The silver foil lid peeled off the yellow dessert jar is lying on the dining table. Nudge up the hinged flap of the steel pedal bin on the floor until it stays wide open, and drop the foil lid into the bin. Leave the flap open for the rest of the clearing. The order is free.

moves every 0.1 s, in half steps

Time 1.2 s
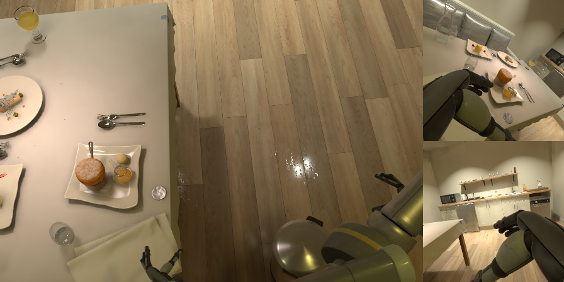C560 R597818378423553535521469593080t513490603i518589604m503590605r489590602l476588586e627734370 L440817339516535592598487488081t513510603i518411604m503411605r489410602l476412586e485843236

hold
E510493
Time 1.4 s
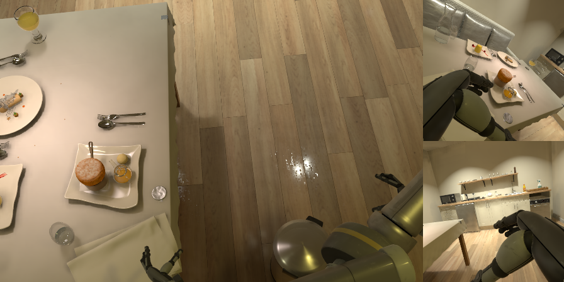C560 R597818378423553535521469593080t513490603i518589604m503590605r489590602l476588586e627734370 L440817339516535592598487488081t513510603i518411604m503411605r489410602l476412586e485843236

E534476
E560457
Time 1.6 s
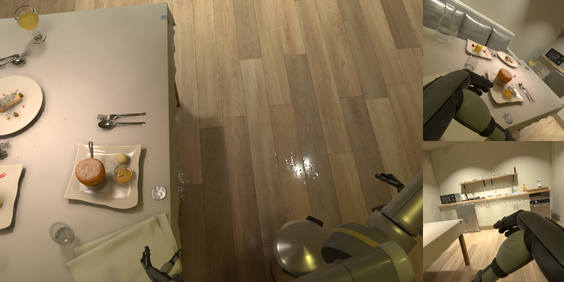C560 R597818378423553535521469593080t513490603i518589604m503590605r489590602l476588586e627734370 L440817339516535592598487488081t513510603i518411604m503411605r489410602l476412586e485843236

E574447
E564454
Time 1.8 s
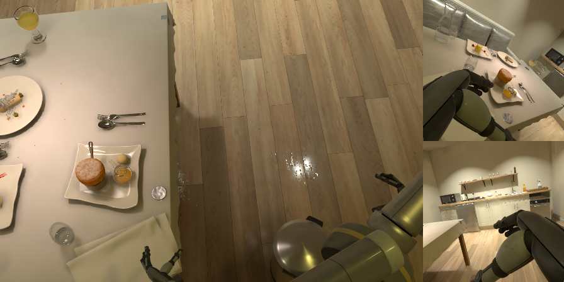C560 R597818378423553535521469593080t513490603i518589604m503590605r489590602l476588586e627734370 L440817339516535592598487488081t513510603i518411604m503411605r489410602l476412586e485843236

hold
hold
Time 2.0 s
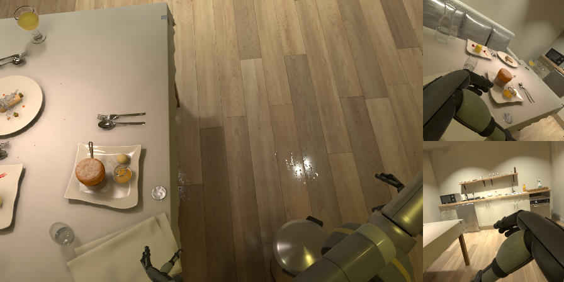C560 R597818378423553535521469593080t513490603i518589604m503590605r489590602l476588586e627734370 L440817339516535592598487488081t513510603i518411604m503411605r489410602l476412586e485843236

hold
hold
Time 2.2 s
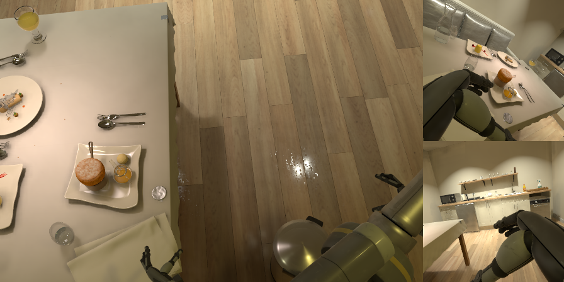C560 R597818378423553535521469593080t513490603i518589604m503590605r489590602l476588586e627734370 L440817339516535592598487488081t513510603i518411604m503411605r489410602l476412586e485843236

hold
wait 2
R501520513494492501500 L499492502
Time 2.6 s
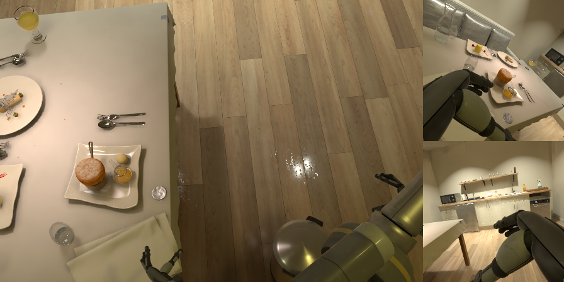C560 R597819378422553534520470593080t513490603i518589604m503590605r489590602l476588586e627734370 L440816339516535592598487488081t513510603i518411604m503411605r489410602l476412586e485843236

R502544528487484501500 L496484505
R503568544482478501500 L493470510
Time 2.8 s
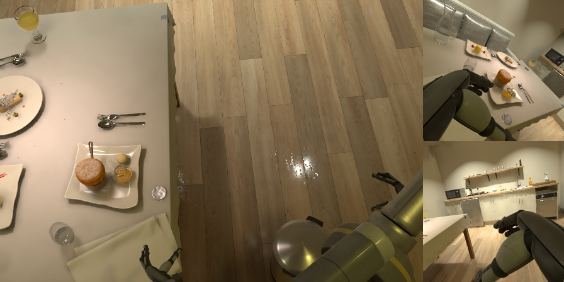C560 R597825382420554525513475596080t513490603i518589604m503590605r489590602l476588586e627735371 L440814339516535592598487488081t513510603i518411604m503411605r489410602l476412586e484843237

R504582555478474499500 L489458515
R502590561476472500500 L487444518
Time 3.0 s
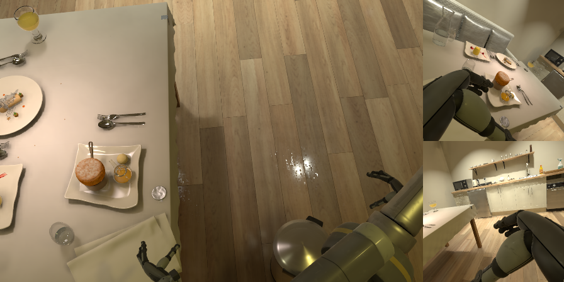C560 R597834387418556512503483599080t513490603i518589604m503590605r489590602l476588586e627740373 L438809341516535592598487488081t513510603i518411604m503411605r489410602l476412586e481843241

R499592563473470500500 L483432520
R493588564470468500500 L481422523
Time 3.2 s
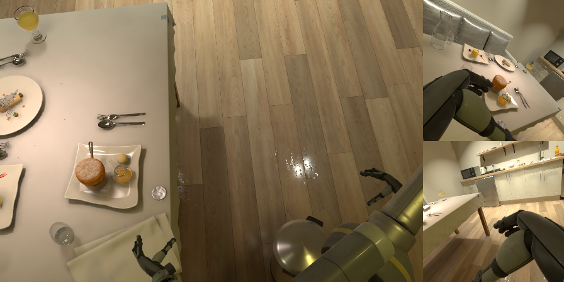C560 R597844394417555496492494599080t513490603i518589604m503590605r489590602l476588586e627746375 L437801343516535592598487488081t513510603i518411604m503411605r489410602l476412586e476841247

R490582565468470496500 L481416526e435468569
R486572559455480487500 L480410527e421454564
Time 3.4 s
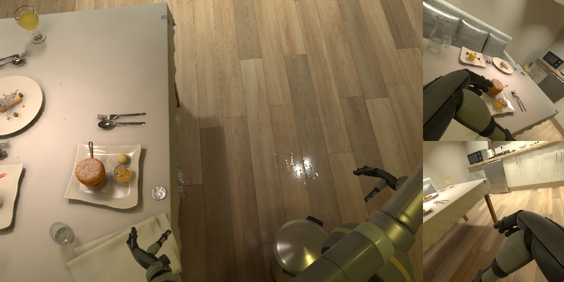C560 R596853400419555480481507598080t513490603i518589604m503590605r489590602l476588586e626752377 L435792346516535592598487488081t513510603i518411604m503411605r489410602l476412586e469838254

R483564554445490477500 L477404528e412438557
R480558552446494473500 L474400528e419430560
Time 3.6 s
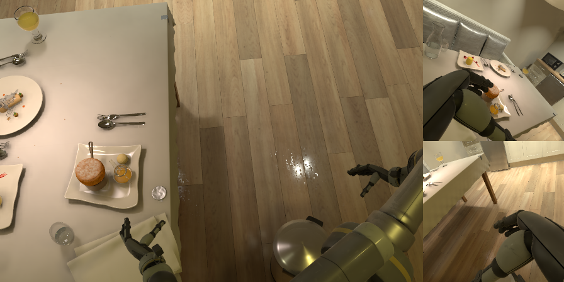C560 R594859405425556465479530593080t513490603i518589604m503590605r489590602l476588586e625755378 L432781349516535592598487488081t513510603i518411604m503411605r489410602l476412586e460832260

R477556552447496474500 L477404528e437432566
R478554551455498477500 L481416526
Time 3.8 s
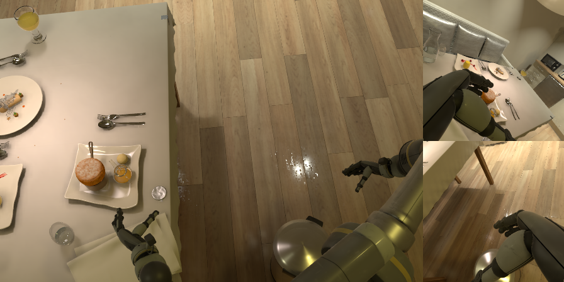C560 R591865411431555454481548586080t513490603i518589604m503590605r489590602l476588586e624759380 L430771352516535592598487488081t513510603i518411604m503411605r489410602l476412586e453824267

R481552546461498479500 L482428521e458444544
R483548537464498481500 L485436517e452440522
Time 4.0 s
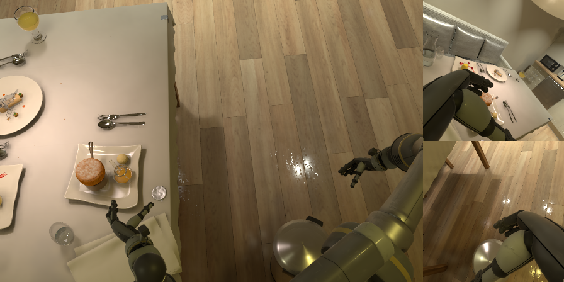C560 R589871415435553446484561578080t513490603i518589604m503590605r489590602l476588586e623766381 L428764354516535592598487488081t513510603i518411604m503411605r489410602l476412586e448818273

R489542529472498484500 L487446515e459446515
R493534520481500489500 L488454513e474458518
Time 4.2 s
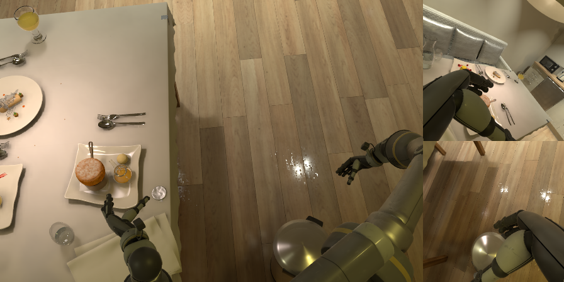C560 R588875418438551440487569572080t513490603i518589604m503590605r489590602l476588586e622773381 L426758356516535592598487488081t513510603i518411604m503411605r489410602l476412586e444812274

R495532514486500492500 L491458513
R495530511488500493500e477542508 L492458511
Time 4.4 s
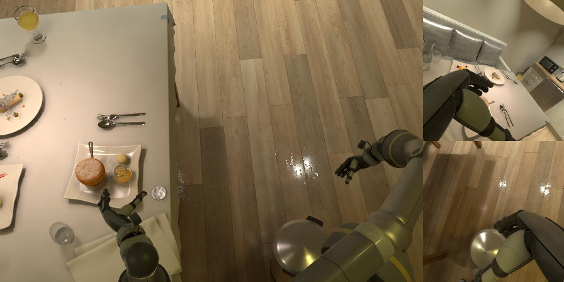C560 R588878419439549438489572568080t513490603i518589604m503590605r489590602l476588586e620779381 L425754357516535592598487488081t513510603i518411604m503411605r489410602l476412586e442808277

R495528511489498495500e468536514 L489450515
R496526512491498496500e465534514 L484438518e477442525
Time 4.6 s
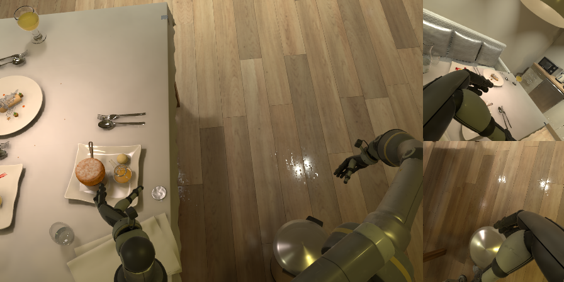C560 R587881420440548436490575565080t513490603i518589604m503590605r489590602l476588586e617783382 L424748359516535592598487488081t513510603i518411604m503411605r489410602l476412586e441803280

R498520506e476524510 L484438518e469434512
L487446515e475442507
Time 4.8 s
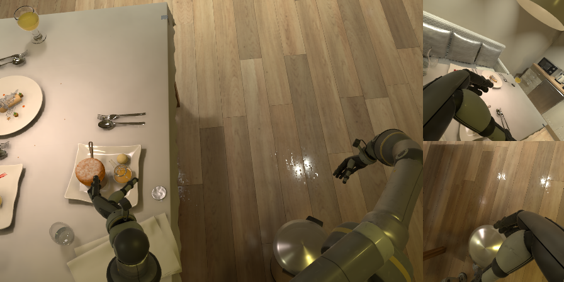C560 R587883421441547435490576564080t513490603i518589604m503590605r489590602l476588586e614786384 L422741361516535592598487488081t513510603i518411604m503411605r489410602l476412586e437796281

R500500500 L491460509e486460509
L495474506e496476509
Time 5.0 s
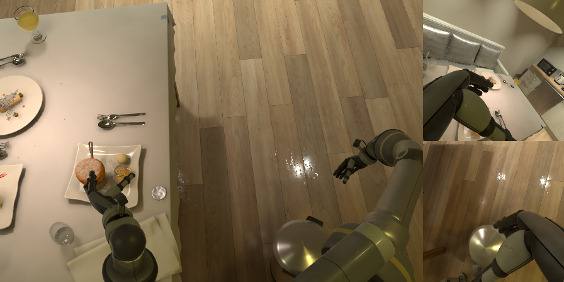C560 R587883421441547435490576564080t513490603i518589604m503590605r489590602l476588586e614786384 L422738362516535592598487488081t513510603i518411604m503411605r489410602l476412586e436791282

L495488506e498488506
hold
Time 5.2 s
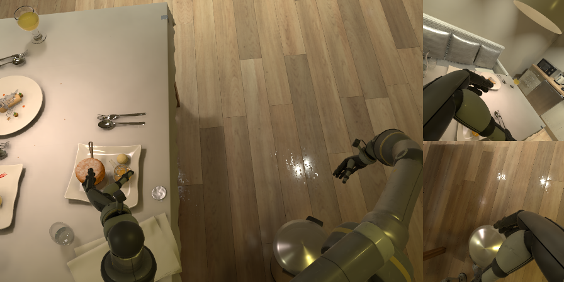C560 R587883421441547435490576564080t513490603i518589604m503590605r489590602l476588586e614786384 L421737362516535592598487488081t513510603i518411604m503411605r489410602l476412586e435790283

hold
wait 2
R501504498498500499500 L499506502
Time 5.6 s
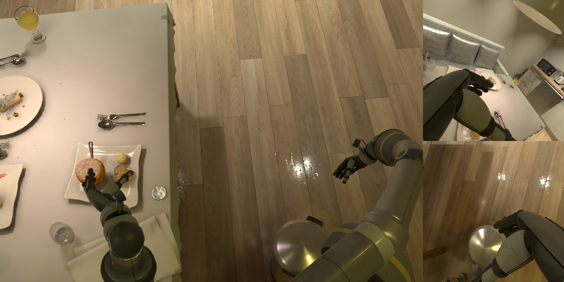C560 R587883421440547435490576564080t513490603i518589604m503590605r489590602l476588586e614786384 L421737362516535592598487488081t513510603i518411604m503411605r489410602l476412586e435790283

R501514498e498510503 L498516503e502520514
R501524498e498518506 L496528505498500499500e501536526
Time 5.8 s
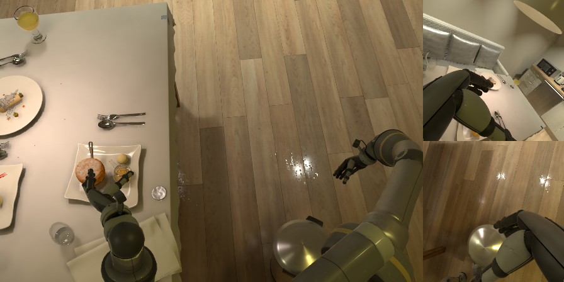C560 R588884420441547435491577564080t513490603i518589604m503590605r489590602l476588586e613787384 L421738362516535592599487488081t513510603i518411604m503411605r489410602l476412586e436792284

R500534500498500499500e496524509 L495540506e496546529
R500540500e493530512 L495542504498500499500e492552531
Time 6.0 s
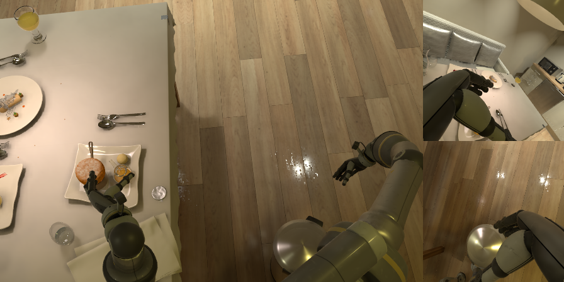C560 R588888421441547434491577563080t513490603i518589604m503590605r489590602l476588586e613790385 L420743363516535592598486488081t513510603i518411604m503411605r489410602l476412586e435797287

R502548497498500499500e491538513 L497550500e491562533
R503554500e488544513 L498560503e492568531
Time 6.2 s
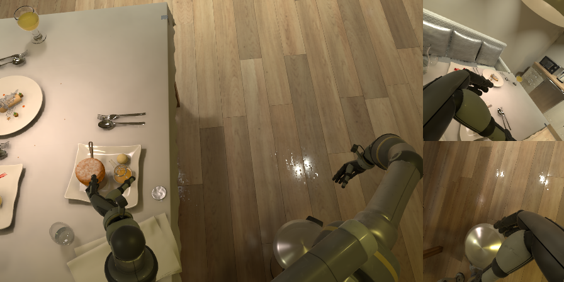C560 R588893420441547434492577563080t513490603i518589604m503590605r489590602l476588586e612794386 L420748363516536592598486488081t513510603i518411604m503411605r489410602l476412586e434804290

R503550500e487538515 L496554505e488562531
R501544498500500500500e488534516 L499546502498500499500e484554533
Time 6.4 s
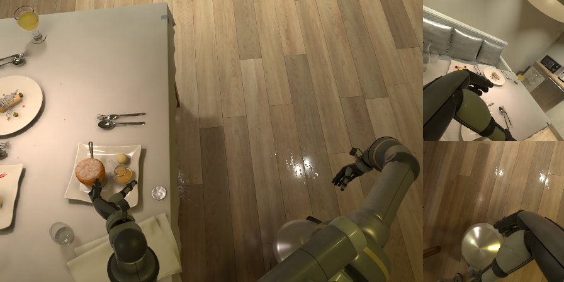C560 R588899420441547434492578562080t513490603i518589604m503590605r489590602l476588586e610799388 L419755364516536592598486488081t513510603i518411604m503411605r489410602l476412586e433811293

R501542498e487532518 L500542500e484550533
R501540498e487530518 L499542502e484550533
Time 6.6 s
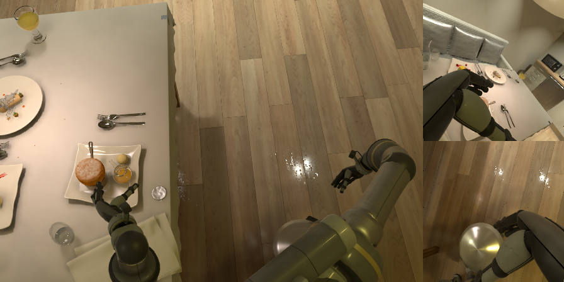C560 R588904420441547434492578562080t513490603i518589604m503590605r489590602l476588586e609802390 L419760364516537592598485489081t513510603i518411604m503411605r489410602l476412586e431816297

R500540500500500500500e487530518 L499542502e484548533
R500538500e486530519 L499540502e481546533
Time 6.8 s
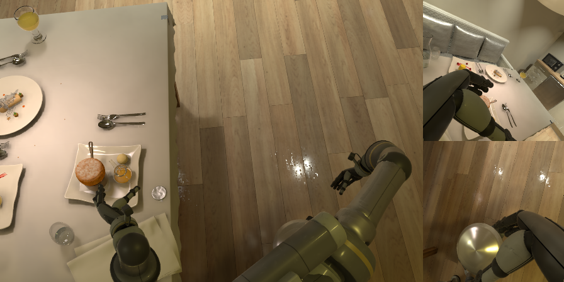C560 R588908420442547434492578562080t513490603i518589604m503590605r489590602l476588586e607805391 L419764364516537592598485489081t513510603i518411604m503411605r489410602l476412586e430822300

R500540500e484532518 L500540500e482546534
R502540501e484532518 L500540500e482544534
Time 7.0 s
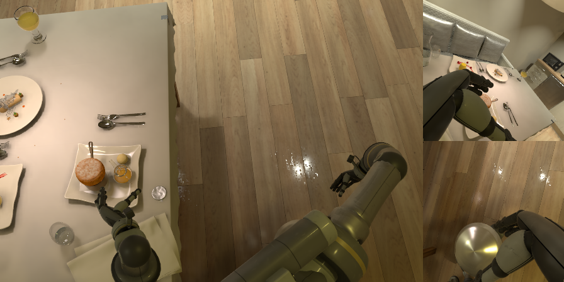C560 R588912420441547434492578562080t513490603i518589604m503590605r489590602l476588586e606809394 L419769364516537592598485489081t513510603i518411604m503411605r489410602l476412586e428827304

R501542498e483534520 L502540501e469540519
R500540500e483532520 L502536501e448530500
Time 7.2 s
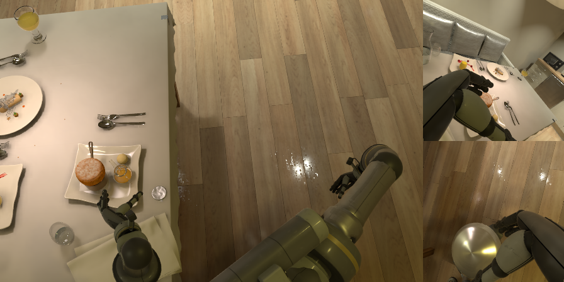C560 R589917420442547434492578562080t513490603i518589604m503590605r489590602l476588586e604812396 L419773364516537592598485489081t513510603i518411604m503411605r489410602l476412586e425831306

R498536499e483530520 L501534498e438520487
R500538500e484532518 L501536498e436518479
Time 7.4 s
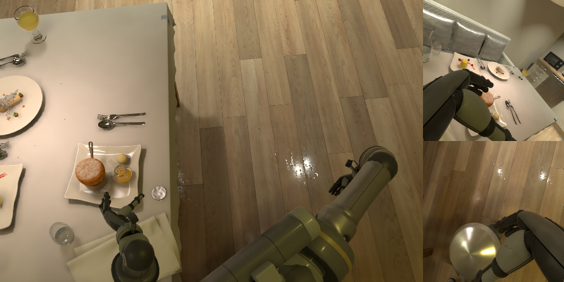C560 R589921419441547434492578562080t513490603i518589604m503590605r489590602l476588586e602816398 L419777364516537592598485489081t513510603i518411604m503411605r489410602l476412586e418834305

R500538500e484534515 L501536498e441516479
R500538500e484536515 L501538498501502498500e446516483
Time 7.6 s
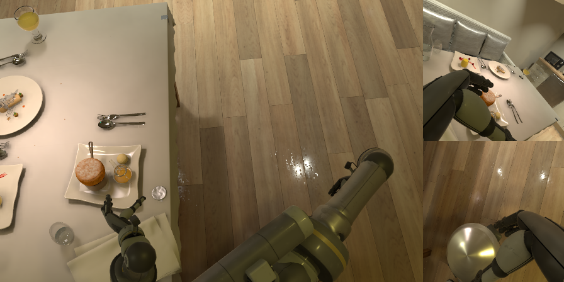C560 R589925419442547434492578562080t513490603i518589604m503590605r489590602l476588586e600820399 L419781364516536592598485489081t513510603i518411604m503411605r489410602l476412586e412835303

R499538502e483534517 L502536497e449514485
R500538500e483536517 L502536497e454512489
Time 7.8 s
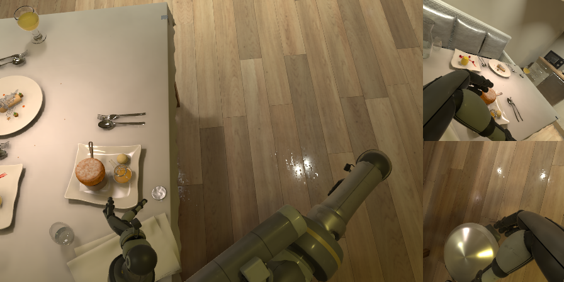C560 R589929419442547434492578562080t513490603i518589604m503590605r489590602l476588586e598824401 L420785364517536592598485488081t513510603i518411604m503411605r489410602l476412586e406837301

R499536502e485536514 L502534497502500501500e457512491
R499538502502500501500e485538514 L504536498e461514492
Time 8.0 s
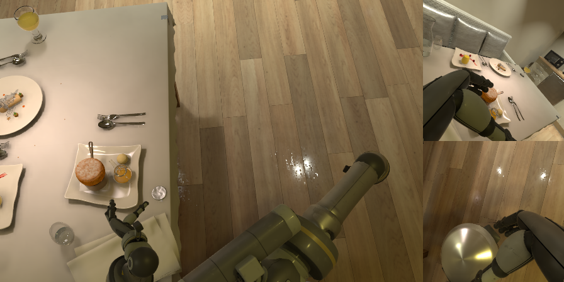C560 R588933420441547434492578562080t513490603i518589604m503590605r489590602l476588586e597827403 L420789364516536592598485488081t513510603i518411604m503411605r489410602l476412586e401839300

R497540500e486540512 L504534498e465512494
R495538504e487540511 L504532498500500503500e469512495
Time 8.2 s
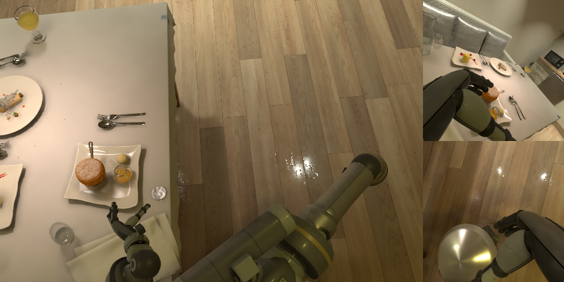C560 R588938420441547434492577563080t513490603i518589604m503590605r489590602l476588586e595832404 L420793363516535592598485488081t513510603i518411604m503411605r489410602l476412586e398840300

R499536502502500501500e490538510 L504530495e474514498
R496528505e489530512 L504524495e478512504
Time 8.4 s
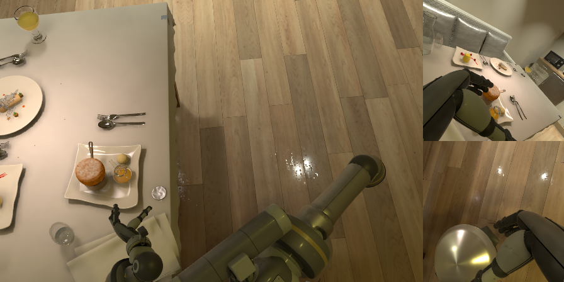C560 R588942420441547434491577563080t513490603i518589604m503590605r489590602l476588586e594836405 L421796363515535592598487489081t513510603i518411604m503411605r489410602l476412586e395841299

R498520503e490520510 L502514497e484506505
R498508503502500501500 L504504498502502501500e492500501
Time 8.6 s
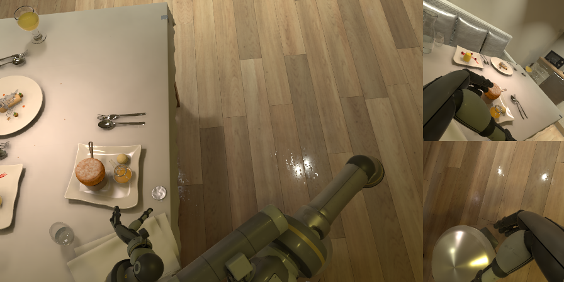C560 R587944421441547435491577564080t513490603i518589604m503590605r489590602l476588586e593838407 L421798363515535592598486489081t513510603i518411604m503411605r489410602l476412586e393842300

R497502500
hold
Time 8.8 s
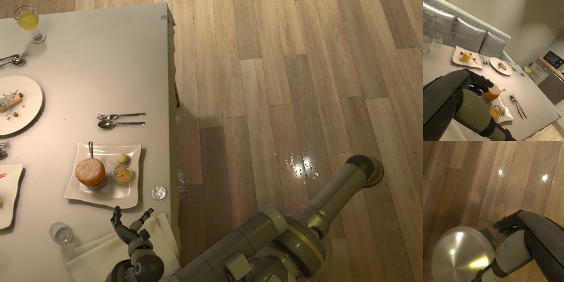C560 R587944421441547435491576564080t513490603i518589604m503590605r489590602l476588586e593838407 L421797362516535592598487488081t513510603i518411604m503411605r489410602l476412586e393841300

hold
hold
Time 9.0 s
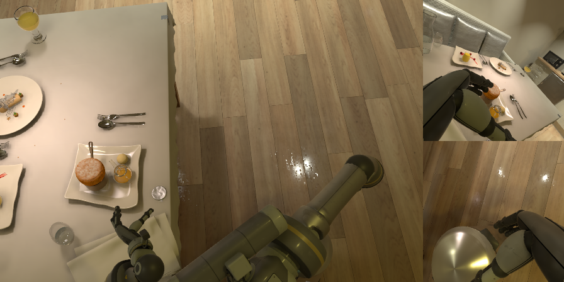C560 R587944421441547435491576564080t513490603i518589604m503590605r489590602l476588586e593838407 L421798362516535592598487488081t513510603i518411604m503411605r489410602l476412586e393842300

R495520494
R488542489499502502500 L498500499
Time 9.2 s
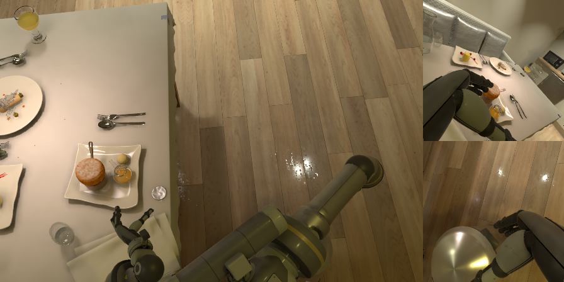C560 R587945420441547435491576564080t513490603i518589604m503590605r489590602l476588586e593839406 L421798362516535592598487488081t513510603i518411604m503411605r489410602l476412586e393842300

R481566486499504502500 L500500500
R475578484500504500500
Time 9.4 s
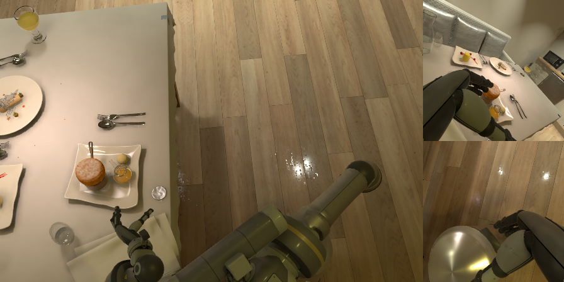C560 R585952419440547435491577564080t513490603i518589604m503590605r489590602l476588586e594846404 L421797362516535592598487488081t513510603i518411604m503411605r489410602l476412586e393842300

R474582481500504500500
R479576485500504500500
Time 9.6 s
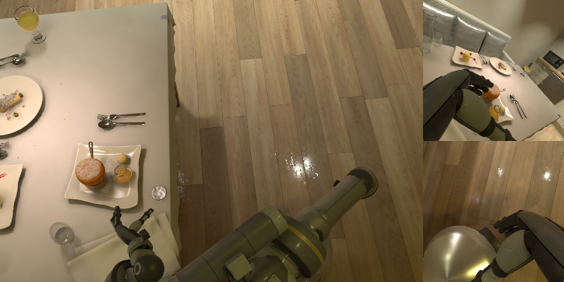C560 R582961417439546436492577564080t513490603i518589604m503590605r489590602l476588586e594854400 L421798362516535592598487488081t513510603i518411604m503411605r489410602l476412586e393842300

R487564488
R491556491
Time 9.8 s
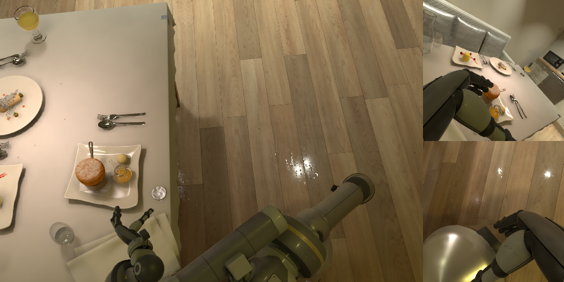C560 R580968416438546437492577564080t513490603i518589604m503590605r489590602l476588586e592862397 L421798362516535592598487488081t513510603i518411604m503411605r489410602l476412586e393842300

R495552494501502498500
R495548494
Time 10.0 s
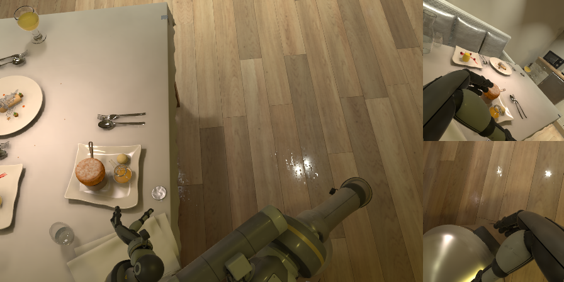C560 R579974415438546437493577564080t513490603i518589604m503590605r489590602l476588586e589869395 L421798362516535592598487488081t513510603i518411604m503411605r489410602l476412586e393842300

R494540491
R491532486
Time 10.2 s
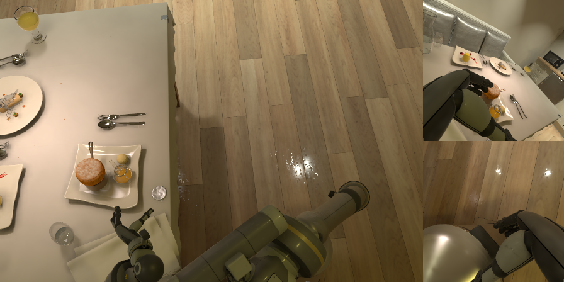C560 R579978414438547437493577564080t513490603i518589604m503590605r489590602l476588586e587874393 L421798362516535592598487488081t513510603i518411604m503411605r489410602l476412586e393842300

R490522480
R489512477
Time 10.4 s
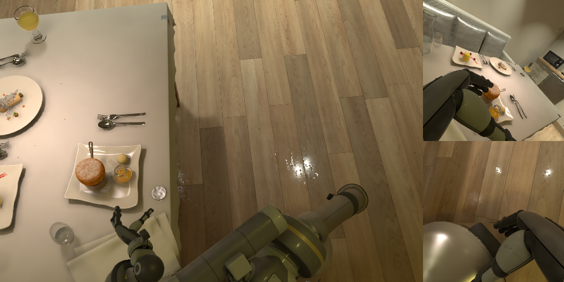C560 R578981412438547437493576564080t513490603i518589604m503590605r489590602l476588586e586876391 L421798362516535592598487488081t513510603i518411604m503411605r489410602l476412586e393842300

R488504479
R489500482
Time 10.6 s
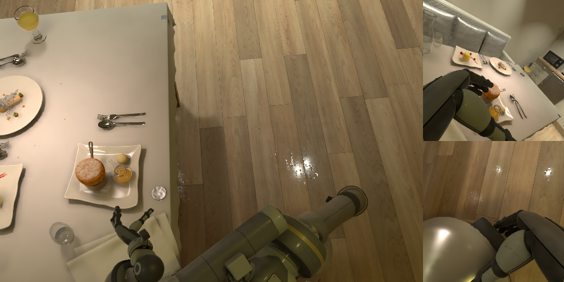C560 R576981410438547437493577564080t513490603i518589604m503590605r489590602l476588586e587875391 L421798362516535592598487488081t513510603i518411604m503411605r489410602l476412586e393842300

R494500488
hold
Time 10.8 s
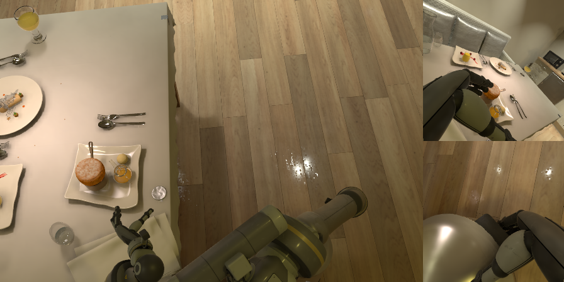C560 R575981408438547437493576564080t513490603i518589604m503590605r489590602l476588586e588874391 L421798362516535592598487488081t513510603i518411604m503411605r489410602l476412586e393842300

hold
R499486502
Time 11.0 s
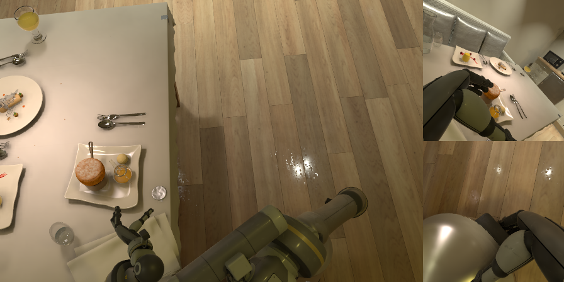C560 R575981408438547437493576564080t513490603i518589604m503590605r489590602l476588586e588874391 L421798362516535592598487488081t513510603i518411604m503411605r489410602l476412586e393842300

R499472502
R500464503498498499500
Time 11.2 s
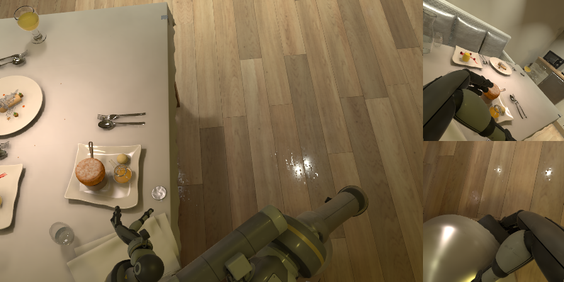C560 R575978408438547438493576564080t513490603i518589604m503590605r489590602l476588586e590870393 L421798362516535592598487488081t513510603i518411604m503411605r489410602l476412586e393842300

R499464502
R500454500
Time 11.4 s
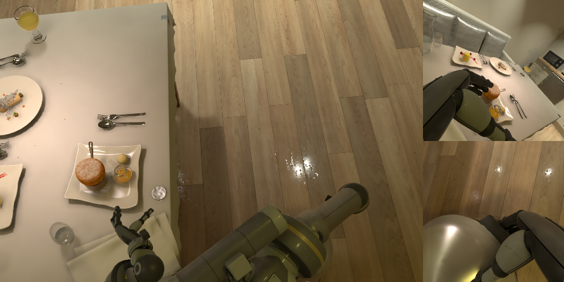C560 R575975409438547437493577563080t513490603i517590604m503590605r489590602l476588586e592865395 L421798362516535592598487488081t513510603i518411604m503411605r489410602l476412586e393842300

R498442496
R498426493498500503500
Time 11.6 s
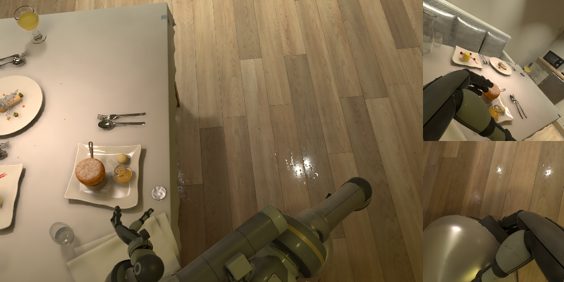C560 R575968408438547437493577564080t513490603i517590604m503590605r489590602l476588586e594857398 L421798362516535592598487488081t513510603i518411604m503411605r489410602l476412586e393842300

R494414488495500504500i500498501
R490410483494500505500
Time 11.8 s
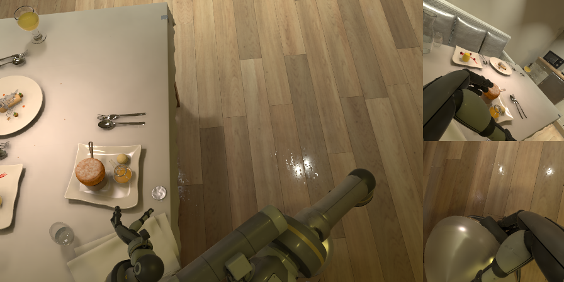C560 R575959407438545436492578562080t513490603i517590604m503590605r489590602l476588586e595848402 L421798362516535592598487488081t513510603i518411604m503411605r489410602l476412586e393842300

R485412477494500505500
R482414470492500504500i501498501
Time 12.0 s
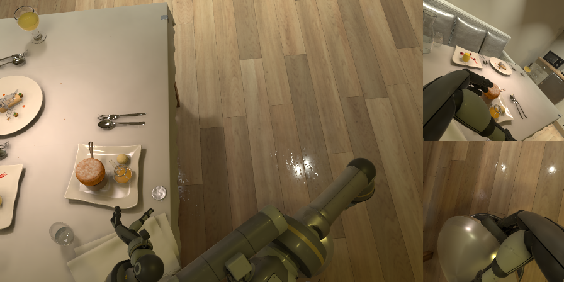C560 R573950405437543435491579561080t513490603i517589604m503590605r489590602l476588586e593838406 L421798362516535592598487488081t513510603i518411604m503411605r489410602l476412586e393842300

R480416466491500506500
R478422459491500506500
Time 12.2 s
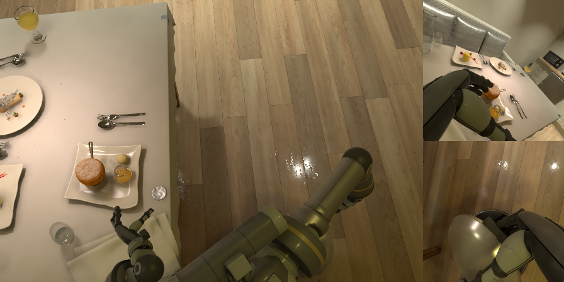C560 R571941401436540434490581558080t513490603i518589604m503590605r489590602l476588586e589829411 L421798362516535592598487488081t513510603i518411604m503411605r489410602l476412586e393842300

R474426454491500506500
R472428450492500507500
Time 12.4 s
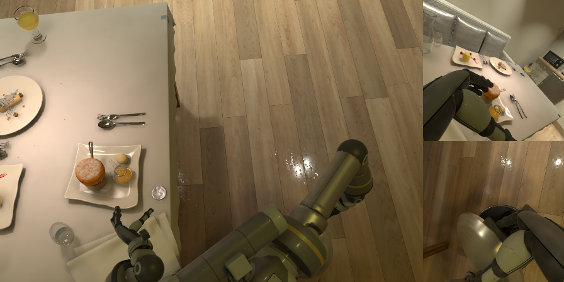C560 R568932396436536433489582555080t513490603i518589604m503590605r489590602l476588586e584823415 L421798362516535592598487488081t513510603i518411604m503411605r489410602l476412586e393842300

R470432446494500505500
R466438441492500504500
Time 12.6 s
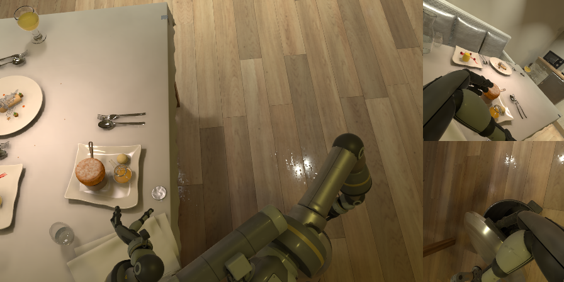C560 R565925390435534432487583554080t513490603i518589604m503590605r489590602l476588586e581817417 L421798362516535592598487488081t513510603i518411604m503411605r489410602l476412586e393842300

R464442437491498506500
R462448433491498506500
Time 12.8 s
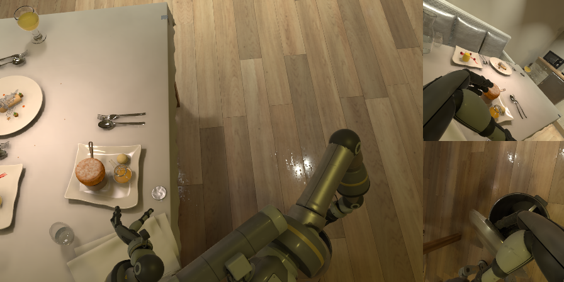C560 R561919383434531431486585551080t513490603i518589604m503591605r489590602l476588586e578813418 L421798362516535592598487488081t513510603i518411604m503411605r489410602l476412586e393842300

R461456432491500506500
R461466432491500506500i499501500m500498500
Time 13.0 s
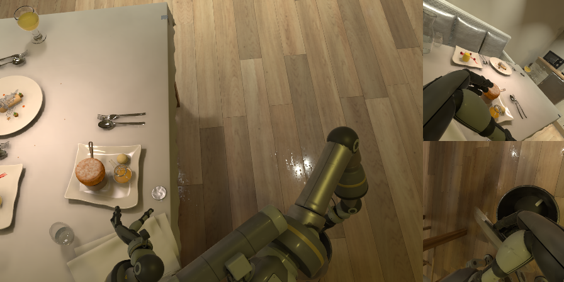C560 R557914376434527430484586548080t513490603i518588605m503591605r489590602l476588586e576810418 L421798362516535592598487488081t513510603i518411604m503411605r489410602l476412586e393842300

R463474436492500504500
R470482446495500504500m500497501
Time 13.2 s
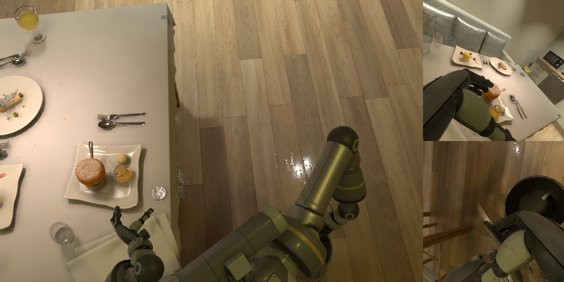C560 R553911369434525429483587546080t513490603i518588605m503592604r490590602l476588586e576810418 L421798362516535592598487488081t513510603i518411604m503411605r489410602l476412586e393842300

R474488454495500504500
R478494459m500495502
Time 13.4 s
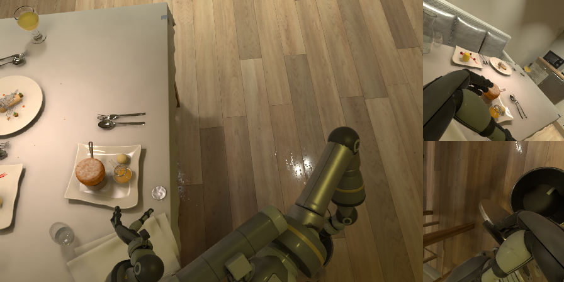C560 R550909365433523429482588545080t513490603i517588605m503592605r490590602l476588586e577811417 L421798362516535592598487488081t513510603i518411604m503411605r489410602l476412586e393842300

R478496462496498502500
R477496461m500494502
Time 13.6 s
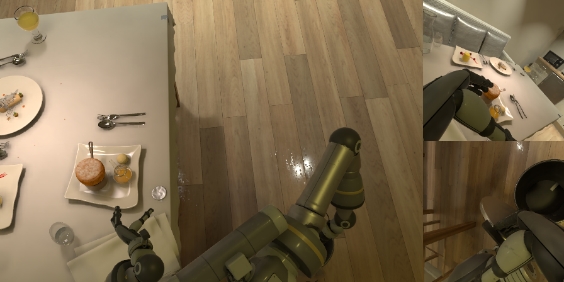C560 R549909361433523429482588545080t513490603i517588605m504594604r490591602l476588586e578811417 L421798362516535592598487488081t513510603i518411604m503411605r489410602l476412586e393842300

R477496461m500492502
R472498457m499489503
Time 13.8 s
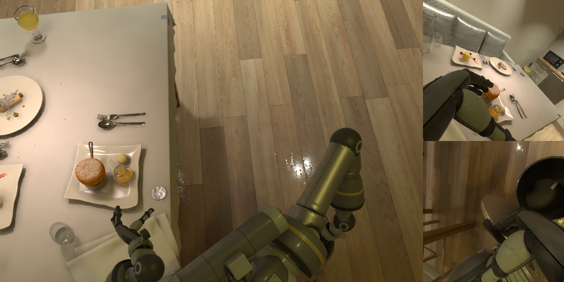C560 R548908359434525430484587547080t513490603i517588605m505598602r491594600l476588586e579811417 L422798363516535592598487488081t513510603i518411604m503411605r489410602l476412586e393842300

R469496458m498486504r499494502
R474482474m497482506r498492503
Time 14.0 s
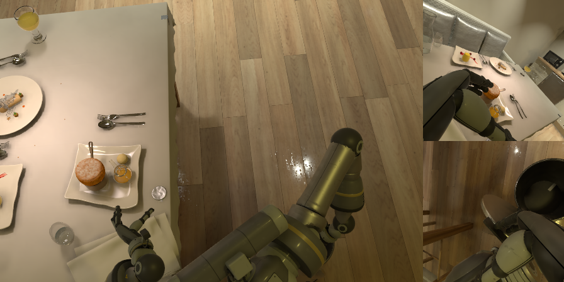C560 R548908358434528431486586549080t513490603i517590604m506601601r491598599l476588586e579811417 L422798363516535592598487488081t513510603i518411604m503411605r489410602l476412586e393842300

R482466494m497478506r498488505
R484454515i501498501m498473507r499486505
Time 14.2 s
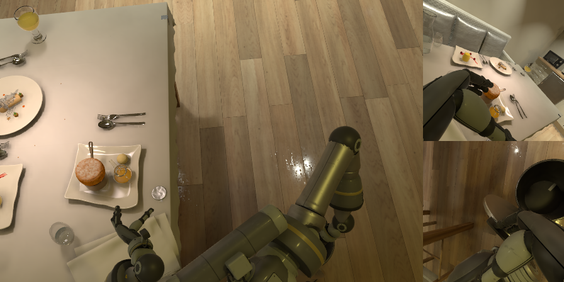C560 R547905359434527430485587548080t513489603i517590604m502602602r489597599l476588586e577808417 L421798363516535592598487488081t513510603i518411604m503411605r489410602l476412586e393842300

R486452529m500472506r500485505
R490462535r500493502
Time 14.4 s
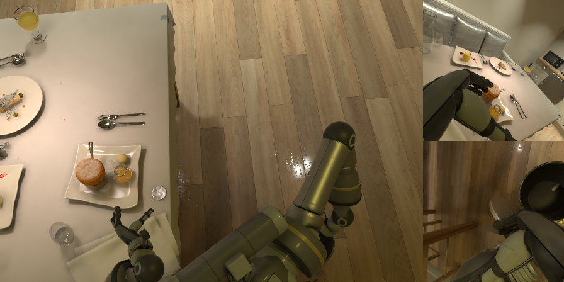C560 R545899362434524429483587545080t513489603i518589604m502581607r489586603l476588586e571803419 L421798362516535592598487488081t513510603i518411604m503411605r489410602l476412586e393842300

R494474532m501503499r501502499
R496486519m501512498r501506498
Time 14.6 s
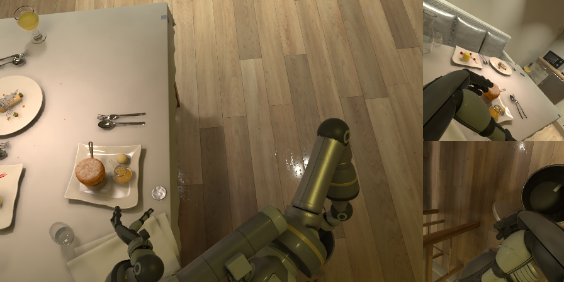C560 R544896365434522428482588544080t513490603i518589604m502577607r489584604l476588586e567799419 L421798362516535592598487488081t513510603i518411604m503411605r489410602l476412586e393842300

Rm501512498
Rm500507499
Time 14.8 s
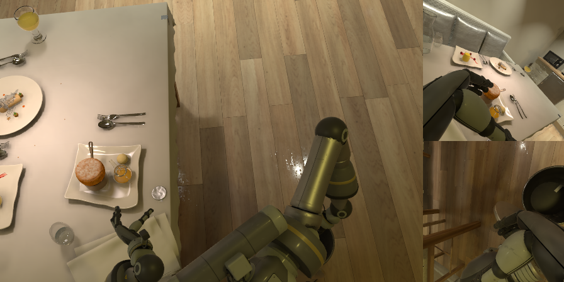C560 R544896366434521428481588543080t513490603i518589604m503586606r490589602l476588586e566798419 L421798362516535592598487488081t513510603i518411604m503411605r489410602l476412586e393842300

Rm500503499
R498500503502500501500r500501500
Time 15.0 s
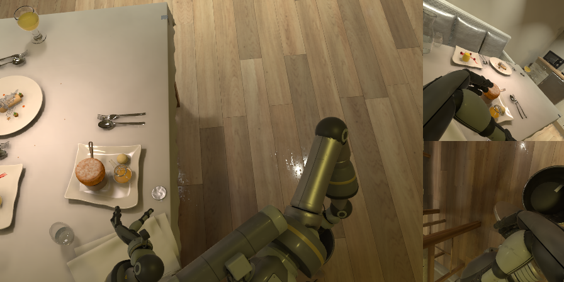C560 R544896366434521428481588543080t513490603i518589604m503589606r490589602l476588586e566798419 L421798362516535592598487488081t513510603i518411604m503411605r489410602l476412586e393842300

R481504516511498508500
R462510529524494515500
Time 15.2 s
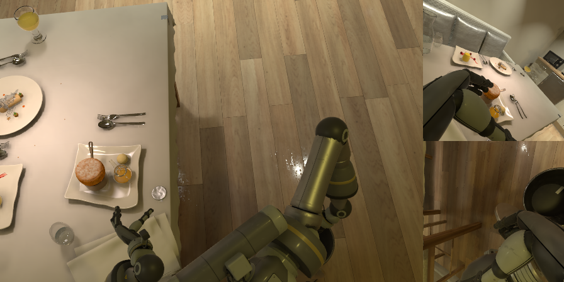C560 R542896368433522429479586546080t513489603i518589604m503589605r490590602l476588586e567798419 L421798362516535592598487488081t513510603i518411604m503411605r489410602l476412586e393842300

R439518542535490523500
R421520554545488530500
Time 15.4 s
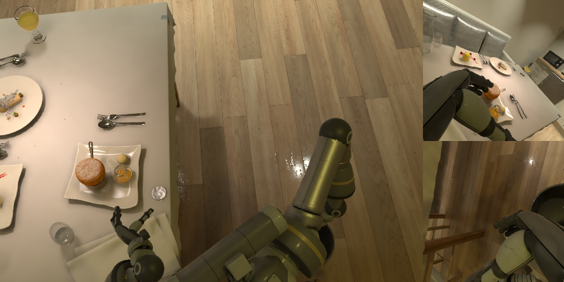C560 R536898372434525429470578555080t513489603i518589604m503589605r490590602l476588586e570799418 L421798362516535592598487488081t513510603i518411604m503411605r489410602l476412586e393842300

R412518560550488534500
R408514559551488535500
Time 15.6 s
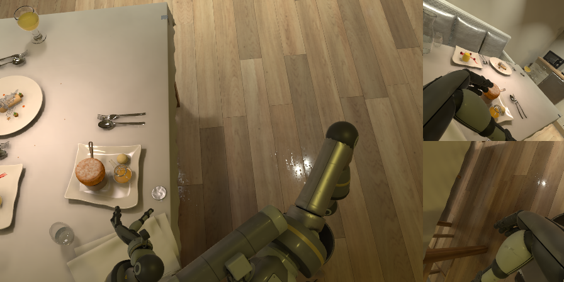C560 R527900378434530431458562567080t513489603i518589604m503589605r490590602l476588586e575801416 L421798362516535592598487488081t513510603i518411604m503411605r489410602l476412586e393842300

R407510556554486534500
R406506555556486536500
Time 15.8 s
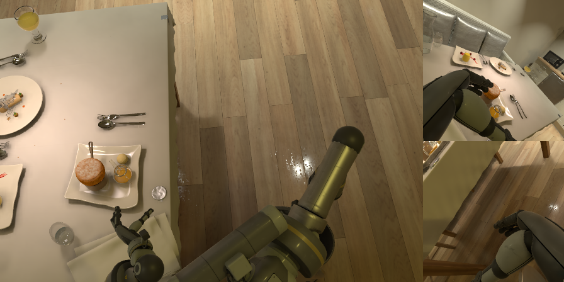C560 R517902385434535434448542574080t513489603i518589604m503589605r490590602l476588586e580807415 L421798362516535592598487488081t513510603i518411604m503411605r489410602l476412586e393842300

R405502552556486536500
R405498549555488533500
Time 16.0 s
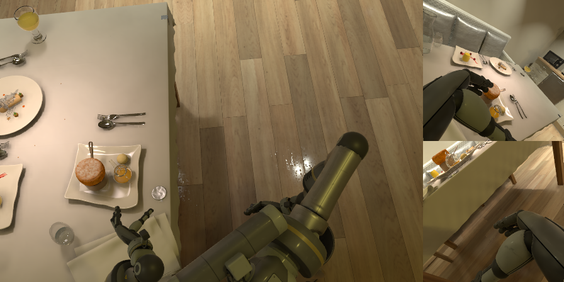C560 R506902390432539438439518577080t513489603i518589604m503589605r490590602l476588586e584815414 L421798362516535592598487488081t513510603i518411604m503411605r489410602l476412586e393842300

R403490545556488526500
R401484541559488518500
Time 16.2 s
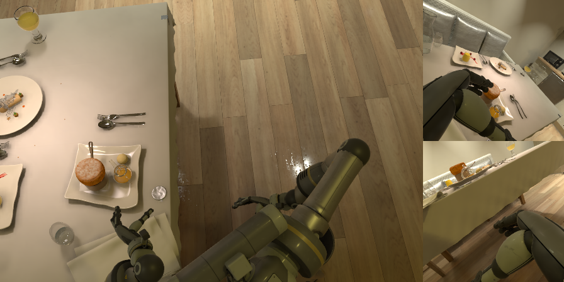C560 R496901396431544443435496576080t513489603i518589604m503589605r490590602l476588586e587823413 L421798362516535592598487488081t513510603i518411604m503411605r489410602l476412586e393842300

R400478539559488514500
R400474536559488514500
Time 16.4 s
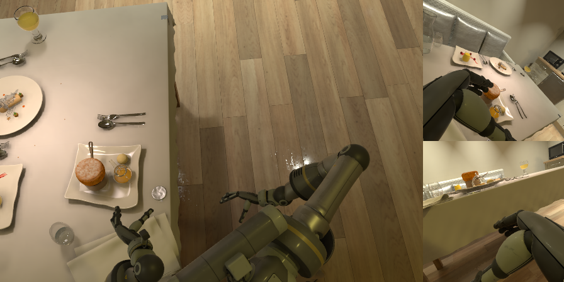C560 R485899400431552450432476569080t513489603i518589604m503589605r490590602l476588586e588831412 L421798362516535592598487488081t513510603i518411604m503411605r489410602l476412586e393842300

R400468531557488514500
R401464527557488514500
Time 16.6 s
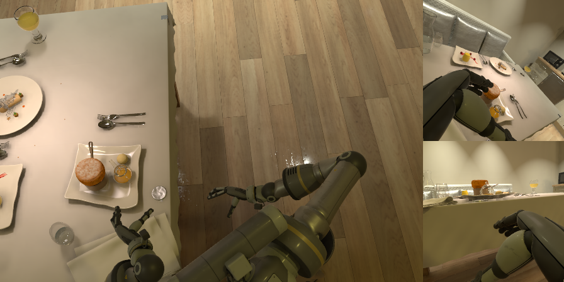C560 R474896404430558459431459559080t513489603i518589604m503589605r490590602l476588586e587842411 L421798362516535592598487488081t513510603i518411604m503411605r489410602l476412586e393842300

R401462527557488514500
R402462525554488514500e449598495
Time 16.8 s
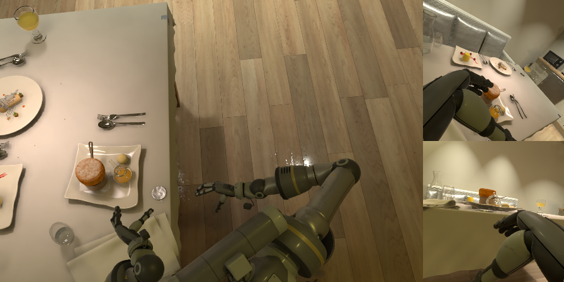C560 R463892407429562468431444545080t513489603i518589604m503589605r490590602l476588586e583853410 L421798362516535592598487488081t513510603i518411604m503411605r489410602l476412586e393842300

R404462527552490513500e436584503
R408464525551490512500e425554517
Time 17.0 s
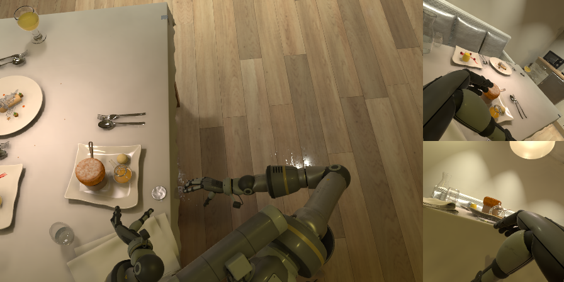C560 R452888410426564477432433530080t513489603i518589604m503589605r490590602l476588586e576862410 L421798362516535592598487488081t513510603i518411604m503411605r489410602l476412586e393842300

R417476519543490512500e424522529
R426486513537492510500e429500533
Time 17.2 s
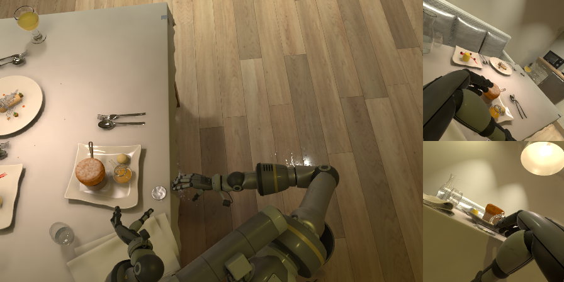C560 R443885412424564485434426516080t513489603i518589604m503589605r490590602l476588586e568865413 L421798362516535592598487488081t513510603i518411604m503411605r489410602l476412586e393842300

R435496507531494508500e434500526
R443506503525496506500e444504519
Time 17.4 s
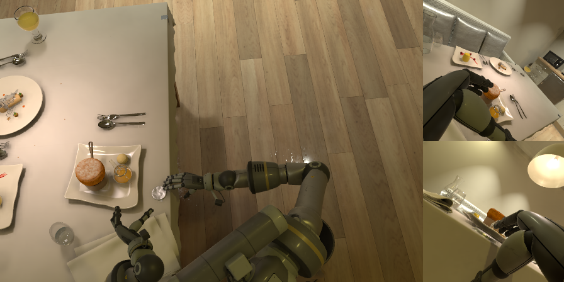C560 R435884413423563491437423505080t513489603i518589604m503589605r490590602l476588586e561865417 L421797362516535592598487488081t513510603i518411604m503411605r489410602l476412586e393842300

R457512501516496505500e457508511
R468508499512498504500e468506506
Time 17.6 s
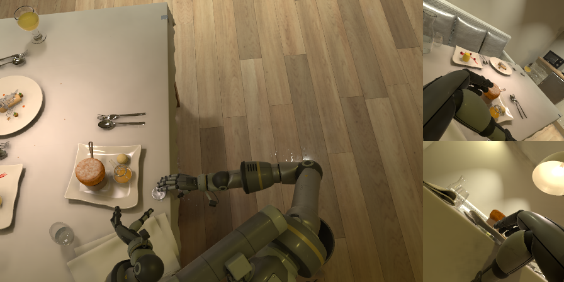C560 R430886413422562494438422499080t513489603i518589604m503589605r490590602l476588586e556866418 L421798362516535592598487488081t513510603i518411604m503411605r489410602l476412586e393842300

R484504498e483504503
Re496502499
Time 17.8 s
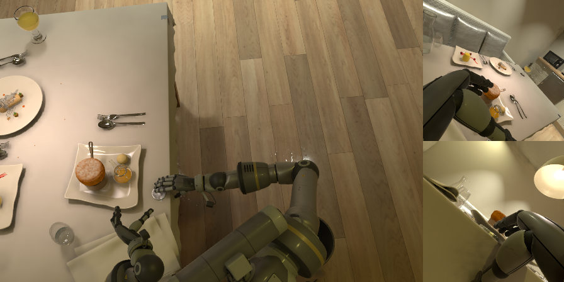C560 R428886413421561496439421497080t513489603i518589604m503589605r490590602l476588586e554866418 L421798362516535592598487488081t513510603i518411604m503411605r489410602l476412586e393842300

hold
hold
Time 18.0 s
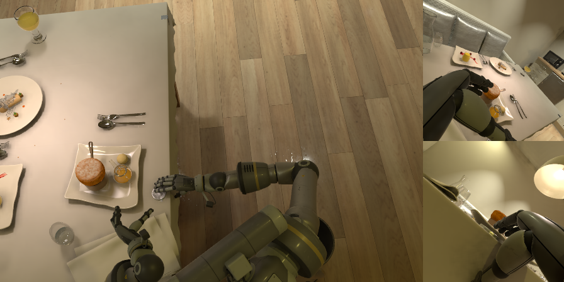C560 R428886413421561495439421497080t513489603i518589604m503589605r490590602l476588586e554866418 L421798362516535592598487488081t513510603i518411604m503411605r489410602l476412586e393842300

R501504496
R500508493
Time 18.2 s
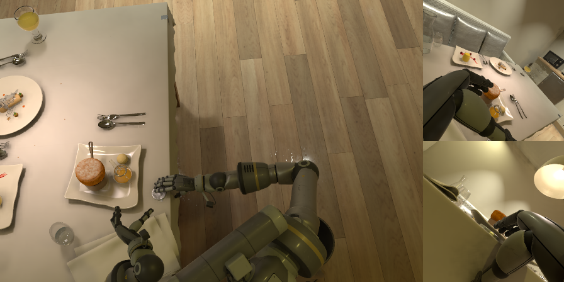C560 R428887413421561495439421497080t513489603i518589604m503589605r490590602l476588586e554867418 L421798362516535592598487488081t513510603i518411604m503411605r489410602l476412586e393842300

R500510493
R500510497
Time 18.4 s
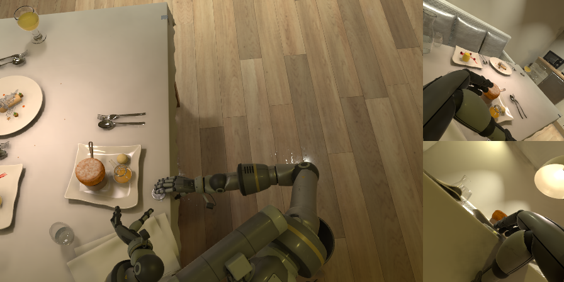C560 R428888412421561495439421497080t513489603i518589604m503589605r490590602l476588586e554868417 L421798362516535592598487488081t513510603i518411604m503411605r489410602l476412586e393842300

R499510502
R502508501
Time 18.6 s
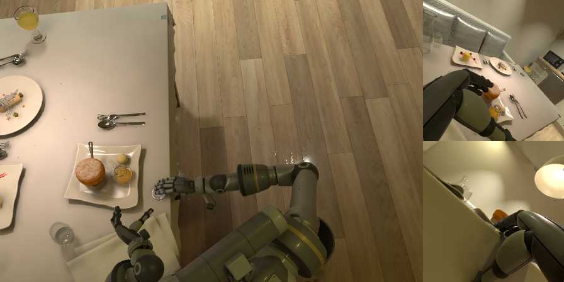C560 R428889412421561495439421497080t513489603i518589604m503589605r490590602l476588586e553867417 L421798362516535592598487488081t513510603i518411604m503411605r489410602l476412586e393842300

R509504501
R514502501
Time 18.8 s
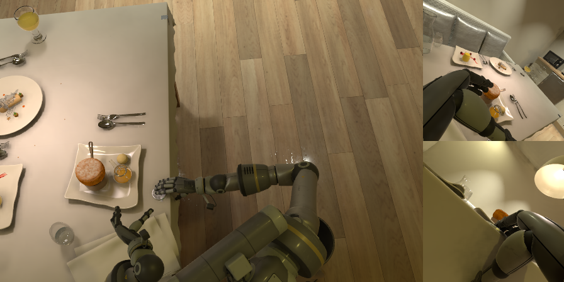C560 R429889412421561496439421497080t513489603i518590604m503590605r490590602l476588586e554867418 L421798362516535592598487488081t513510603i518411604m503411605r489410602l476412586e393842300

R517502500
R517502500m500499501
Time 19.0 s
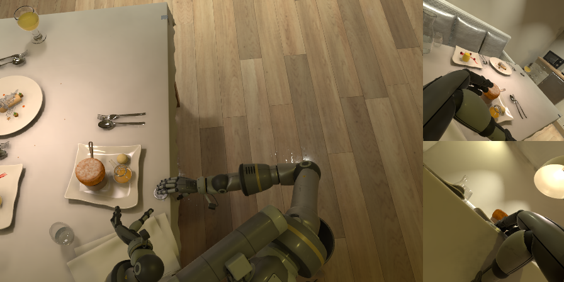C560 R431889412421561496439421497080t513489603i518590604m503590605r490590602l476588586e556866418 L421798362516535592598487488081t513510603i518411604m503411605r489410602l476412586e393842300

R519502501
R519500501
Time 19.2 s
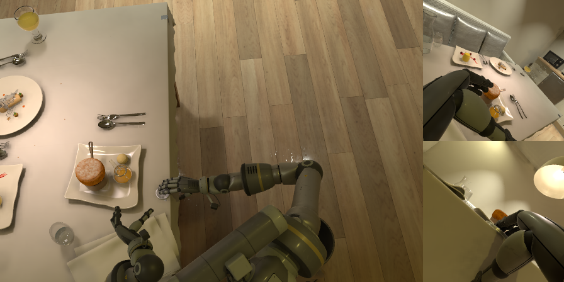C560 R433889412421561496439421497080t513489603i518590604m503591605r490590602l476588586e557865418 L421798362516535592598487488081t513510603i518411604m503411605r489410602l476412586e393842300

R519500501
R516500502i500498501m500497500
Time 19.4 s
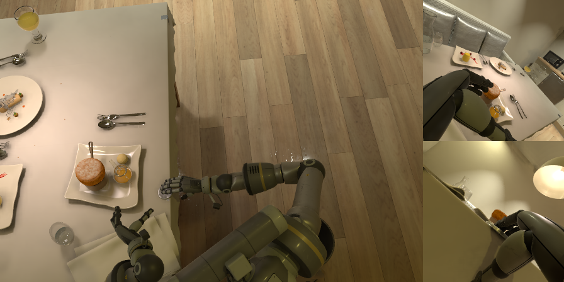C560 R435889412421561496439421497080t513489603i518590604m503591605r490590602l476588586e559864418 L421798362516535592598487488081t513510603i518411604m503411605r489410602l476412586e393842300

R510500500
R504502501
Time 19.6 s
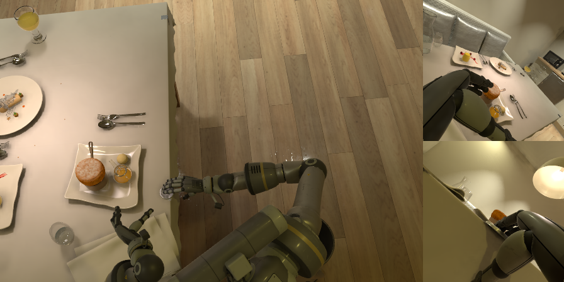C560 R436889412421561495439421497080t513489603i518590604m503590605r490590602l476588586e560863418 L421798362516535592598487488081t513510603i518411604m503411605r489410602l476412586e393842300

hold
Rm501497501
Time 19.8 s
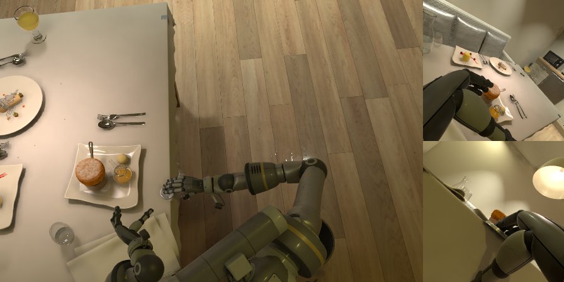C560 R436889412421561495439421497080t513489603i518590604m503590605r490590602l476588586e560863418 L421798362516535592598487488081t513510603i518411604m503411605r489410602l476412586e393842300

R500500500i499498501
R500494500
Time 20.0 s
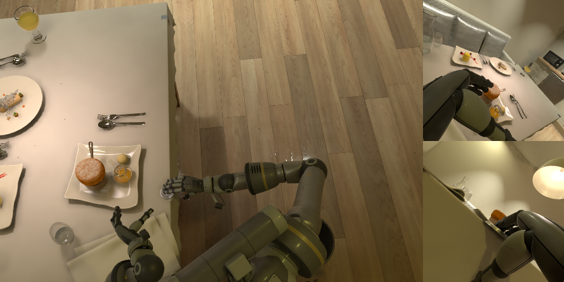C560 R436889412421561495439421497080t513489603i518589604m504590605r490590602l476588586e560863418 L421798362516535592598487488081t513510603i518411604m503411605r489410602l476412586e393842300

R500488500t500506501i500499500m500498500r500498500l500499501
R499486502t500509501m499500500r500495500l500496502
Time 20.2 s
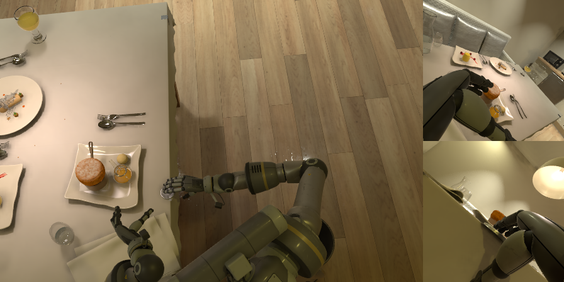C560 R436888413421561495439421497080t513493604i517588605m504588606r490589602l476587586e561863418 L421798362516535592598487488081t513510603i518411604m503411605r489410602l476412586e393842300

R497490500t500511501i500501500r500492500l500494503
R497494500t500511500i500501500m500501500r500490500l500493504
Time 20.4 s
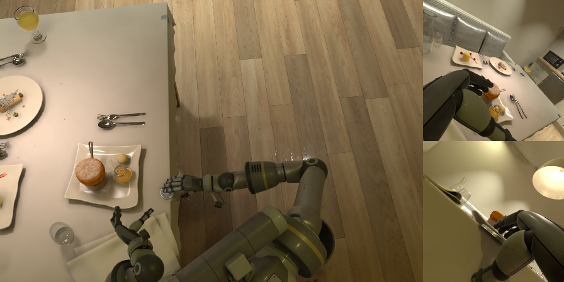C560 R436887413421562495439421497076t513500605i518589604m503589606r490583602l476583588e561862418 L421798362516535592598487488081t513510603i518411604m503411605r489410602l476412586e393842300

R498494499t500511500r500489500
R498492499t500511500r500489500l501494503
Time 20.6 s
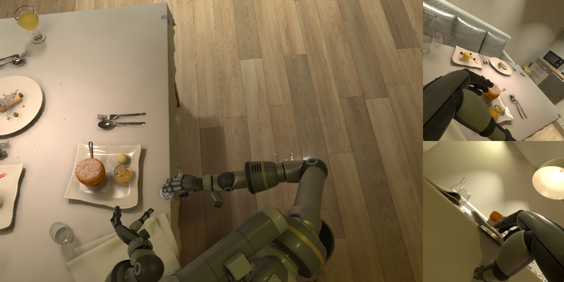C560 R436886413421561495439421497070t513507604i518589604m504589606r490576602l477579590e561863418 L421798362516535592598487488081t513510603i518411604m503411605r489410602l476412586e393842300

R498494499t500511500r500489500l501493502
R497496500t500511500r500489500l500491501
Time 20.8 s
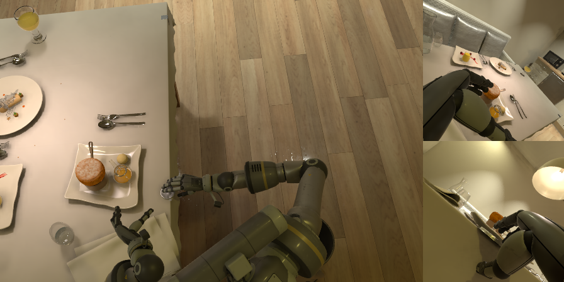C560 R435885412421561495439421497063t513513605i518589604m504589606r490570602l477574592e561863418 L421798362516535592598487488081t513510603i518411604m503411605r489410602l476412586e393842300

R497496500r500489500l500490500
R499496502t500506500r500501500l500490500
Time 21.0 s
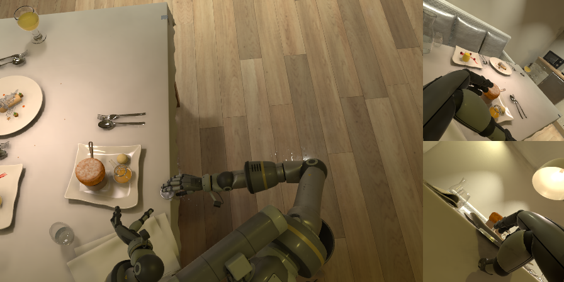C560 R435885412421561495439421497058t513518604i518589604m504589606r490566603l477567592e560863418 L421798362516535592598487488081t513510603i518411604m503411605r489410602l476412586e393842300

R499496502l500490500
R499496502l500495500
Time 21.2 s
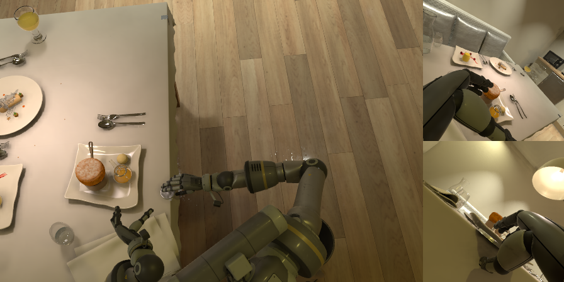C560 R435884413421561495439421497056t513521605i518589604m504589606r490569602l477561592e560863418 L421798362516535592598487488081t513510603i518411604m503411605r489410602l476412586e393842300

R498494499t500498500i500499501r500516500l499505501
R498494499t500503499i500497501m500498500r500514500l500523496
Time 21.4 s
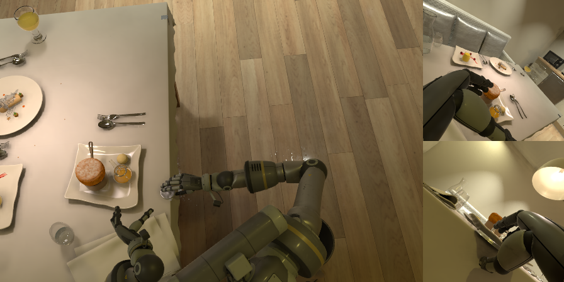C560 R435884413421561495439421497056t513520605i518588605m504589606r490578603l476565593e560863418 L421798362516535592598487488081t513510603i518411604m503411605r489410602l476412586e393842300

R497494500t500499500i500499500m500499500r500497499l500512499
R497494500t500502500i500497501m500496500r500490499l501492499
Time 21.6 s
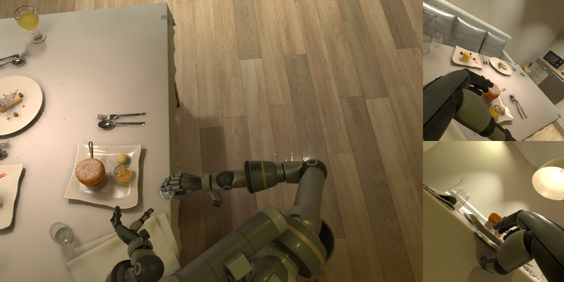C560 R435883413421562495439421497053t513521604i517587605m504588606r490575602l477576591e560864418 L421798362516535592598487488081t513510603i518411604m503411605r489410602l476412586e393842300

R497494500i500494500m500493499r500490500l500484501
R500494500i500491500m500490499r500493500l500487500
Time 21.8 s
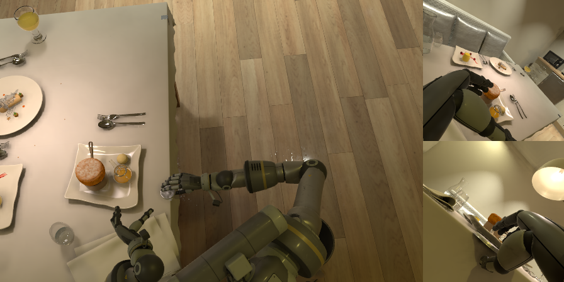C560 R434882413421561495439421497048t513522604i517582606m504583605r490570602l477563591e560864417 L421798362516535592598487488081t513510603i518411604m503411605r489410602l476412586e393842300

R500496500i500490500m500490500r500491500l500497500
R497496500i500490500m500490500r500490500l500498500
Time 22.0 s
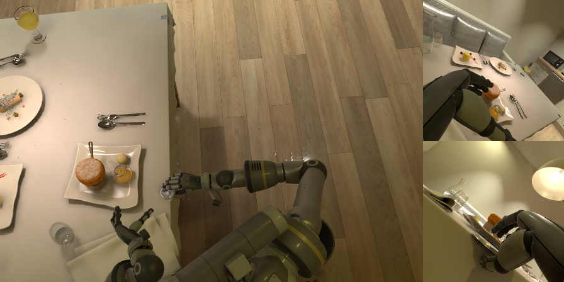C560 R434882413421561495439421497041t513522604i517576605m504576605r490564602l477560592e560864417 L421798362516535592598487488081t513510603i518411604m503411605r489410602l476412586e393842300

R497494500i500490500m500489500r500495500
R497494500i500489500m500489500r500495500
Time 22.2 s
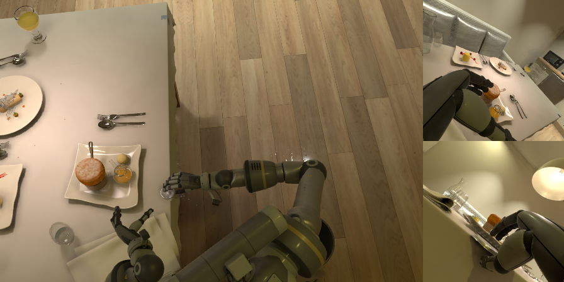C560 R434881413421561495439421497034t513522604i517569605m504569605r490561602l477560591e560864417 L421798362516535592598487488081t513510603i518411604m503411605r489410602l476412586e393842300

R498496499i500489500m500489500l500499500
R498498499i500489500m500489500r500497500
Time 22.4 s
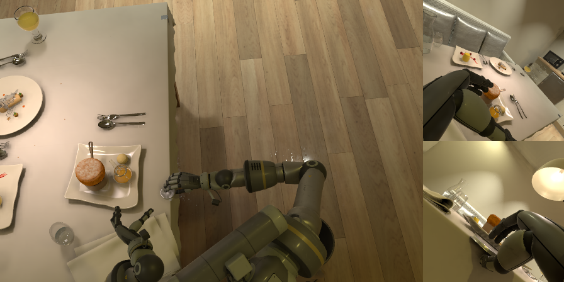C560 R434881413421561495439421497027t513522604i517562606m504563605r490558602l476559591e560865417 L421798362516535592598487488081t513510603i518411604m503411605r489410602l476412586e393842300

Rt500504499i500499499m499500500r500501500l500502500
Rt500499500i500499500m499500500r500499500l501500500
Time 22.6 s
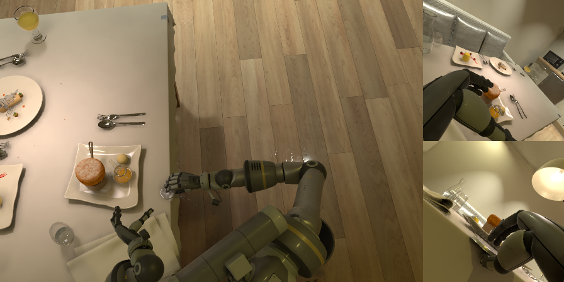C560 R434881413421561495439421497023t513524604i517560605m503561605r490558602l477560591e560865417 L421798362516535592598487488081t513510603i518411604m503411605r489410602l476412586e393842300

Rt500501500i500497500m500498500r500498500l500498500
Rt500502500i500496500m500495500r500495500l500495500
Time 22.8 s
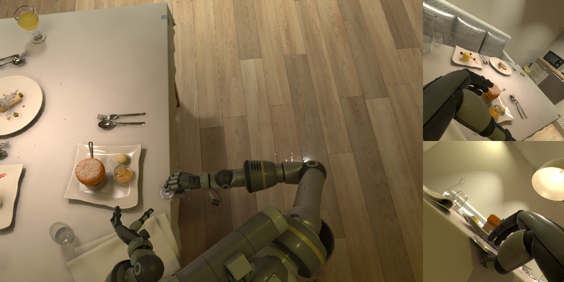C560 R434881413421561495439421497022t513523604i517558605m503559605r490557602l477558592e560865417 L421798362516535592598487488081t513510603i518411604m503411605r489410602l476412586e393842300

Rt500503500i500495500m500495500r500495500l500495500
Rt500503500i500495500m500495500r500495500l500495500
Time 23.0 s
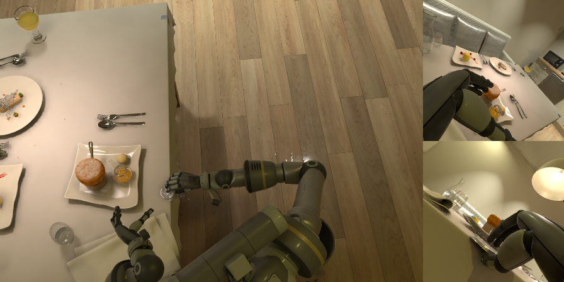C560 R434881413421561495439421497017t513526604i517555605m503556605r490553602l477555592e560865417 L421798362516535592598487488081t513510603i518411604m503411605r489410602l476412586e393842300

Rt500502500m500495500r500495500l500495500
Rt500503500i500495500m500495500r500495500l500495500
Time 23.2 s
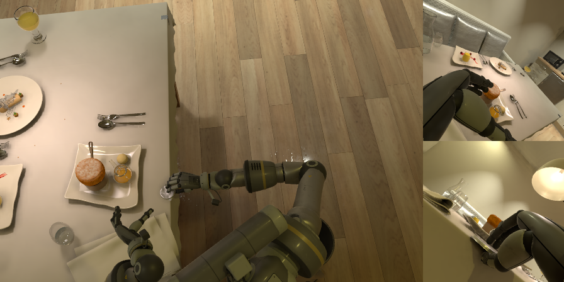C560 R434881413421561495439421497013t513527604i517552605m503553605r490550602l476552592e560865417 L421798362516535592598487488081t513510603i518411604m503411605r489410602l476412586e393842300

Ri500495500m500495500r500495500l500495500
Rt500503500i500495500m500495500r500495500l500495500
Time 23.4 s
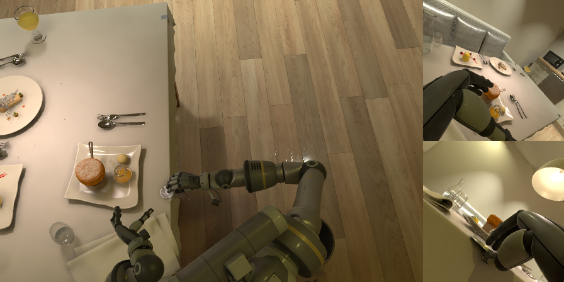C560 R434881413421561495439421497010t513527604i517550606m503551605r490548603l476549592e560865417 L421798362516535592598487488081t513510603i518411604m503411605r489410602l476412586e393842300

Rt500499500i500500499m500495500r500499500l500495500
Rt500504499i500497499m500499499r500499499l501498500
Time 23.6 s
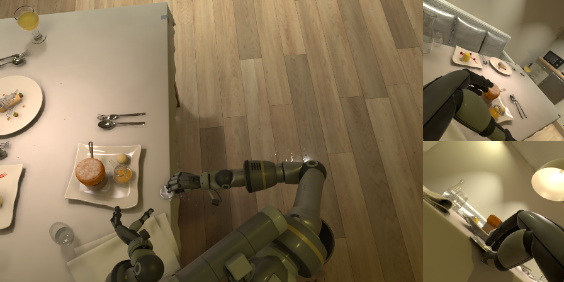C560 R434881413421561495439421497011t513526605i517550605m503550606r490547603l476546592e560865417 L421798362516535592598487488081t513510603i518411604m503411605r489410602l476412586e393842300

Rt500510497i500495498r500498499
Rt501515495i500493498m501498498
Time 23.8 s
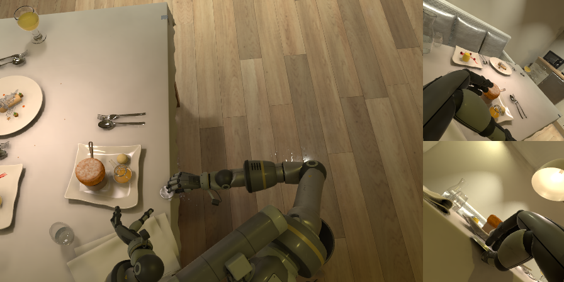C560 R434881413421561495439421497008t513529604i518549605m503550605r489547602l477546592e560865417 L421798362516535592598487488081t513510603i518411604m503411605r489410602l476412586e393842300

R502500501t501513496i500492498m501496499
R504496501i499492497m500496498r501496499
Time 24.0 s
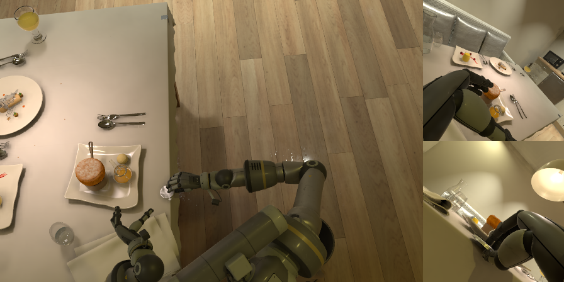C560 R434880413421561496439421497006t513532603i518550606m504550606r489547603l477546592e560864417 L421798362516535592598487488081t513510603i518411604m503411605r489410602l476412586e393842300

R507490500t500508498i499491497m500495498r501496498
R514482501
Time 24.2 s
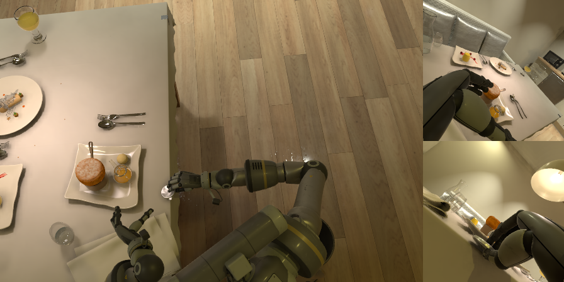C560 R435879413421561495439421497002t513533603i517548605m503548604r490545602l477546592e561864417 L421798362516535592598487488081t513510603i518411604m503411605r489410602l476412586e393842300

R523474502i500490497l500499500
R538472503t500506498
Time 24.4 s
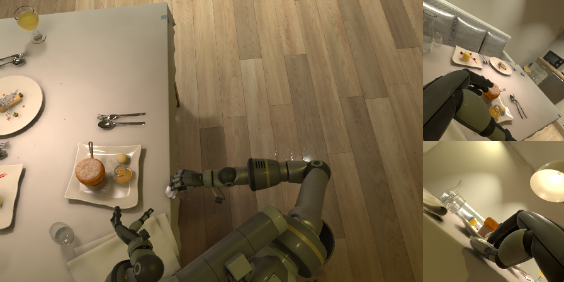C560 R438876413421561495439421497000t513534603i517545605m504546604r490545601l477545592e563863417 L421798362516535592598487488081t513510603i518411604m503411605r489410602l476412586e393842300

R542474503
R529482501t501506498m500499500r500499500l500499500 L500500500
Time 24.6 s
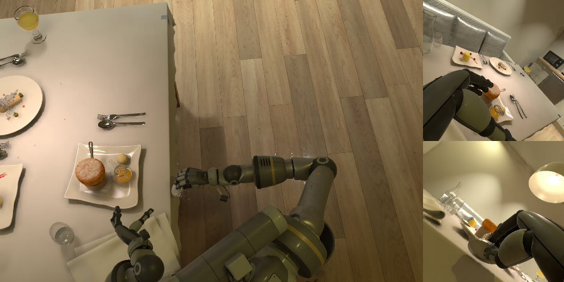C560 R442873413421561496439421497000t513534603i518545605m504546604r490545601l477545592e568858417 L421798362516535592598487488081t513510603i518411604m503411605r489410602l476412586e393842300

hold
Rm500499500l500499500
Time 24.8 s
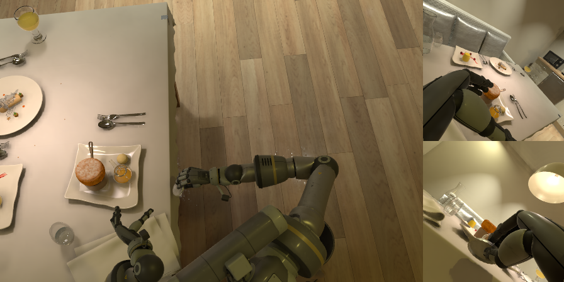C560 R443873413421561495439421497000t513534603i518545605m504546604r490545602l477544592e569857417 L421798362516535592598487488081t513510603i518411604m503411605r489410602l476412586e393842300

Rt500507498r500498499
R503502500m500499500
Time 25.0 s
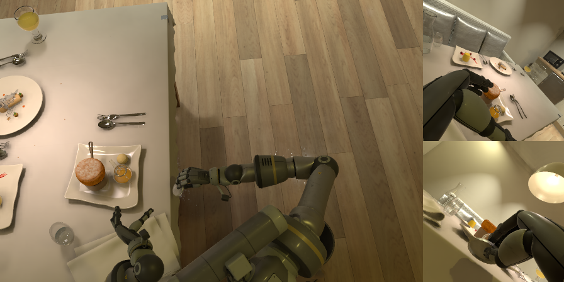C560 R443873413421561495439421497000t513535603i518545605m504546604r490544601l477544592e569857417 L421798362516535592598487488081t513510603i518411604m503411605r489410602l476412586e393842300

R519516501496500499500m500498500l500499500
R539532501491500499500i499493497
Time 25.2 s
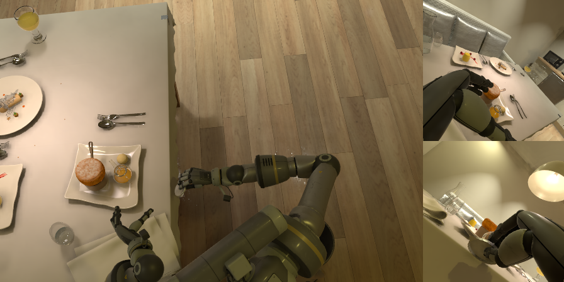C560 R446875413421562494438421499000t513535603i518545605m504545604r490544601l477543592e570855418 L421798362516535592598487488081t513510603i518411604m503411605r489410602l476412586e393842300

R560548502487500501500t501507497m500498499r500499500
R576562501483500500500i499492497m500498499l500499500
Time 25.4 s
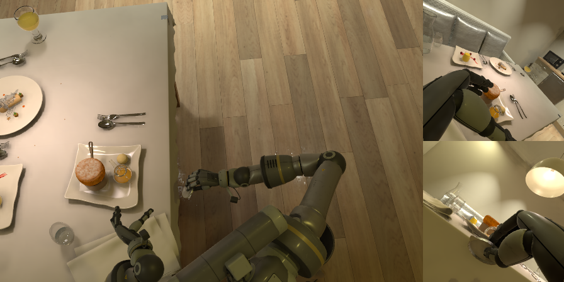C560 R453881413421561491439421503000t513535603i517545605m503545604r490544601l477543592e574849418 L421798362516535592598487488081t513510603i518411604m503411605r489410602l476412586e393842300

R584570500481500499500
R587570499481500499500
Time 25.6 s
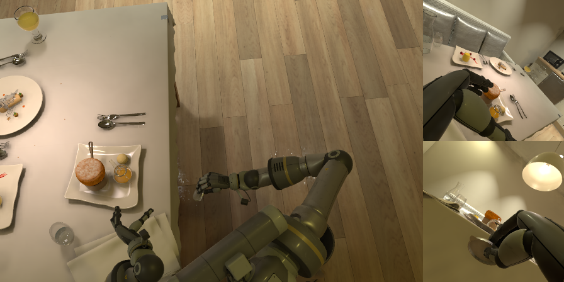C560 R462888413422561487438422509000t513534603i517545605m503545604r490544601l477542592e578845416 L421798362516535592598487488081t513510603i518411604m503411605r489410602l476412586e393842300

R587570499481502499500
R587568499481502499500
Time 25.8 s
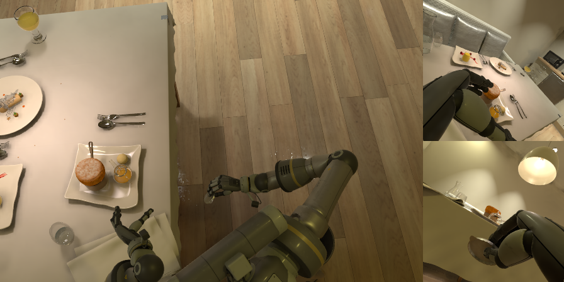C560 R472896413422560483438423515000t513534603i517544605m503545604r490544601l477542592e582843415 L421798362516535592598487488081t513510603i518411604m503411605r489410602l476412586e393842300

R588566498480500500500
R590566499480500500500
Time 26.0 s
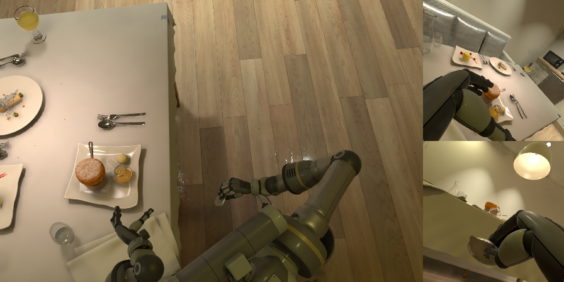C560 R481903413422558479438424520000t513534603i517544605m503545604r490544601l477542592e584841413 L421798362516535592598487488081t513510603i518411604m503411605r489410602l476412586e393842300

R590566496481500499500
R590564496480502497500
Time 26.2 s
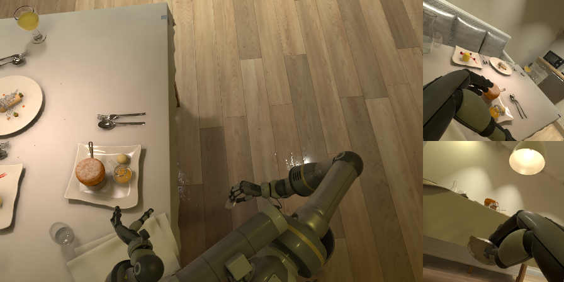C560 R491910412422557475438426526000t513534603i517544605m503545604r490544601l477542592e585841412 L421798362516535592598487488081t513510603i518411604m503411605r489410602l476412586e393842300

R592560495478502499500
R594558494477502498500
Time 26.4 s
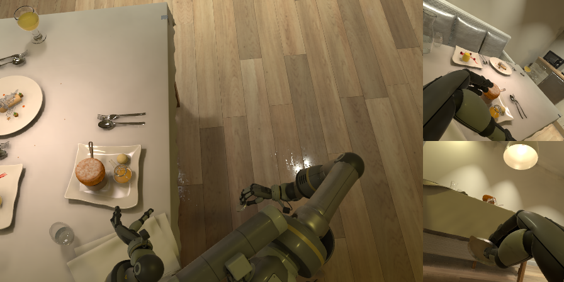C560 R501916412422555471438429533000t513534603i517544605m503545604r490544601l477542592e586842412 L421798362516535592598487488081t513510603i518411604m503411605r489410602l476412586e393842300

R595558492475506494500
R596554491474510488500
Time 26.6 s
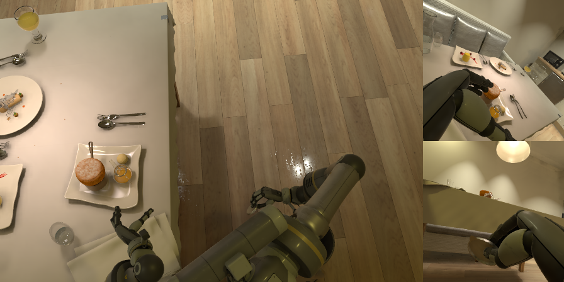C560 R512922411422554468437434541000t513534603i517544605m503545604r490544601l477542592e587843411 L421798362516535592598487488081t513510603i518411604m503411605r489410602l476412586e393842300

R597550489470514483500t500507498m500497499
R598546487467516481500
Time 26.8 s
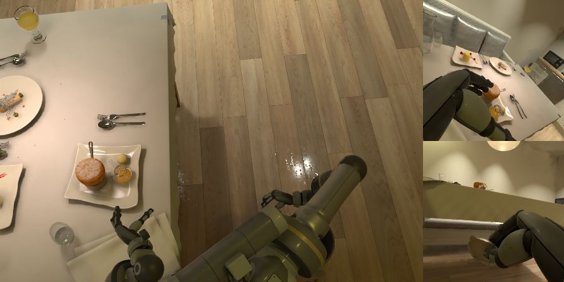C560 R522927409424556466435444552000t513534603i517544605m503544604r490544601l477542592e588843410 L421798362516535592598487488081t513510603i518411604m503411605r489410602l476412586e393842300

R598544485467516481500
R599540483467516481500
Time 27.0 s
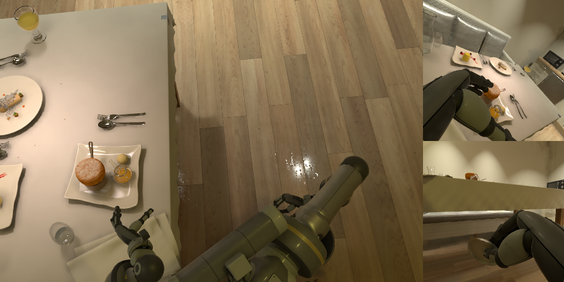C560 R533932408426557463435456562000t513534603i517544605m503544604r490544601l477542592e589843409 L421798362516535592598487488081t513510603i518411604m503411605r489410602l476412586e393842300

R600540481470516480500
R599544483471516482500
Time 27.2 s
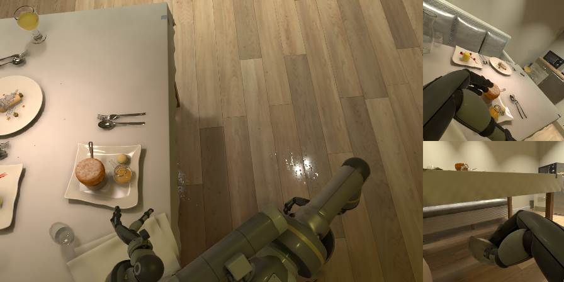C560 R544936406428558461436468570000t513534603i517544605m503544604r490544601l477542592e590843408 L421798362516535592598487488081t513510603i518411604m503411605r489410602l476412586e393842300

R593554481470516483500e500530490
R586564481469514482500
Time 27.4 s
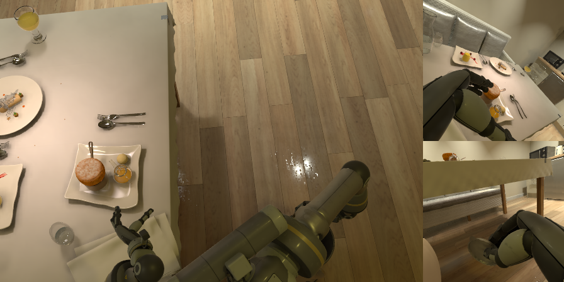C560 R554942403429557459439480577000t513534603i517544605m503544604r490544601l477542592e591847406 L421798362516535592598487488081t513510603i518411604m503411605r489410602l476412586e393842300

R572578483475512484500
R560588482481510486500
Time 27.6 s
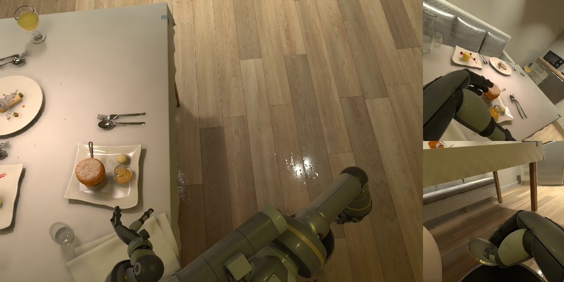C560 R562951402431557456441490581000t513534603i517544605m503544604r490544601l477542592e590853404 L421798362516535592598487488081t513510603i518411604m503411605r489410602l476412586e393842300

R542596483487508491500t500508497m501497498
R525596486492506494500
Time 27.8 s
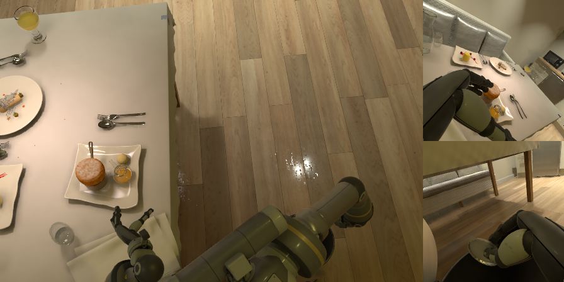C560 R566961400431557456443496582000t513534603i517544605m504544604r490544601l477542592e589863400 L421798362516535592598487488081t513510603i518411604m503411605r489410602l476412586e393842300

R512586487494504495500
R504572491
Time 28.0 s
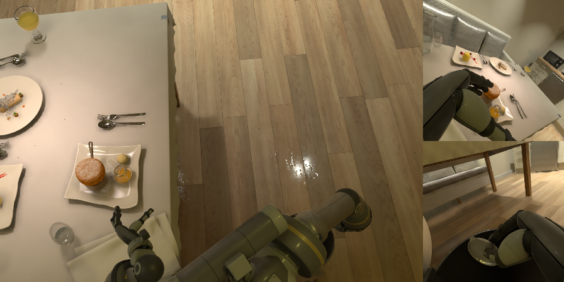C560 R567970399431557455444498583000t513534603i517544605m504544604r490544601l477542592e587874393 L421798362516535592598487488081t513510603i518411604m503411605r489410602l476412586e393842300

R501554496498502496500
R498536496
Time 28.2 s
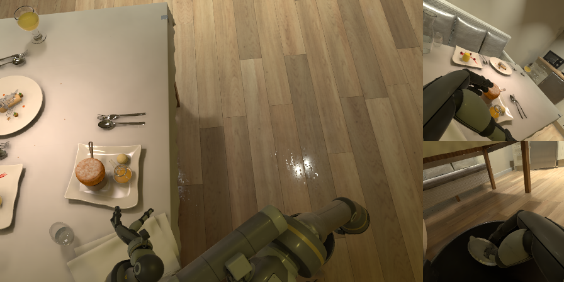C560 R567975398432557455445500583000t513534603i517544605m504544604r490544601l477542592e584881388 L421798362516535592598487488081t513510603i518411604m503411605r489410602l476412586e393842300

R498518499
R500506500500500500500
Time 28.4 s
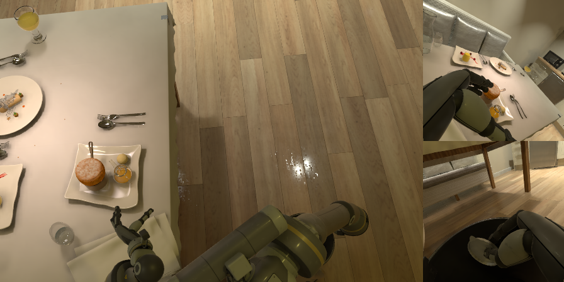C560 R567977398432558455445500583000t513534603i517544605m504544604r490544601l477542592e582883386 L421798362516535592598487488081t513510603i518411604m503411605r489410602l476412586e393842300

hold
hold
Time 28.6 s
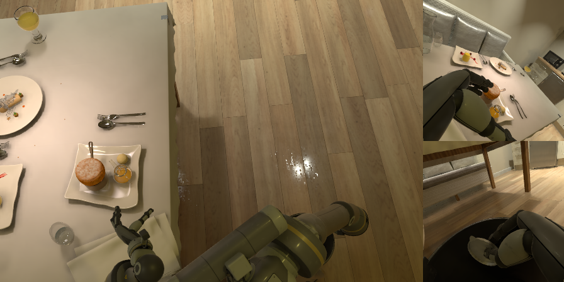C560 R567977398432557455445500583000t513534603i517544605m504544604r490544601l477542592e582884386 L421798362516535592598487488081t513510603i518411604m503411605r489410602l476412586e393842300

Rt500506498i500494498
Rt500502499i500498499m500499499
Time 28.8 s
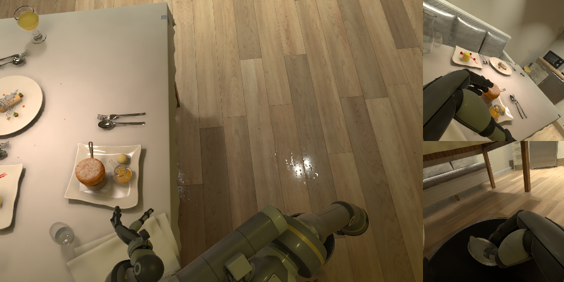C560 R567977398432557455445500583000t513534603i517544605m504544604r490544601l477542592e582884386 L421798362516535592598487488081t513510603i518411604m503411605r489410602l476412586e393842300

Rt500499500i500501500m500501500r500501500
Rl500501500
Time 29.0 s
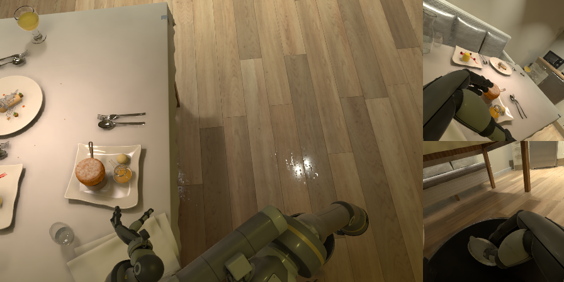C560 R567977398432557455445500583000t513533603i517546605m504545604r490544601l477542592e582884386 L421798362516535592598487488081t513510603i518411604m503411605r489410602l476412586e393842300

Rt500499500i500501500m500501500r500502500l500502500
Rt500499500i500501500m500501500r500502500l500502500
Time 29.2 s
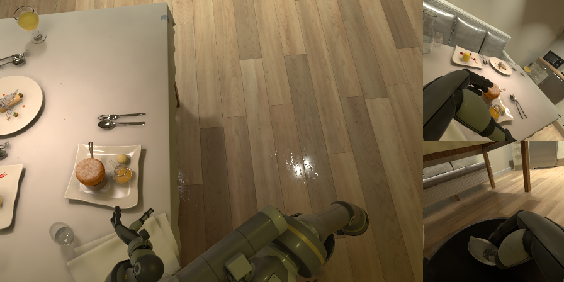C560 R567977398432557455445500583001t513532603i517546605m504545604r490545601l477543592e582884386 L421798362516535592598487488081t513510603i518411604m503411605r489410602l476412586e393842300

Rt500497500i500503500m500503500r500503500l500504500
Rt500493500i500507500m500508500r500509500l500507500
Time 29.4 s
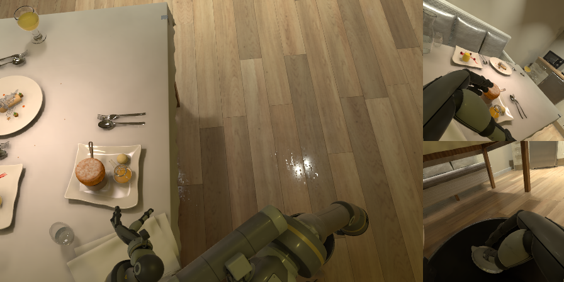C560 R567977398432557455445500583004t513531603i517548605m504547604r490547601l477546592e582884386 L421798362516535592598487488081t513510603i518411604m503411605r489410602l476412586e393842300

Rt500489501i500511500m500511501r500509500l500514500
Ri501509500m500510501r500510501l500513500
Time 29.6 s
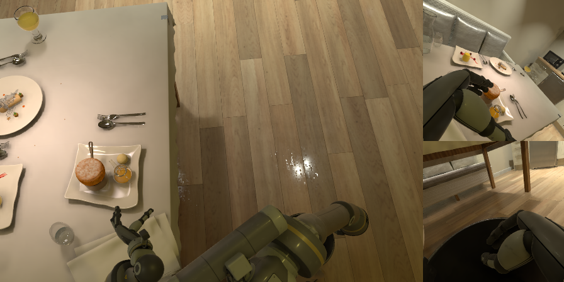C560 R567977398432557455445500583018t513524604i517555605m504555604r490554601l477554592e582884386 L421798362516535592598487488081t513510603i518411604m503411605r489410602l476412586e393842300

Rm499506501r500507501l500510500
Rt500497500
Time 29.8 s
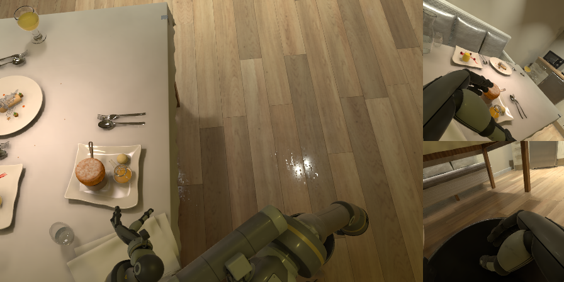C560 R567977398432557455445500583024t513521604i518558605m504558605r490558602l477560592e582884386 L421798362516535592598487488081t513510603i518411604m503411605r489410602l476412586e393842300

hold
Ri500501500
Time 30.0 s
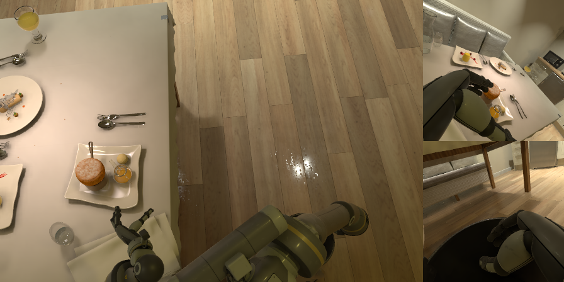C560 R567977398432557455445500583025t513520604i518558605m503559605r490559602l477561592e582884386 L421798362516535592598487488081t513510603i518411604m503411605r489410602l476412586e393842300

R500496500t500498500i500502500m500502500r500501500l500501500
R504478498498502499500t500495500i500505500m500505500r500505500l500505500
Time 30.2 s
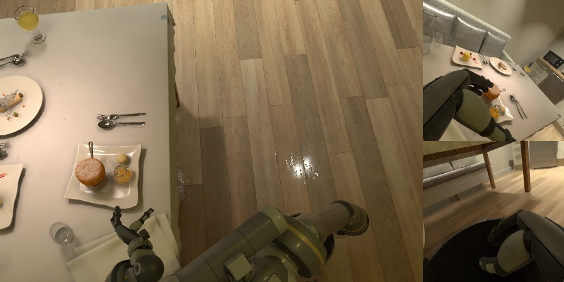C560 R567976398432557455445500584027t513519604i518559605m503560605r490560602l477562592e583883386 L421798362516535592598487488081t513510603i518411604m503411605r489410602l476412586e393842300

R508452496494506498500t500492500i500508500m500508500r500508500l500507500e528434550
R511424491491508499500t500490500i500510500m500510500r500510500l501508500e534406562
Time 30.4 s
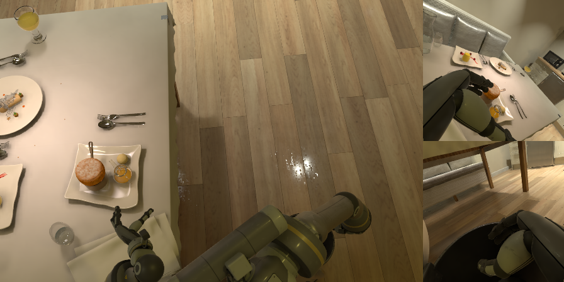C560 R568970397431557455447503585038t513514604i518565605m503565605r490565602l477567592e586876391 L421798362516535592598487488081t513510603i518411604m503411605r489410602l476412586e393842300

R514402488490510497500t500489500i500511500m500511500r500511500l501508500
R515392489488512499500t500489500i500511500m500511500r500511500l500509499
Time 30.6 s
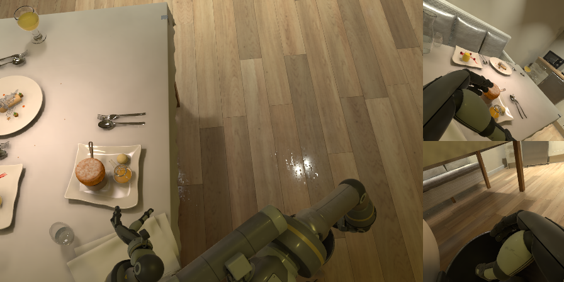C560 R569958396430556456451506587052t512507604i518572605m503572605r490572602l477573592e590864398 L421798362516535592598487488081t513510603i518411604m503411605r489410602l476412586e393842300

R515392489488512499500t500488500i500511500m500511500r500511500l500508498
R514396488487512498500t500488500i500511500m500511500r500511500l500509497
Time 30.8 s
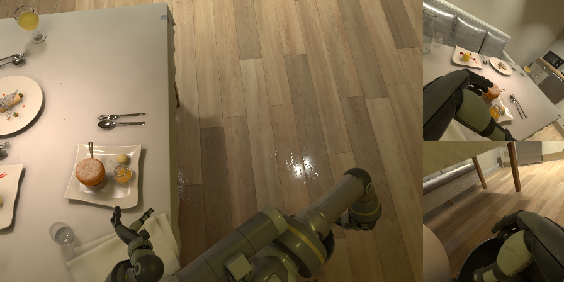C560 R571947395428555457455511589066t512500604i518579605m503579605r490580603l477578590e593852402 L421798362516535592598487488081t513510603i518411604m503411605r489410602l476412586e393842300

R514400488488510499500t500489499i500508500m500511500r500511500l500510496
R513412489490508500500t500492499i500506500m500509500r500509500l499509496
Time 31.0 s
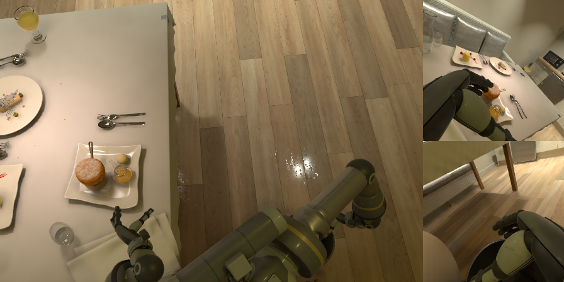C560 R572936394427554458459514590080t512493604i518585605m503586605r490587603l477584588e594842405 L421798362516535592598487488081t513510603i518411604m503411605r489410602l476412586e393842300

R510430493492508501500i500505499
R508450496493506500500
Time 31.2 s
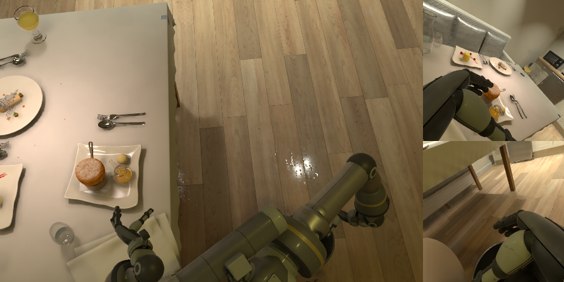C560 R573929393426553459461517591080t512490603i518588605m503589605r490590603l476588586e593834407 L421798362516535592598487488081t513510603i518411604m503411605r489410602l476412586e393842300

R505466496496504499500
R502482497
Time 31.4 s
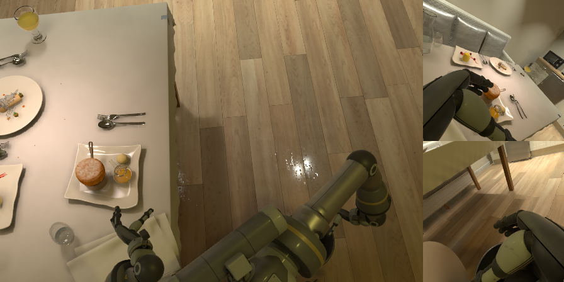C560 R574926393426553459463518591080t512490603i518589604m503590605r490591603l476588586e593831408 L421798362516535592598487488081t513510603i518411604m503411605r489410602l476412586e393842300

hold
hold
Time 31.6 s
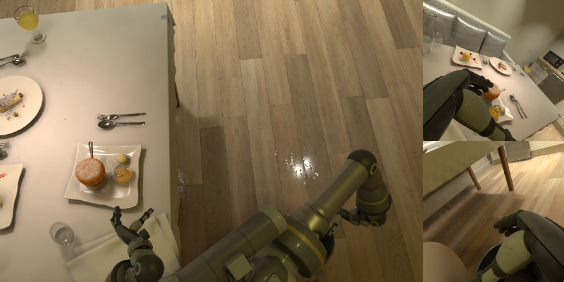C560 R574926393426553459463518591080t512490603i518589604m503590605r490591603l476588586e593830408 L421798362516535592598487488081t513510603i518411604m503411605r489410602l476412586e393842300

hold
hold
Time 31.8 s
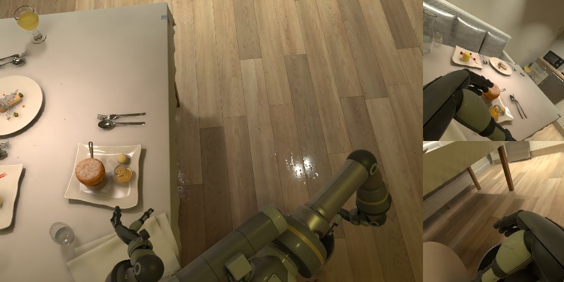C560 R574926393426553459462518591080t512490603i518589604m503590605r490591603l476588586e593830408 L421798362516535592598487488081t513510603i518411604m503411605r489410602l476412586e393842300

hold
hold
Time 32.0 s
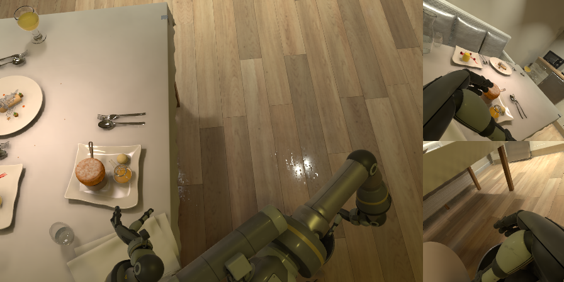C560 R574926393426553459462518591080t512490603i518589604m503590605r490591603l476588586e593830408 L421798362516535592598487488081t513510603i518411604m503411605r489410602l476412586e393842300

hold
hold
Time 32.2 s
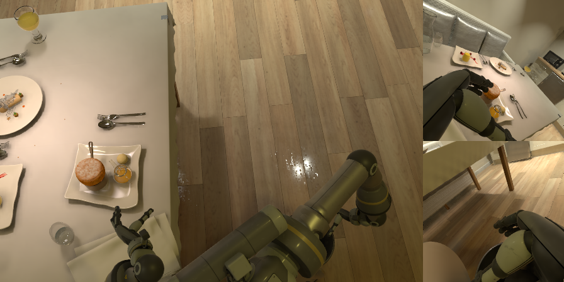C560 R574926393426553459462518591080t512490603i518589604m503590605r490591603l476588586e593830408 L421798362516535592598487488081t513510603i518411604m503411605r489410602l476412586e393842300

done
